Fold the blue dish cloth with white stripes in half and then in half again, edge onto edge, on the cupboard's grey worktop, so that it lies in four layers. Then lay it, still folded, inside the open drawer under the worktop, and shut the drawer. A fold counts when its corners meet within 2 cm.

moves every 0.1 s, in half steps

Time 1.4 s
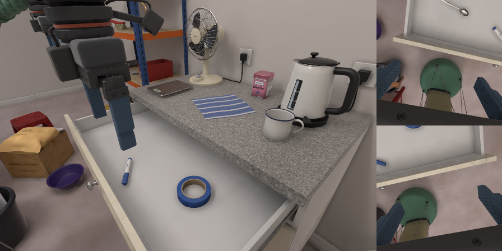C530 R469535316500600500563500422110e426461198 L379528438500600500563500422110e269492496

R496496499 L496498499
hold
R498496500
R500496498502502500500 L498498502
R503494495
R506494491502504498500
R508492489504504499500
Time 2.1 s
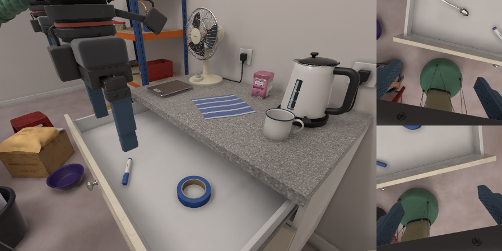C530 R471535315500600502561501421110e426462197 L379528438500600500563500422110e269492496

R509492487504504499500
R511490486506506499500
R513490484506508499500e499508494
R516490483506508499500e498508491
R516490481508508500500e500514488
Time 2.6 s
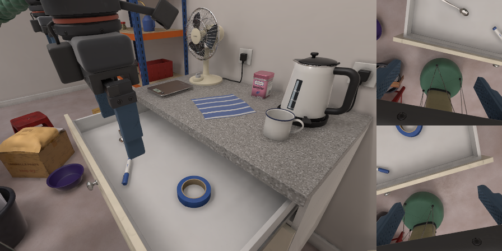C530 R475533311501600507557506418110e424467191 L379528438500600500563500422110e269492496

R518492479508508500500e501520484
R521492476510508502500e501524484
R521492476510510502500
R524492474510512500500
R524494474512510500500
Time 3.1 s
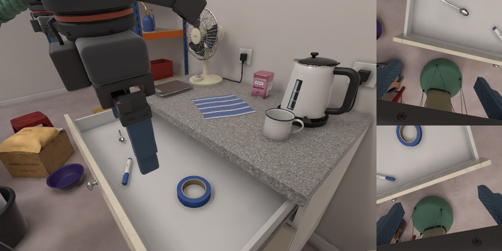C530 R482532305501599517549514414110e423476183 L379528438500600500563500422110e269492496

R526496475512510500500e500534480
R526498475512512500500e499530484
R526498475514512503500e502538482
R528500475514512503500e504544482
R527502477514512503500e505546485
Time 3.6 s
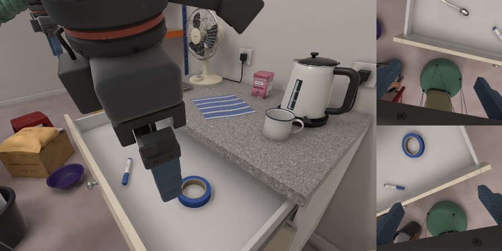C530 R490532298501596530539527412110e421490175 L379528438500600500563500422110e268492496

R527506479516510503500e505550485
R528508481516510503500e507554487
R527510485516510503500e510556492
R527512487515510505500
R526514491515510505500
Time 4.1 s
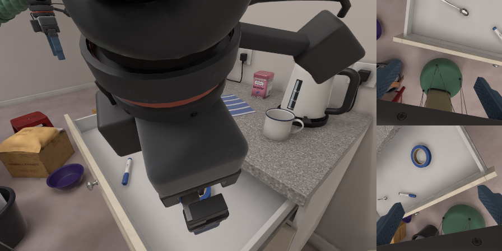C530 R499535293501590544529542414110e422507170 L379528438500600500563500422110e268492496

R525516497517510506500e516564501
R524518503517508506500e521574506
R525518507517506506500e524578511
R524520515517506507500e529590518
R523520525517506507500e538606526
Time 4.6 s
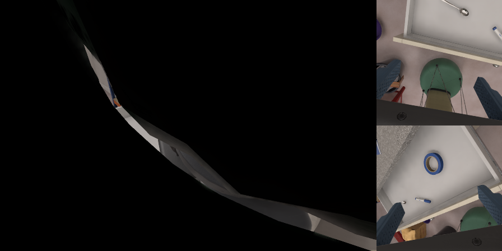C530 R507540295499582558520557420110e426521170 L379528438500600500563500422110e268492496

R522522531515504507500e540608535 Le508500500
R521518537515502505500
R521512549517502506500e543600550
R519514557515502507500e542586553
R518510563515500507500e545572560
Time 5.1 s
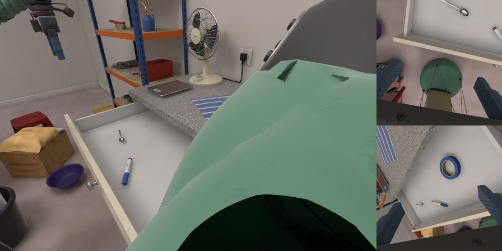C530 R515546307495572569513569429110e435543180 L379528438500600500563500422110e268491496

R515506568513500507500e544566564
R514504574513500509500e545564570
R513504578513500509500e546552575
R514508582508502510500e545546579
R514512584504502511500e546540585
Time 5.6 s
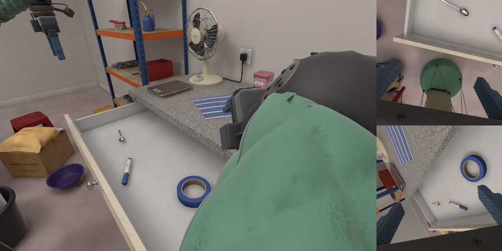C530 R520549328490563577507577437110e446556196 L379528438500600500563500422110e268491496

R513520588502498511500e547534591
R510528594498496510500e546528595
R504530599494496509500e543524599
R500528602492496509500e544514605
R495528603491494506500e540506604
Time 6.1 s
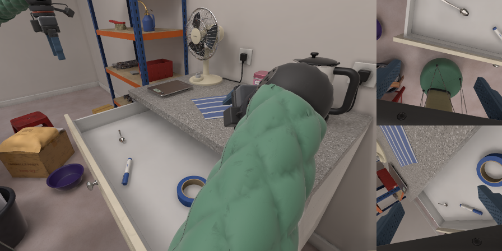C530 R523557354480564574501576435110e458562220 L379528438500600500563500422110e268491496

R489528604489494504500e538500606
R483528607487492504500e537494611
R479524604485492503500e531490610
R477518602484492501500e527482609
R476512597484492499500e525474609
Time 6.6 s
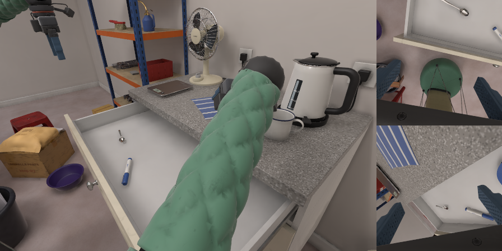C530 R519566383472572563503567426110e466558246 L379528438500600500563500422110e268491495

R475506595484492497500e521468608
R474502587482494496500e515466605
R473500582483494494500e512464604
R474496578483494493500e506462599
R476492571483496493500e505456597
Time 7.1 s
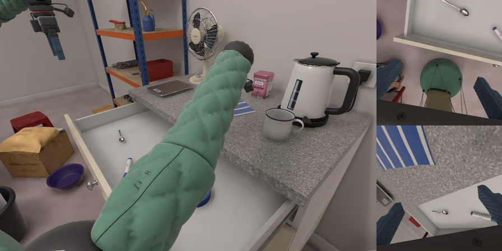C530 R513567408471582548511553416110e471548271 L379528438500600500563500422110e268491495

R476488567484496491500e500456592
R479484563484496489500e497456595
R480482557484498489500e494454591
R481480551484498489500e491454586 Le510506502
R485478546486498489500e488456579
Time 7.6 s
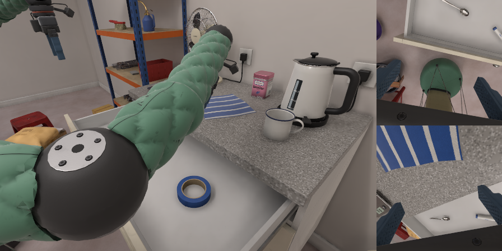C530 R508564425477591534518538409110e470534291 L379528438500600500563500422110e268491495

R486476540486500487500e486460577
R489474536486500487500e483458572
R489474534486500487500e481460574
R490476529488500487500e482464570
R491478525488500489500e479470563
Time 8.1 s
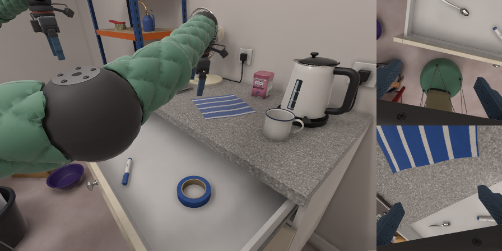C530 R505559436488597521522523405110e467521306 L379528438500600500563500422110e268491495

R492480521488500489500e479470563
R491486516488500489500e479472561
R490492510487500491500e479480551
R491496506487500491500e480486547
R491502502489500494500e483488545
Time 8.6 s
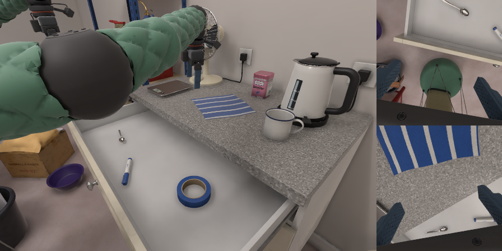C530 R503556440496600509523509403110e463512315 L379528438500600500563500422110e268491495

R494502499491500496500e484492540
R494502499491498496500
R495504497493498496500
R496502497495500497500
R498500498
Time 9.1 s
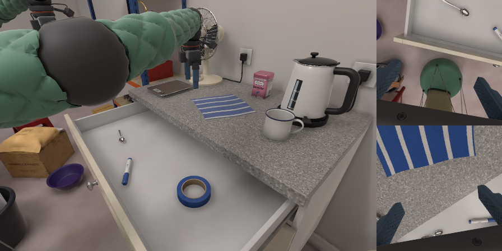C530 R502558441500600501524501403110e461509319 L379528438500600500563500422110e268491495

R498498498498500500500
hold
hold
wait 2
R499496496
R497494493
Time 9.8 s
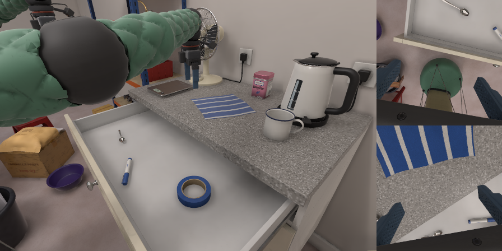C530 R502558441500600500524500403110e461509320 L379528438500600500563500422110e268491495

hold
hold
hold
R509516504e489516534
R520536512500500500496e484526548
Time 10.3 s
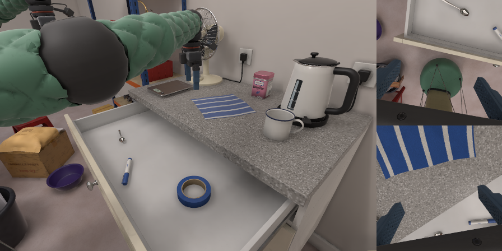C530 R503560442500600500524500403110e461509320 L378528438500600500563500422110e268491495

R527550518e481540553
R533558521502500500494e479548561
R533562521e476550569
R533560521e470552569
R531558520500498498500e465554574
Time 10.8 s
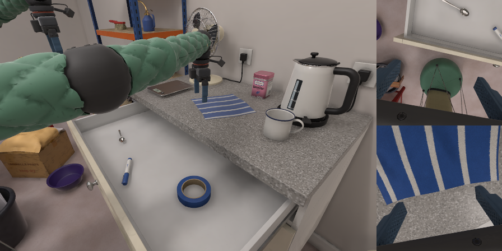C530 R512577448499600500524500403103e457518331 L379528438500600500563500422110e268491495

R529556518500498498497e461550582
R518550512
R509540504
R505532497
R499520496
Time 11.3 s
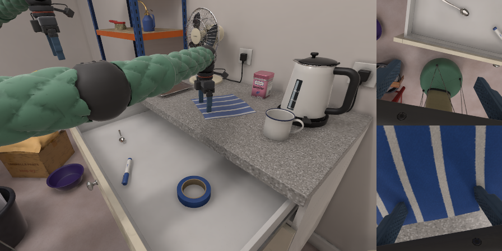C530 R516589451500600500525500403100e454526339 L379528438500600500563500422110e268491495

R499510496
hold
hold
hold
R483506493500494500500
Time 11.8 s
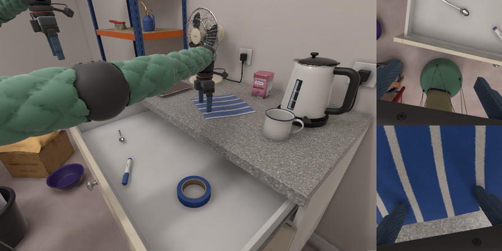C530 R516589451500600500525500403100e453527340 L378528438500600500563500422110e268491495

R466502487500488500500
R453502482500480500500
R445502481500474502500e511502478
R439502479500472502500
R439502479500472500500
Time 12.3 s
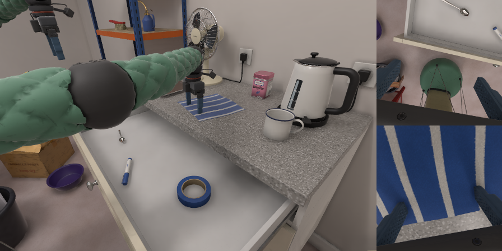C530 R502589447501600500545500411100e460524328 L378528438500600500563500422110e268491495

R441502480500472502500
R443502480500474502500
R454502485500478502500
R466498487500484502500 L502498498500502500496
R481474492e496494511 L522504504500510500500
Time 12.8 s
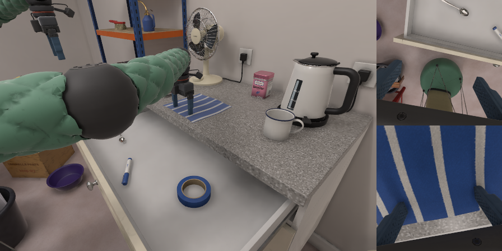C530 R491588444500600500562500422100e463524319 L379528438500600500561500421106e268491495

R497450495500496502495e493484517 L545512511500518500492
R509450494500486500497e493488517 L565520519500526500500
R518468491500476500492e493498517 L579526524500534500493
R520480492500470500500 L585528525500536498500
R520486492500466500491 L586528528502536498493
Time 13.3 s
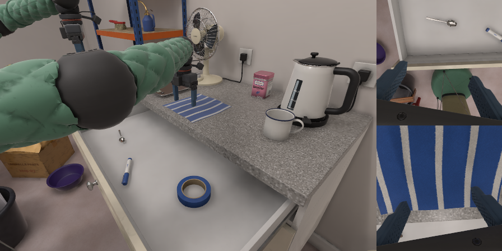C530 R494579443500600500576500435086e463519319 L400535445500600499537499407086e283495495

R520490492500464500500 L586528528502536498500
R522494490500462500495 L586526528500538498493e580524488
R522496490500464500500 L584526527500536498500e577522485
R522494490500464500495 L584526527502536498493e581524482
R524494491500464500500 L584528527502536498500e582528480
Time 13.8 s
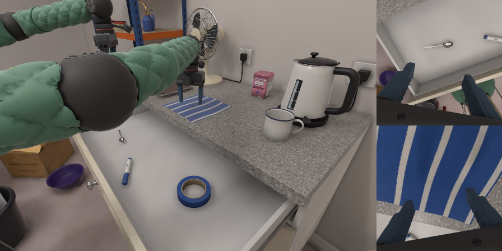C530 R501578441500600500594500466076e463520319 L424543453500600500502500400071e302501492

R524494491500464500495 L586526528500536498493e584530476
R522496490500464500500 L584528527500536498500e583532474
R524494493500464498495 L586526528500538498493e586528468
R524492493500464498500 L586526528502538498500e587528465
R522494490500464500495 L586526530502538498493e592530459
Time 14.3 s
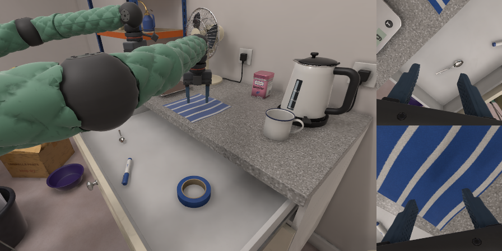C530 R508578439500600500600500500061e463520319 L448552461499600500467499405051e321506485

R522494490500464500500 L584528529500536498500e586528456
R522494492500462500495 L584532527500536498495
R522494492500464500500 L580534526502536498500
R522494492500464500495 L581540524502534498500
R524494495500464500500 L577542522500530498500
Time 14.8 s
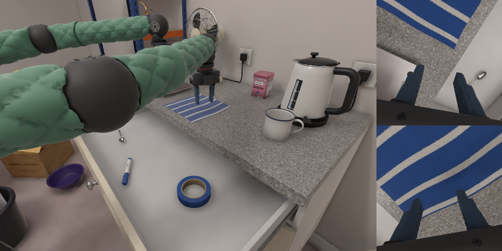C530 R515577437499600499594501535051e462521320 L471562469499600499438499421045e342513473

R522492494500464498496e485510534 L578546520500528498500
R520494492500466498500e487508536 L570548518502524498500
R520492494500468500500 L564548515502522498500
R513494495500474500500 L553542513502518498500
R509496498500482500500 L537528509502512498500
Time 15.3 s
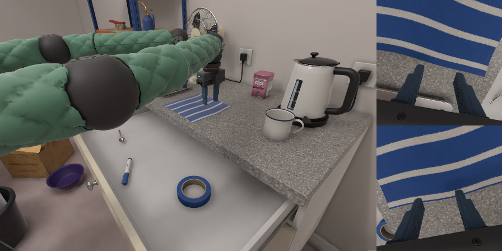C530 R521577436500600499580501560047e462520322 L490576473499600499423499436045e362521455

R503496496500490500500 L515512505500506498500
R496494499500496498497 L500500502500502498500
R496494499500500498500
hold
hold
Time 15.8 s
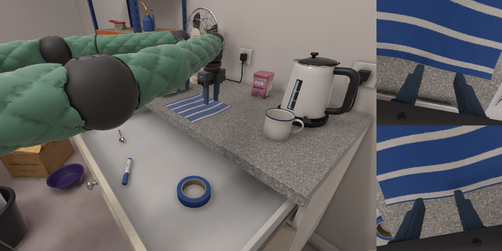C530 R521576435500600500578500563044e462521322 L491576473499600500422499437045e365522452

hold
L496498499
hold
R496496499
hold
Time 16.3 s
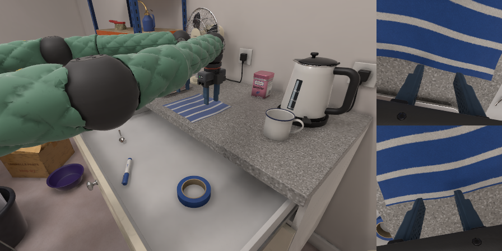C530 R522577435500600500578500563044e462521322 L491577473499600500422499437045e365523452

R498508498 L496508497
R498528498500502500500 L501528496500502500500
R501542496 L501542496
R500542498 L501542496500502498500e530532463
R496534499 L496534497
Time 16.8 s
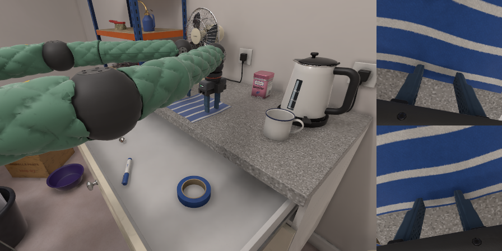C530 R522586435500600500578501562044e462525322 L493586473500600500421500438045e366527451

R494522499 L494522499
R496514497500500500491 L494514499500500500490
hold
R496502499500500500490 L496500497500500500490
R496502499500500500490 L496500499500500500490
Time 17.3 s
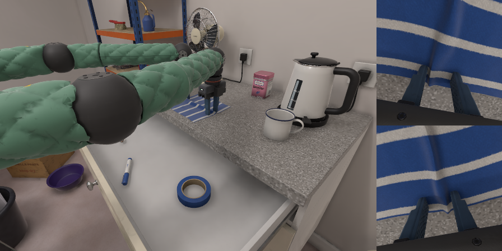C530 R522589435500600500578500562026e462527322 L492589473500600500421500438028e366528451

R496500499500500500490 L494500499500500500490
R498500500500500500490 L494500499500500500490
R498500500500500500490 L496500499500500500490
R496500499500500500492 L496500499500500500491
hold
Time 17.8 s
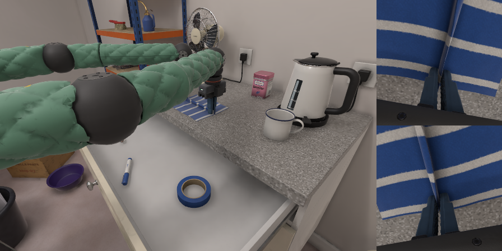C530 R522589435500600500578500562006e462527322 L492589473500600500421500438007e366528450

L494500499500500500497
R496500499500502500495
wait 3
L494500501500500500490
hold
R496496499 L494494499
R498476502500498498500 L496474501500500498500
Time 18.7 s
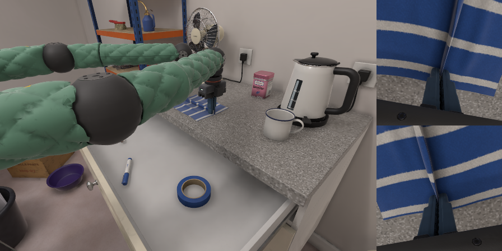C530 R522589435500600500579500561003e462527322 L492589472499600500421500438003e366528450

R500448502501498496500e486482530 L499448504503500496500
R501424504503500495500e485468532 L499424504503500495500
R503412505506500493500 L502414502504500493500
R512414511508500491500 L510412510506500491500
R519424518508500489500 L517424518508500489500e541474447
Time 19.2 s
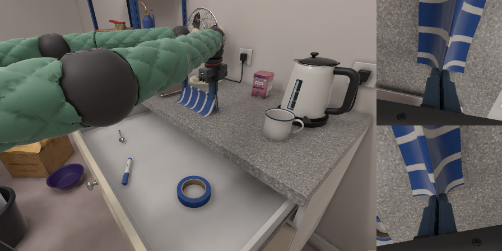C530 R524570436505600504578493562003e462517321 L494570474505600504421506439003e365519451

R520440520506500491500 L519440518508500489500
R515454515506500493500 L513456515508500491500
R507474507 L503476507
R500490500503500496500
R496496499 L494496499
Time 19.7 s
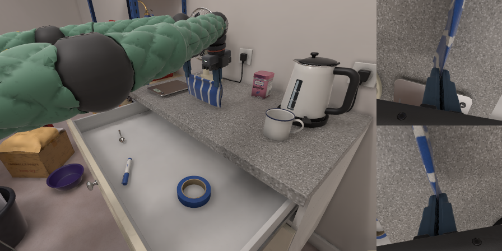C530 R529561440510599509578487561003e461513323 L498561477510599508422513439003e367514448

hold
hold
hold
hold
hold
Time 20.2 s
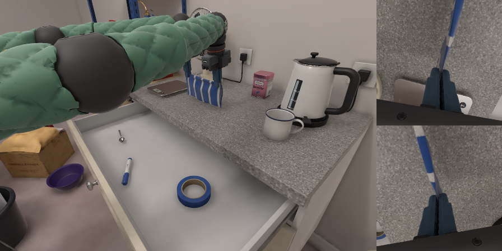C530 R528561440511599509578486561003e461513323 L499561478510599508422513439003e367514448

hold
hold
hold
hold
hold
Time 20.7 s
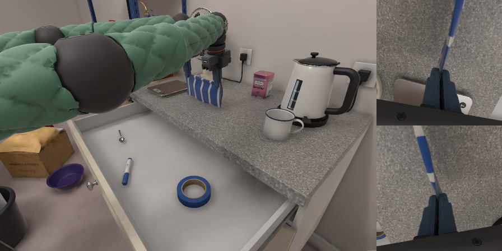C530 R529561440511599509578486561003e461513323 L499561478510599508422513439003e367514448

hold
hold
hold
hold
hold
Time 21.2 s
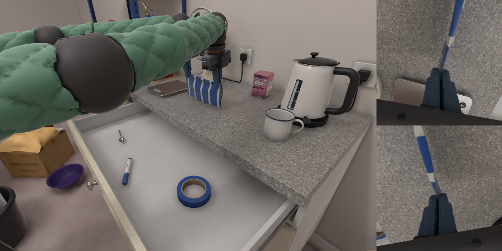C530 R529561440511599509578486561003e461513323 L499561478510599508422513439003e367514448

hold
hold
hold
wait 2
R484512491498500502500 L484514491
R471530480497500504500 L471532480498500502500
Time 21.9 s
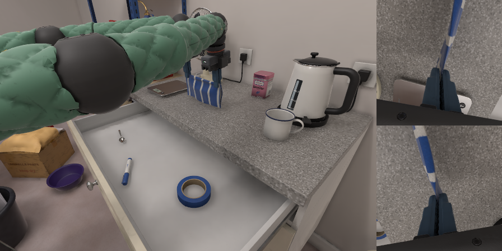C530 R527562439510599508578487561003e461514322 L498562477510599509422513439003e365514450

R463538472495500505500 L460536474495500505500
R456534467494500507500e507524485 L456532467494500507500
R450530463494500509500e507520485 L452530464493500507500e491524516
R449526461494500509500 L449530461492500509500
R450528463494500507500 L448528463494500507500
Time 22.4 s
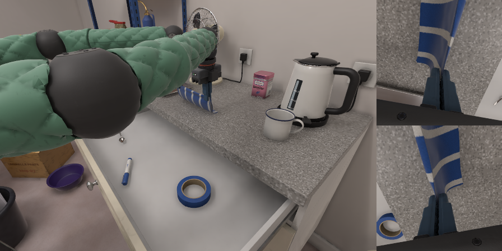C530 R516573430504600503578495562003e466517309 L486572468504600504421506439003e355518462

R454528464495500505500 L452532464495500505500
R454530466495500505500 L456532467495500505500
R457532469497500505500e505524487 L457534469495500505500e490528510
R464530474 L465530472
R470524478 L470526478
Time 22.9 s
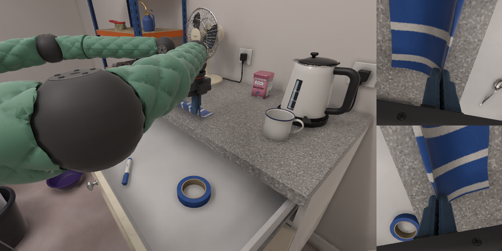C530 R505582422500600501579499562003e469521299 L475582459500600500421501438003e347522470

R473524480498500502500 L473524480
R479520483498500502515 L476522485500500502515
R482512490 L484512491
R487502491500500500533 L487500491498500500528
R491496494 L489494494
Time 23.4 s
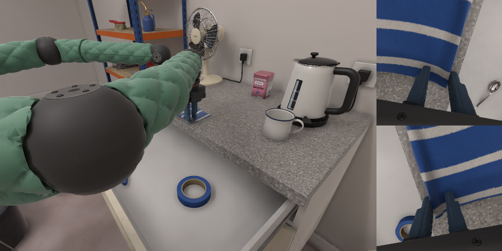C530 R500587418500600500579500562030e470524294 L470587455500600500421500438035e344525473

R491492494500500500507 L489492494500500500504
R493472496 L493470496
R491452494500500498505e498486512 L495446497500498500500e513482488
R480444486505500495500e500480492 L501442494500490500500e520480484
R468448477508500489504 L506456489500480500503e525492478
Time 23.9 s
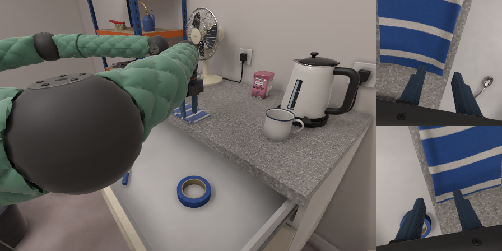C530 R498579416502600501579498562042e470519290 L470578454500600500423500436039e343520473

R458466465514500482500 L509472487500472500500e529502477
R447482459519500477504 L510484492500466500500e529504477
R442490454521498476500 L512492490500464500500e529504475
R438490453521498476504 L513492488500462500500
R439490451522500474500 L512492490500462500500
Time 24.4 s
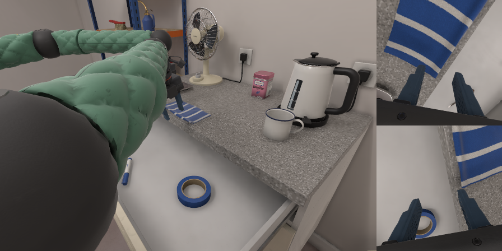C530 R484574404523596518575471560054e471517267 L473574451499600500447500415042e347517469

R438488453520500473504 L512490490500464498503
R442488456519498477500e495506442 L513492488500464498500
R447488461518498479500e495508454 L513492488500464500500
R458492467514500482500e497508467 L513492488500462500500
R470494478509500487500e498508479 L513490488500462500500
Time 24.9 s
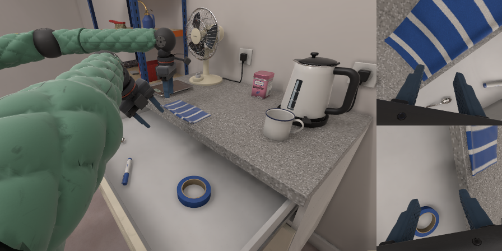C530 R470571393543584534565445552058e469517250 L477572448500600500481500402045e351516466

R484496489 L512494490500464500500
L514492491500462500500
R496496501500500500500 L513490488500462498503e530500473
L511490488500464498500
L513488488500464500500
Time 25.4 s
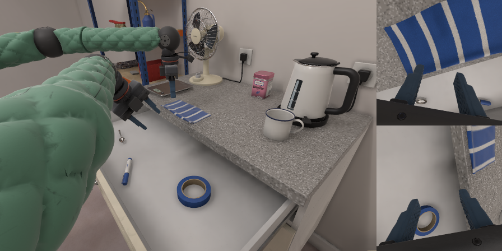C530 R468571391545582536564443551058e469517248 L482571445500600500516500401048e355515462

L513492488500464500500
L513492488500464500500
L513492488500464500500
R498496500 L513492488500464498500e529504469
L510492490500466498503e531502469
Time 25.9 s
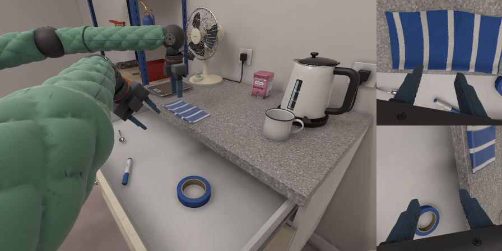C530 R468572391544582536564443552058e469517248 L486570441500600500549500413048e359514457

L508490491500474500500
L504494493500482500500
L500496498
hold
hold
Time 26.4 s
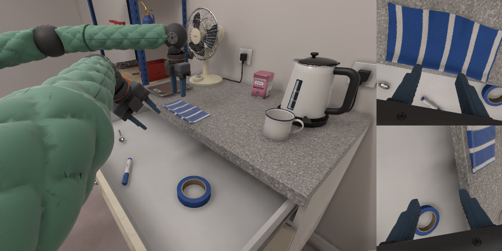C530 R468571391544582536564443552058e469517248 L488569440500600500561500421051e361514455

hold
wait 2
L496498499500498500500
hold
R495496505
hold
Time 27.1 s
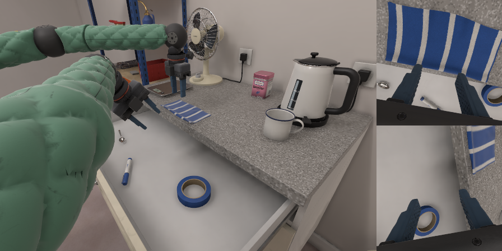C530 R468571392544582536564443552058e469517249 L488569440500600500562500421051e361514455

hold
hold
L500518502
L501540504
L503556505
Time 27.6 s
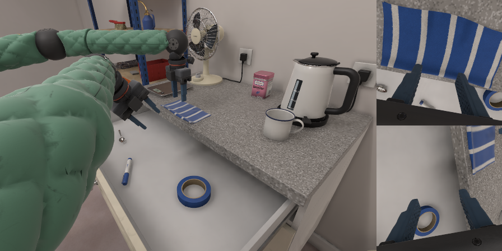C530 R468571391544582536564443551058e469517249 L489575441500600500562500422051e362517455

R498498502 L503558505e520540480
L500554502
L498540502
L496528499
L496520499500498498489
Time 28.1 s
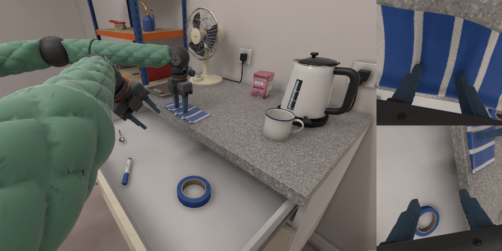C530 R468571392544582536564443551058e469517249 L489588441500600500562500422051e363523455

L498510500
L498500500500500500479
hold
L496498499500500500490
hold
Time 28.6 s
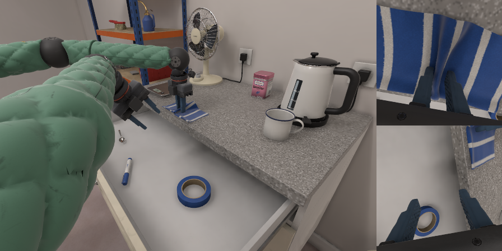C530 R468571392544582536564443551058e469517249 L489589441500600500562500422019e363524455

L496498501498500500491
hold
L496498499500500500497
L498498500500500500495
hold
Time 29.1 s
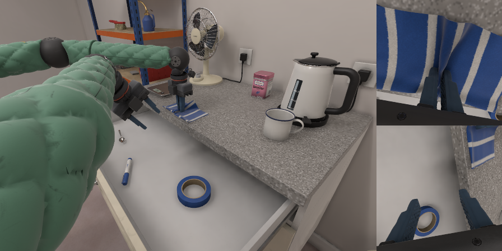C530 R467571392544582536564443551058e469517249 L490589441500600500562500422007e363524455

L496496499
L493480503
L490458508
L487438512e506476491
L483428515
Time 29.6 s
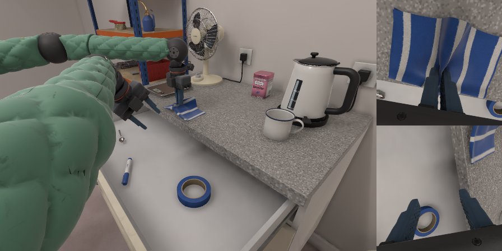C530 R468571392544582536564443552058e469517249 L488579443500600500562500422006e361520456

L477428524
L471432531500500500490
L466440538
L465446542
L471460535e493486505
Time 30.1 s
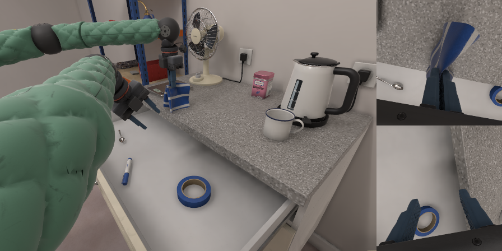C530 R468571392544582536564443552058e469517249 L480563453500600500562500422003e354512463

L477472522e498494500
L486482509
hold
hold
hold
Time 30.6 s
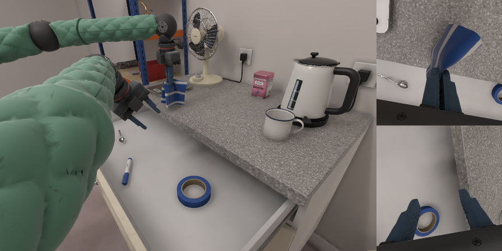C530 R468572392544582536564443551058e469517249 L479561455500600500562500422003e351510464

hold
hold
L496494501
L494494501
L494494499
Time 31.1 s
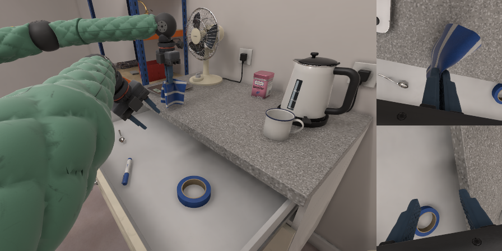C530 R468571392544582536564443551058e469517249 L478561455500600500562500422003e351510465

hold
hold
hold
hold
hold
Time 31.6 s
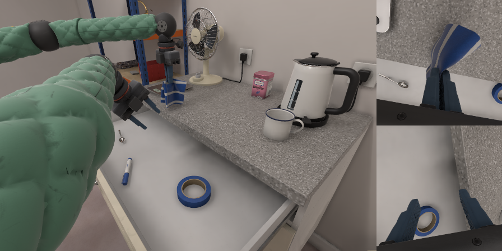C530 R468571392544582536564443551058e469517249 L478560455500600500562500422003e351510465

hold
hold
hold
hold
hold
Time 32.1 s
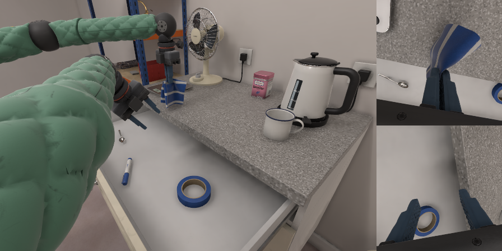C530 R468571392544582536564443551058e469517249 L478560455500600500562500422003e351510465

hold
L498500498
L507516487
L517530475
L528536463
L533532456
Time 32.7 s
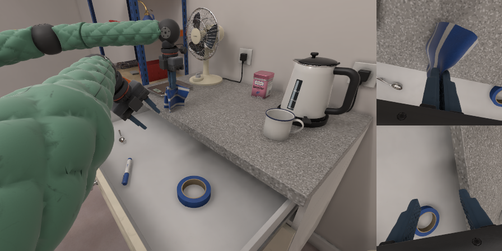C530 R468571392544582536564443551058e469517249 L482567450500600500562500422003e355513461

L534528452e553524448
L534522452e554520444
L536520452e553522439
L536524452e553534437
L533526456e553534437
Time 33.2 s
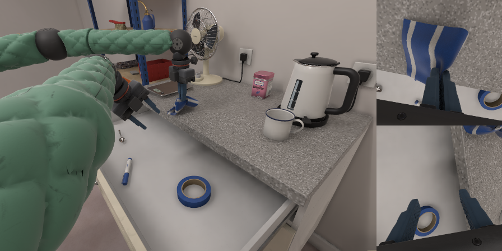C530 R467571392544582536564443551058e469517249 L493574436500600500562500422003e366517450

L529530457
L526532460
L523530468
L518526473
L515522476500500498517
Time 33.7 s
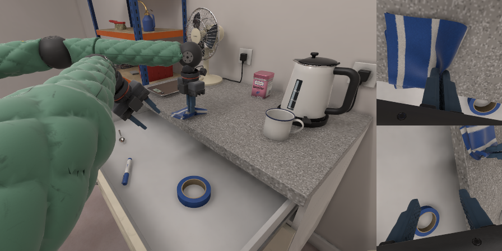C530 R468571392544582536564443551058e469517249 L501584426500600500562500422003e374523440

L509512484
L504500489500500500537
L504496489
L504492489500500500504
L499472494
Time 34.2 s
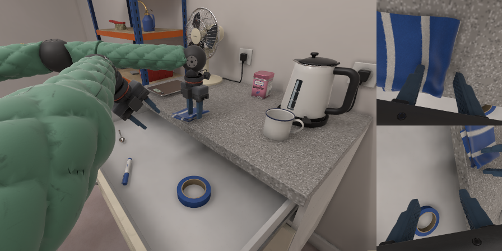C530 R468571392545582536564443551058e469517249 L504585422500600500562500422044e377524435

L491448502500500498533e514482480
L474438515
L458440526500500500532
L453456529
L463476521
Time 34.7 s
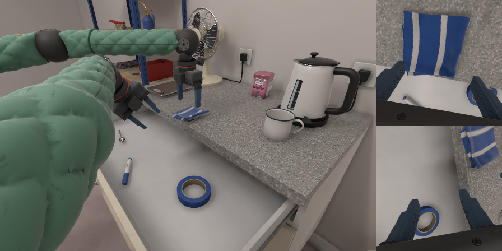C530 R467571392545582536564443551058e469517249 L497572427500600500562500422097e370516444

L480488510
L491494502
hold
R496496499 L496496499
L496498499500498500504
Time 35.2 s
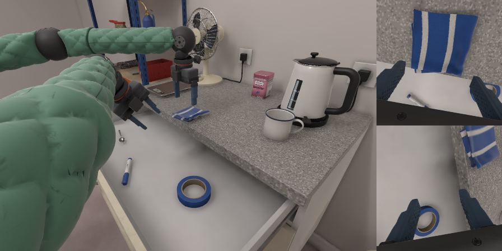C530 R468572391544582536564443551058e469517249 L495571428500600500562500422097e368516446

L494508499500492498500
L493522494498484498511
L491532492496476497500e507526493
R498498502 L490538490498474498500
L491534492498480498500
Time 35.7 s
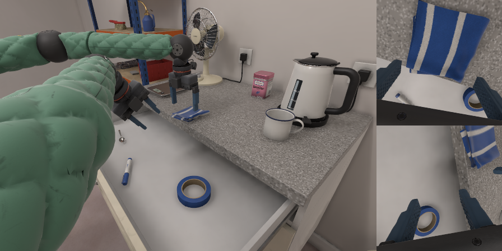C530 R468572392544582536564443551058e469517249 L494578427502600499574498433108e367518449

L493532494498486500500
L496530499
L496530499
R498496500 L496526501
L496518501
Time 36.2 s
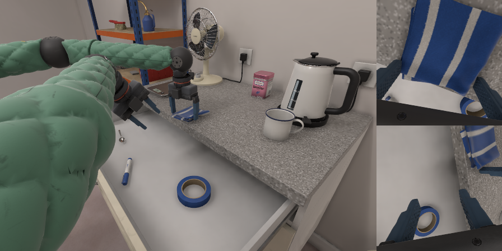C530 R468572392544582536564443552058e469517249 L493587426502600498578498438108e367524450

hold
L498500500
hold
hold
L495500497500494498500
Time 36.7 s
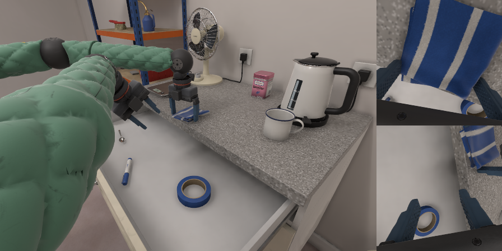C530 R468571392545582536564443551058e469517249 L493588426501600499578498438108e367524449

L491500494498488498500e508506491
L491500492498488498500
L492500490498490498500
hold
hold
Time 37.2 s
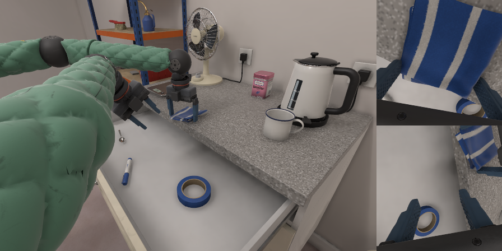C530 R468571392544582536564443551058e469517249 L492588424502600499583498445108e366523450

hold
L496496497
L496476497
L498454500
L499450504500506500500
L499464504500514500493
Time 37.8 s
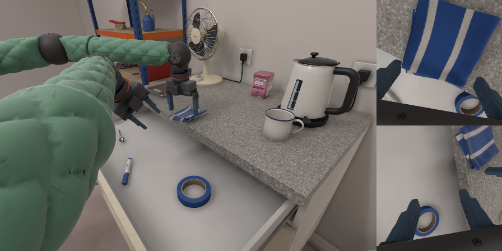C530 R468571392544582536564443552058e469517249 L492581425502600499582498443108e366520450

L501480504500524500500
L501490506500532500486
L499496506500534500500e518512479
L499496506500536500493
L501494506500536498500
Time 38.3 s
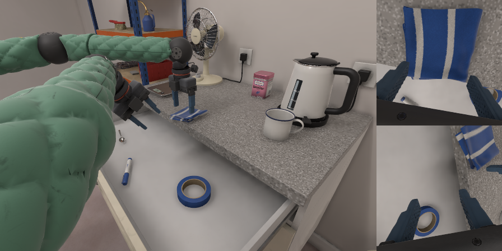C530 R468572392544582536564443552058e469517249 L493579426501600498562498422087e367520449

L501496506502536498493
L501498506502536500500
L501498506500536500494e521514476
L500498508500534500500
L500498508502536500493
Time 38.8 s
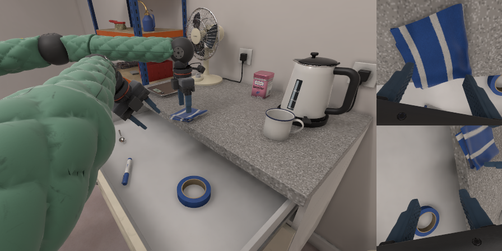C530 R468571392544582536564443551058e469517249 L494579428501600498532498405074e367520448

L501498506502536500500
L501498506500534500493
L501500506500536500500e517510475
L501500506500536500494
L501496506500534498500
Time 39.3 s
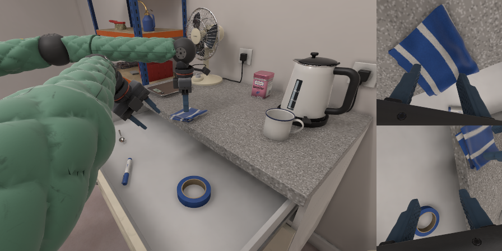C530 R468571392544582536564443551058e469517249 L496580430500600499498499400054e369521447

L501498506500536498493
L501500506502536500500
L501500506502536500493
L499500506500536500500
L499502506500534500500
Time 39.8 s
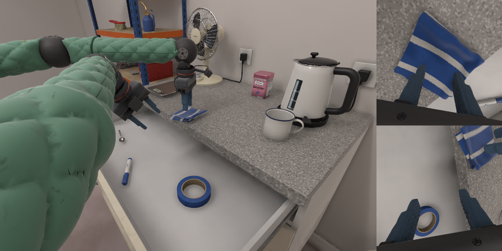C530 R468571392544582536564443551058e469517249 L497581432500600499464499407040e369523446

L499512504500534500500e520518473
L499520504500534500500e520520473
L497520504502528500500
L496516501500520498500
L496516499500512498500
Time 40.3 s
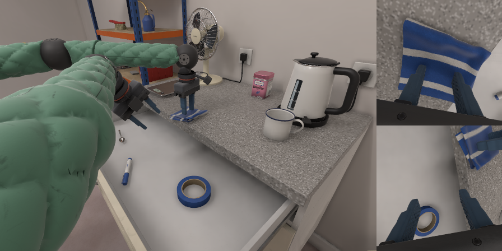C530 R468572392544582536564443551058e469517249 L497586432500600500439500420040e370525445

L498518502500502500500
L504512503500492500500
L511502506500482500500
L514500509500474500500
L517500507500466500500
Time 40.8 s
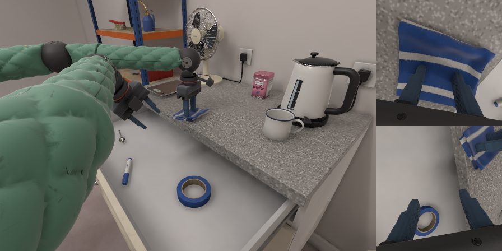C530 R468571392545582536564443551058e469517249 L500588434500600500448500415040e372527442

L511500506500464500500
Re501506504 L504500501500464500500e524510464
L498500500500464500500
L496500497500464500500
L496500497500464500500
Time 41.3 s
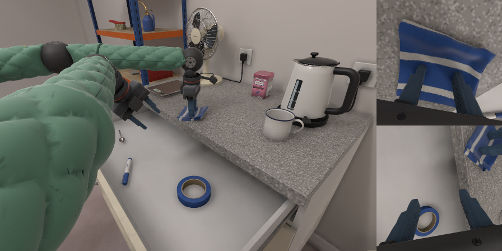C530 R468571392544582536564443551058e469517249 L502588434500600500480500402040e374527439

L497500495500464500500
L495500495500464500500
L495500493500464500500
L493500493500464500500e515508475
L493500493498464500500
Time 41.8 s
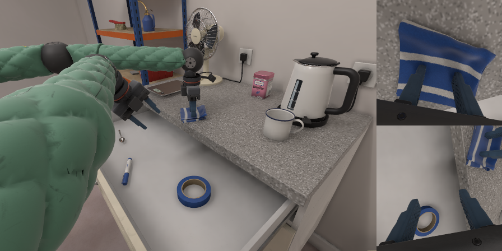C530 R468571392544582536564443551058e469517249 L502588433500600500513500401040e374526439

L492500490498464500500
L488500487500464500500
L482500480500464500500
L477500473500464500500
L474500468500466500500e500506500
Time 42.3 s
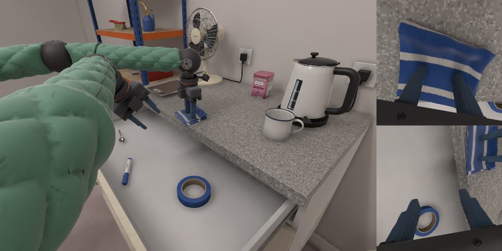C530 R468571392544582536564443552058e469517249 L499588429500600500545500411040e372526442

L472500468498468500500e497504504
L477500475498474500500
L483496482500482500500
L490478490
L495458497498496502506
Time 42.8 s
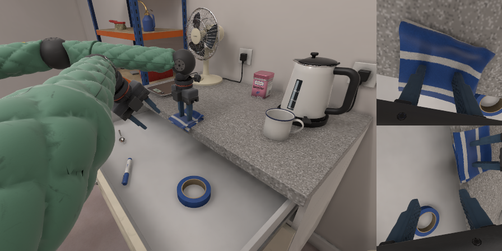C530 R468572392544582536564443551058e469517249 L495587423500600501563500422040e369524446

L492452500495494505500
L486460499492492511516
L484466501489488514500
L484470501486484518504
L485478501489486514500
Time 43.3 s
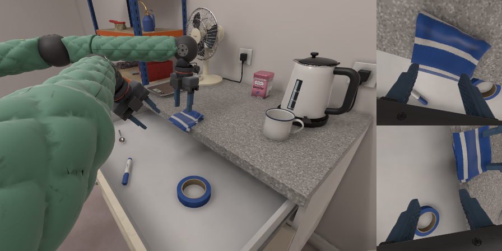C530 R468571392545582536564443551058e469517249 L492577423490599491570501429060e371521444

L488484500494492509500
L492490500497496505500
hold
hold
R503520515506500493493
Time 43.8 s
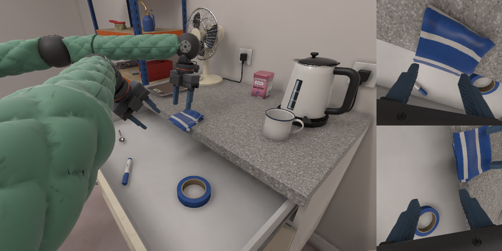C530 R468571392544582536564443551058e469517249 L491575423485598488573502431060e372521443

R508546530513500484478
R514566544519500477500
R518578551522500472488
R518582553524500470500 L496496499
R514578550524500472495e504574542
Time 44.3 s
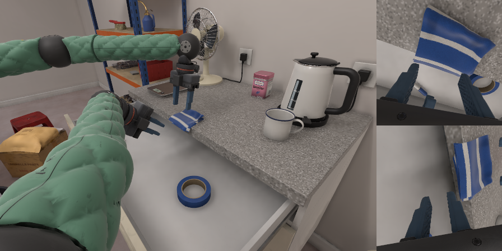C530 R473590403560564548550423540024e471532257 L491575423485598488573502431060e372521442

R511576545519500477500
R508570542513500484497
R505558534511500488500
R503542525508498489500
R500520512
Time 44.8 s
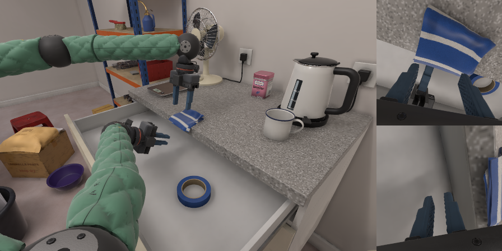C530 R476608414568548555538412530016e471547266 L491575423485598488573502431060e372521443

R497506504
L496496499
hold
hold
R499498504500492500500
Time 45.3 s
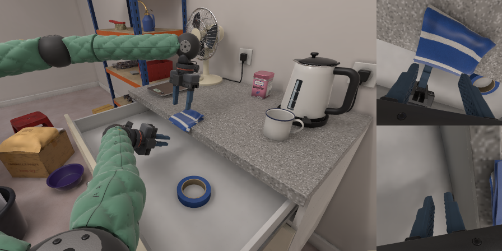C530 R476609414568547556537412530016e471548267 L491575423485598488573502431060e372521443

R498500508502482498500e500496490
R500500510502474498500
R497500514502468498500
R497500514504464499500
R495502513504464499500
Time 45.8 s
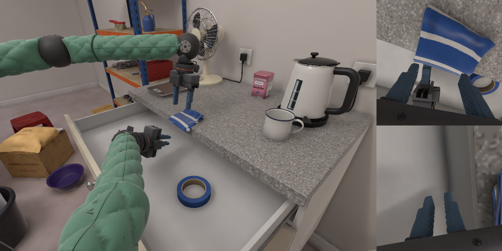C530 R476610417550545574526411536016e470546260 L491575423485598488573502431060e372521443

R495502513504464499500
R496502511504462499500
R496500511502462498500
R496500511502464498500
R496502511504464499500
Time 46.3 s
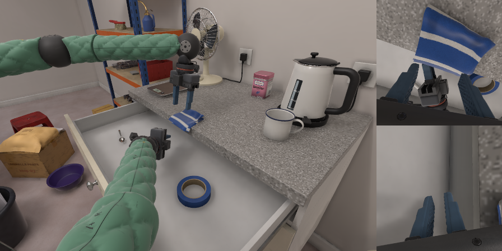C530 R475611421523542588512409540016e470543255 L491575423485598488573502431060e372521443

R496502509504464499500
R496500509504464499500
R494500509502464498500
R494502507502466498500
R496500507502468498500
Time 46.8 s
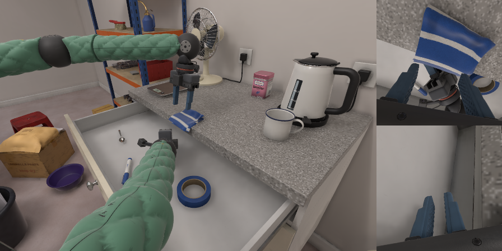C530 R475613423493539592497408539016e471540256 L491575423485598488573502431060e372521443

R495502505502474500500
R495498503502482500500
R498498502500490500500
R498496500
hold
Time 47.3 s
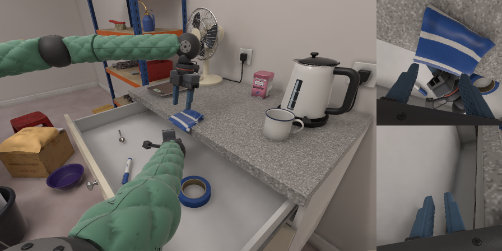C530 R475613424482538591493407537016e471538259 L491575423485598488573502431060e372521443

R498496500
R498496500500502500500
R498494498500510500500
R499490496502520498500
R498488491502528498500
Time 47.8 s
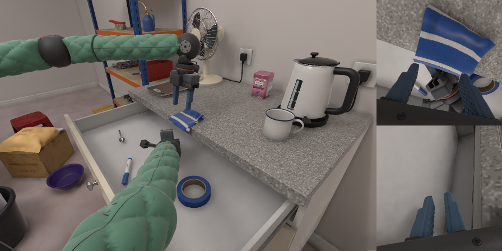C530 R475612423492537592497407537016e471540257 L491575423485598488573502431060e372521443

R498488487502534500503
R501486486502536500500
R501488486502538498504
R501486486502538498500e493544494
R501488486502536498505e494536501 Le518506473
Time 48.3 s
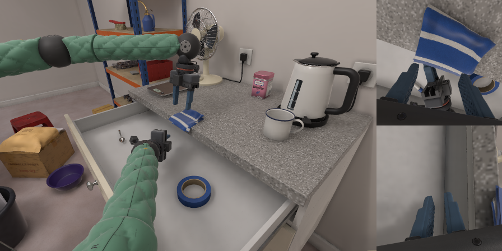C530 R476609419524536590509407534017e468550249 L491575423485598488573502431060e372521443

R500486488502536498500e494538507
R501484486502538500500e495536513
R501480486502538498500
R501476486503536496510
R505460487505536497500
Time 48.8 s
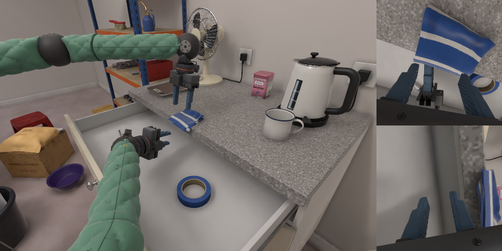C530 R477605415554533577519406527031e467557251 L491575423485598488573502431060e372520443

R506446489507536495507 L498498500
R510440492507534493500 L502508500495506503500
R511442494506532493500e504502540 L508520502491512506500
R518460502503524495500e505500538 L512528500488514508500
R522474515503512496500e503500533 L510530500488516508500
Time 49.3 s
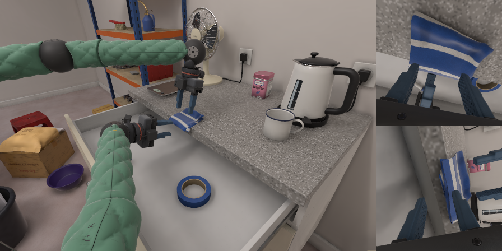C530 R481592414574527561521404517038e468558258 L494581423479596482566501425060e376525435

R526486522502506498500e502502529 L504530499493512507500
R527490526500502498503e502500531 L498528500495506503500
R525494526 L494522501
R524494523500500500493 L494518501
R513492515 L494510499
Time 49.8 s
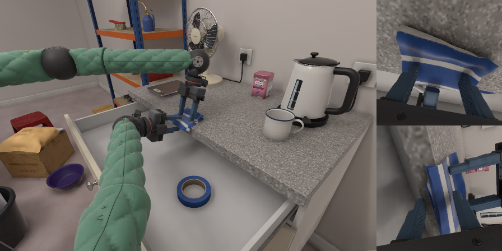C530 R489591420575526560521404516032e469558264 L495588424476595480563500422060e380530429

R501488504500500500482
R498488502
R498488502500500500490 L495500497
R496488501500500500491
R495488503
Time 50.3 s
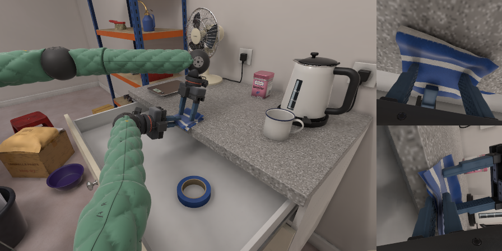C530 R489588420575526560521404516012e469557264 L495588424476595481563500422060e380530429

R490492508
R485496513
R483496515
R485496513
R485496511
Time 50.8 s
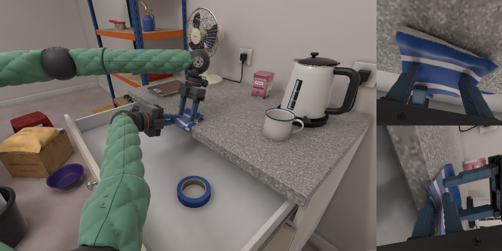C530 R485588424575526560521404516013e469557268 L495588424476595481563500422060e380530429

R485496511
R484496511
R484496511e500500518
R484494511
R486494509
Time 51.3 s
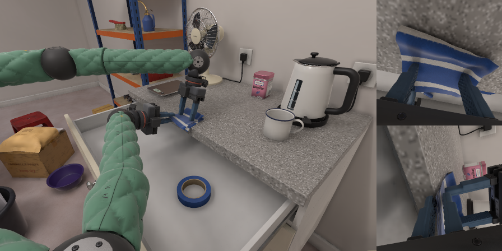C530 R482588427575526560521404516013e469557272 L495588424476595481563500422060e380530429

R491498504
hold
hold
R496496501500500500487
hold
hold
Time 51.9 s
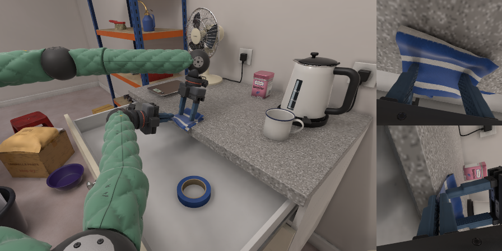C530 R481588427575526560521404516004e469557273 L495588424476595481563500422060e380530429

R498498500
R498498500500500498516
hold
hold
hold
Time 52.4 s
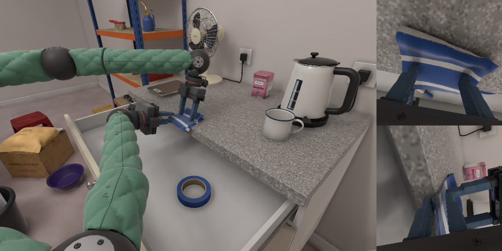C530 R481588427575526560520403516020e469558272 L495588424476595481563500422060e380530429

R489494496500500500503
R476492489
R468492485500500500503
R465492483
R476496477497500504510 L496488499
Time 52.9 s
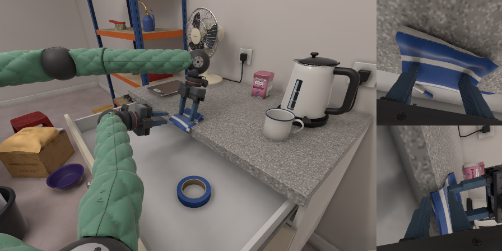C530 R475587423575527560521404516035e469558271 L495587424476595480563500422060e380530429

R492502470492500509500 L500464502
R504506460487500514513e504476468 L498442512500500498500
R510508451484500519500 L491428523503500496500
R513508454484500519506 L481426543506500493506
R509506467489500514500 L471438562508500489500e477468532
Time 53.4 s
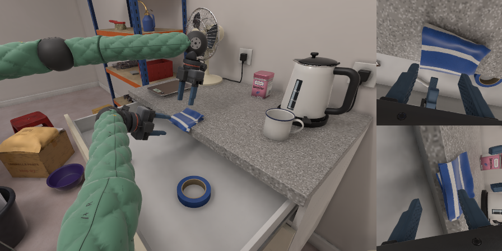C530 R477590412570544556535410527055e470553261 L494572431480596483563500422060e378523432

R504504480492500509500 L464444576511500486510
R500502492 L462446576511500486500
L462446576511500486504
L465446574511500488500e466474536
R498496500 L465448572509500487504
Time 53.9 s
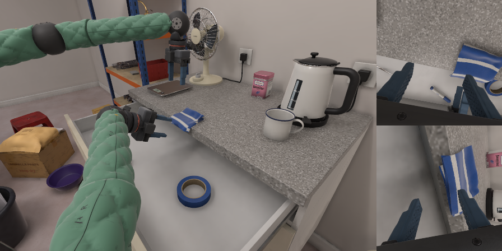C530 R478591410569547555537412530055e470551258 L485558452492600494563500422078e363511453

L463448570509500487500
R498496500 L469458561508500489500
R498498500 L476466546508500491500
L485478525
hold
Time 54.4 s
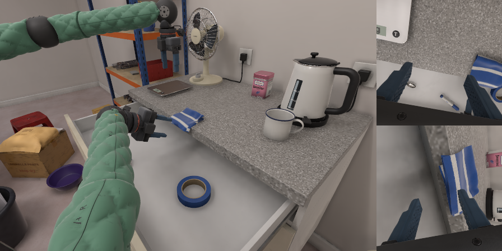C530 R478590410569547555537412530055e469551258 L479549465500600500563500422078e352506463

L496496501500500500503
hold
R496496501
hold
hold
hold
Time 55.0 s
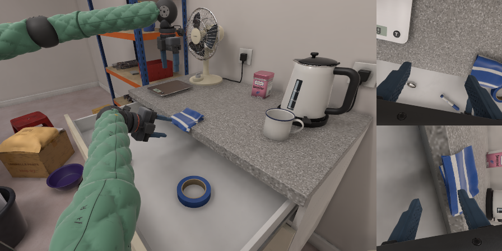C530 R478590410569547555537412530055e470551258 L479549465500600500563500422081e352506463

hold
hold
R500498498
L498498500
R498496500
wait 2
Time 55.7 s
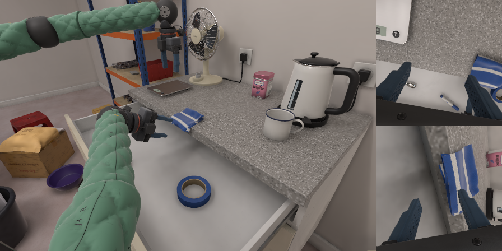C530 R478591410569547555537412530055e469551258 L479549465500600500563500422081e352506463

R513494515500500502500
R529494528497500504500
R534492533
R531490531498500502500
R527488526e503494527
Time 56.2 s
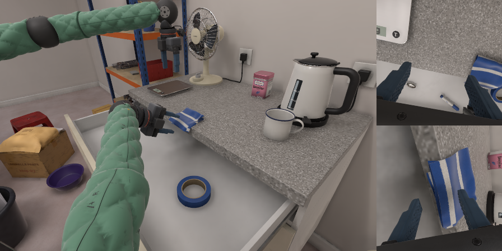C530 R485590417568550554539413531055e470550263 L480549465500600500562500422081e352506462

R523488519e502494523
R510490510
hold
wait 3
R498496502
hold
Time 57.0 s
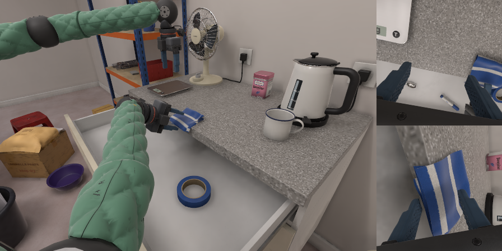C530 R489589419568550554539413531055e470549265 L479549465500600500563500422081e352506463

R495496503
hold
R498496502
hold
hold
R496496499500500500460
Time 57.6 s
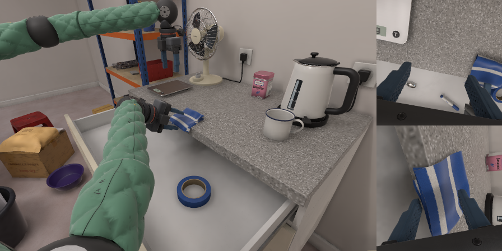C530 R489589420568550554539413531055e470549265 L479549465500600500563500422081e352506463

R496496499500500500460
R498496500500500500460
R498496502500500500471
hold
hold
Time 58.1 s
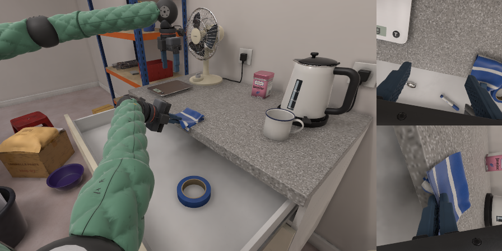C530 R489588420568550554539413531005e470549265 L479549465500600500563500422081e352506463

hold
hold
R491492494
R482476486
R470464478498500502500
R460458467
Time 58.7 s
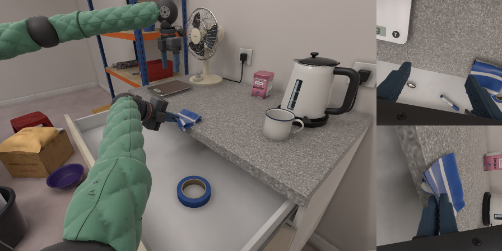C530 R486584417567551554540414532004e470547263 L479549465500600500563500422081e352506463

R453468460497500504500e500486478
R450486455494500507500e500488478
R455500458492500509500
R464504466493500507500
R477500481495500505500
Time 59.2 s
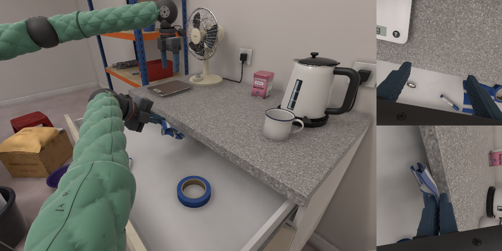C530 R474581406564556552544417535004e470544256 L479549465500600500563500422081e352506462

hold
hold
hold
hold
hold
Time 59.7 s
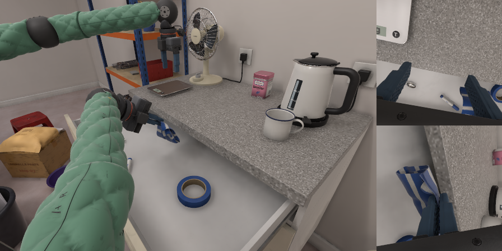C530 R473581405564558551545418536004e470544255 L479549465500600500562500422081e352506462

hold
hold
hold
hold
hold
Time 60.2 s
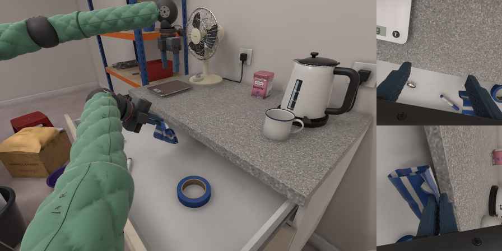C530 R473581405564558551545418536004e470544255 L479549465500600500562500422081e352506462

hold
hold
hold
hold
hold
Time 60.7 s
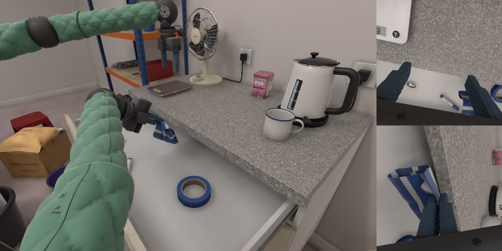C530 R473581405564558551545418536004e470544255 L479549465500600500563500422081e352506462

hold
hold
hold
hold
hold
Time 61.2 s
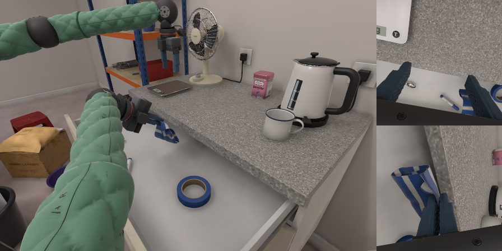C530 R473581405564558551545418536004e470544255 L479549465500600500563500422081e352506462

hold
hold
hold
hold
hold
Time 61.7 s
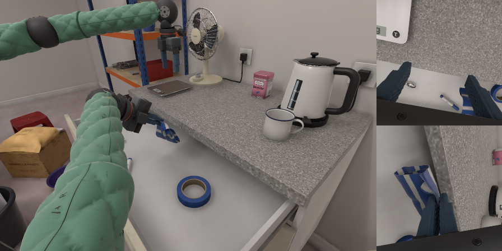C530 R473581405564558551545418536004e470544255 L479549465500600500563500422081e352506462

hold
hold
hold
hold
hold
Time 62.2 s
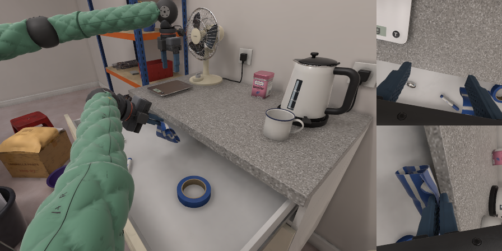C530 R473581405564558551545418536004e470544255 L479549465500600500563500422081e352506462

hold
hold
hold
hold
hold
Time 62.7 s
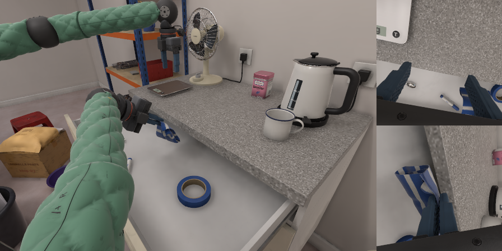C530 R473581405564558551545418536004e470544255 L479549465500600500563500422081e352506462

hold
hold
hold
hold
R507518506
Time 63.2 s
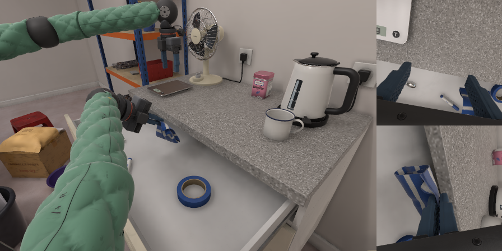C530 R473581405564558551545418536004e470544255 L479549465500600500563500422081e352506462

R518540514
R523552517
R524554515e498526520
R516558511
R507556507
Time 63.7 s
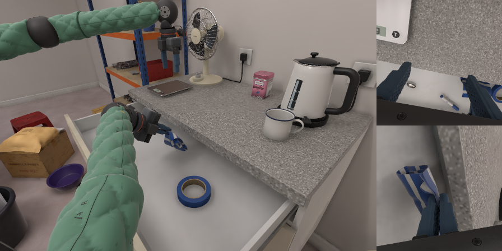C530 R479596409564558551545418536004e470550258 L480549465500600500562500422081e352506462

R496556499500500502500
R484550489497500504500
R472542478494500507500
R461534470492500509500e497510493
R458530467490500508500e499504496
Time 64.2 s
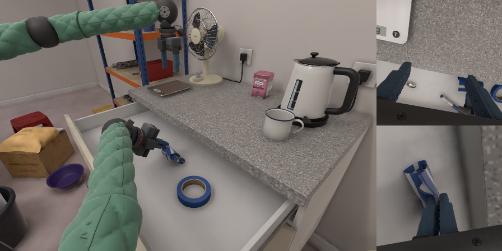C530 R474610405561562549549422539004e469556256 L479549465500600500563500422081e352506463

R459532469490500510500e498508498
R461530472489500514500e498508498
R465524472487500516500e500502500
R465524472486500518500e500502502
R466522475487500516500e500504502
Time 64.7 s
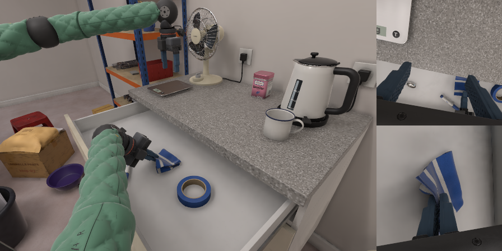C530 R464618397552575542558433547004e468556254 L479549465500600500563500422081e352506462

R473520480492500511500e499504504
R482518488495500505510e499510504
R489510492498500502507e499508504
R491500494500500500518e499504504
R491494494e500502502
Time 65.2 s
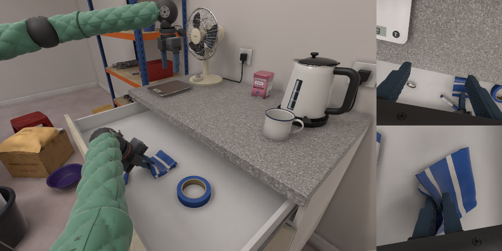C530 R460622393548579539562438549015e468556253 L479549465500600500563500422081e352506462

R489490494500500500508e500504502
R484482489
R476474485498500500506
R475466485498500502500
R478462489497500505523
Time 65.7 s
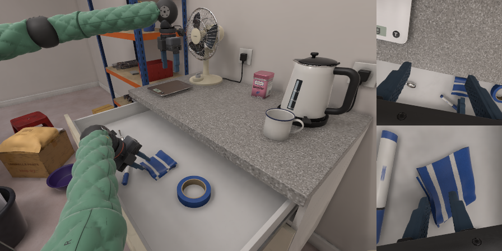C530 R455617390547579538562439550029e468555251 L479549465500600500563500422081e352506462

R484450501489500512500
R486440509484500517524
R487436514483500521500
R487436514483500521512
R492448511487500516500e505472534
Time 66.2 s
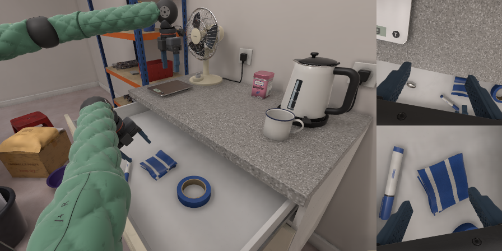C530 R452602392534590527570457556085e470546257 L479549465500600500562500422081e352506462

R492462509490500510500e505480527
R495480505495500505500e502494521
Re500504510
hold
L496496499
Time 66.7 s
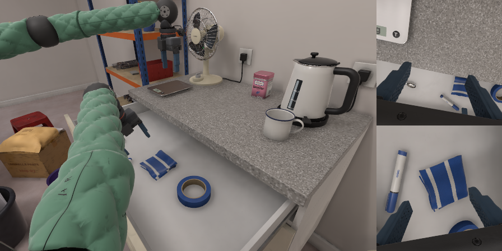C530 R451598393529593523572463558085e471542259 L479549465500600500563500422081e352505463

hold
hold
R490478478498500502483
R481460453497500504460
R472448435497500505460
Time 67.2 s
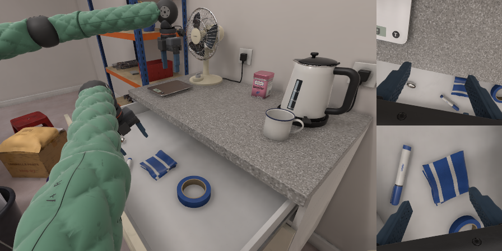C530 R450594388528593523573464558084e470541255 L480549465500600500562500422081e352505463

R468448426495500505460
R461460412493500507467e492480437
R456480405493500507472e486486428 Le520510480
R455490401494500509500e480496418
R453494399494500509491 Le517506485
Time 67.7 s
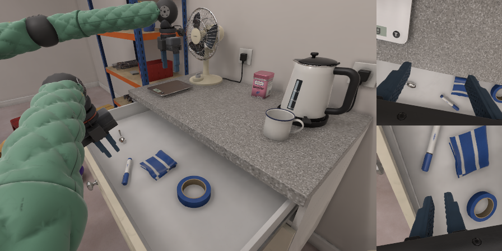C530 R440586364522596518575471560017e467536235 L480549465500600500563500422081e352504462

R450502394492500509500
R453510401493500507494e471500423
R463532423495500505500
R472562445495500505500 L496498501
R485582473
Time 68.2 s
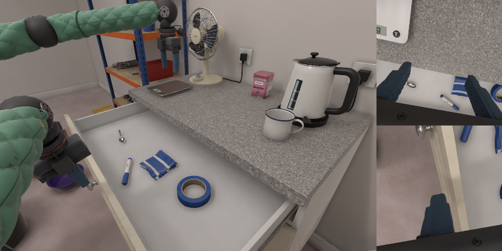C530 R429594341516598514576479561000e459538214 L479549465500600500563500422081e352506462

R495590493
R505584505
R514568513
R524538523e508514520
R532508531e511504525
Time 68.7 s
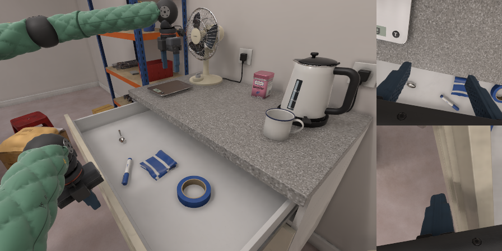C530 R432614342516598513576480562000e459546216 L479549465500600500562500422081e352506462

R534496531e511502527
R535498529e511502529
R543496537506500493500 L498496500
R549498541511500488500
R556498548516502481500
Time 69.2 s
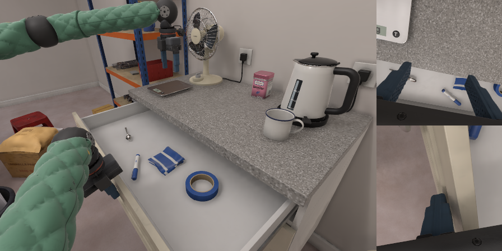C530 R443614352520597516575475561000e461546221 L479549465500600500563500422081e352506462

R564498556519502475500
R571498561522500474500
R571496561522498474500e507512526
R568496559520500473500e509512528
R568496559522500474500e507518528
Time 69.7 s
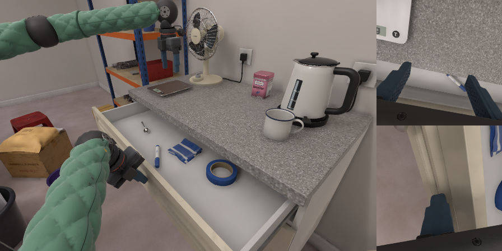C530 R463615368542585533566447553000e463549227 L479549465500600500563500422081e352506462

R566496556521500476500
R568494557521500476500
R570494559522500474500
R568492559520500473500 L496498501
R564492556519500475500e506526542
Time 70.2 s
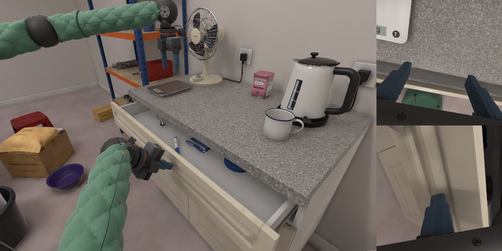C530 R482614383559565548550424541000e464556234 L479549465500600500563500422081e352505462

R565494554519500475500e505528538
R556494548514500482500e504526540
R547494540508500491500e506516540
R543496539e508510542
R541496537e508506542
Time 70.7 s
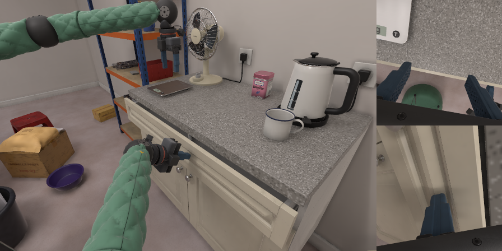C530 R498614396567550554539414532000e465560243 L479549465500600500563500422081e352506463

R533498529e506504540
R526498524
R521496518
R519496518
R519496516
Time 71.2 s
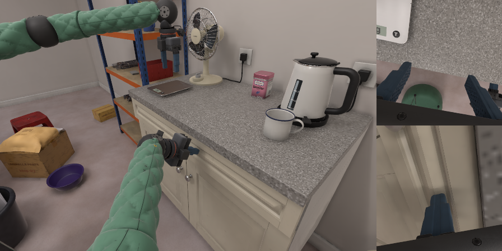C530 R506614402567551554540414532000e467560249 L479549465500600500563500422081e352505463

R519496516
R510496510
hold
hold
R496496499
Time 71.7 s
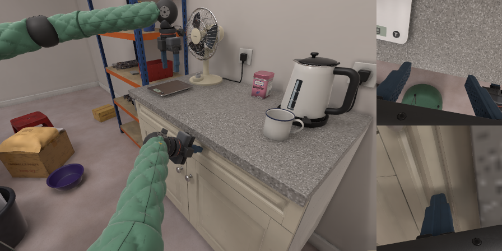C530 R509614405567551554540414532000e467560251 L479549465500600500563500422081e352505463

hold
hold
R496498499
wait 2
R498496500
hold
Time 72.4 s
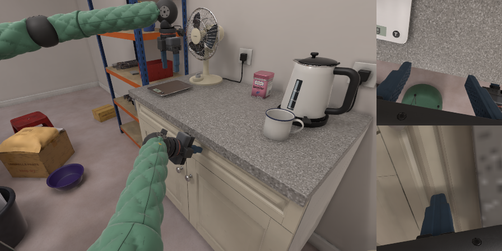C530 R509614405567551554539414532000e467560251 L479549465500600500563500422081e352505463

R489494492500500498510
R471490480
R456486467500500500524
R442480454500500502500e496490469
R437478450497500504519 L496496499
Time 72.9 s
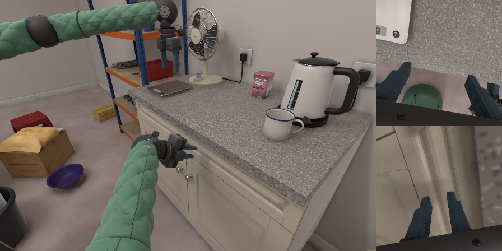C530 R500612398567551554540414531024e466559244 L479549465500600500563500422081e352505463

R439474451495500505500
R438472453494500507519
R440472453492500509500
R447476459493500507508
R460480467495500505500
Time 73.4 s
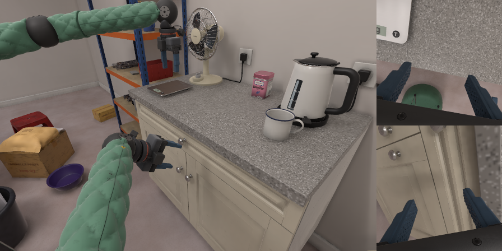C530 R484605385564557552544418536070e464554233 L479549465500600500563500422081e352505463

R475488481e500492492
R489492494e503492507
Re502502509
hold
R496498499
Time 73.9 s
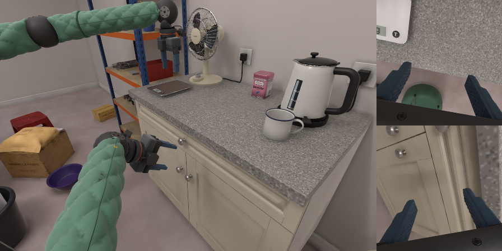C530 R481604382563559551546419537070e464553231 L479549465500600500562500422081e352506462

hold
hold
hold
hold
hold
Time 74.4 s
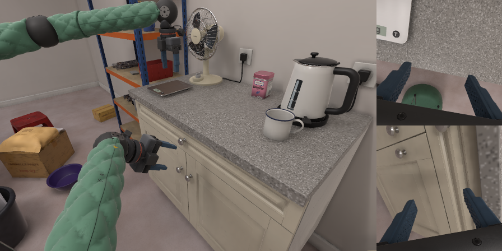C530 R481604382563559551546419537070e464553231 L479549465500600500563500422081e352505463

hold
hold
hold
hold
hold
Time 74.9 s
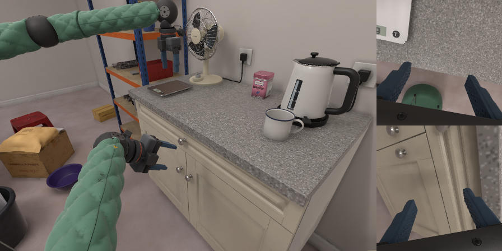C530 R481604382563559551546419537070e464553231 L479549465500600500563500422081e352505463

done
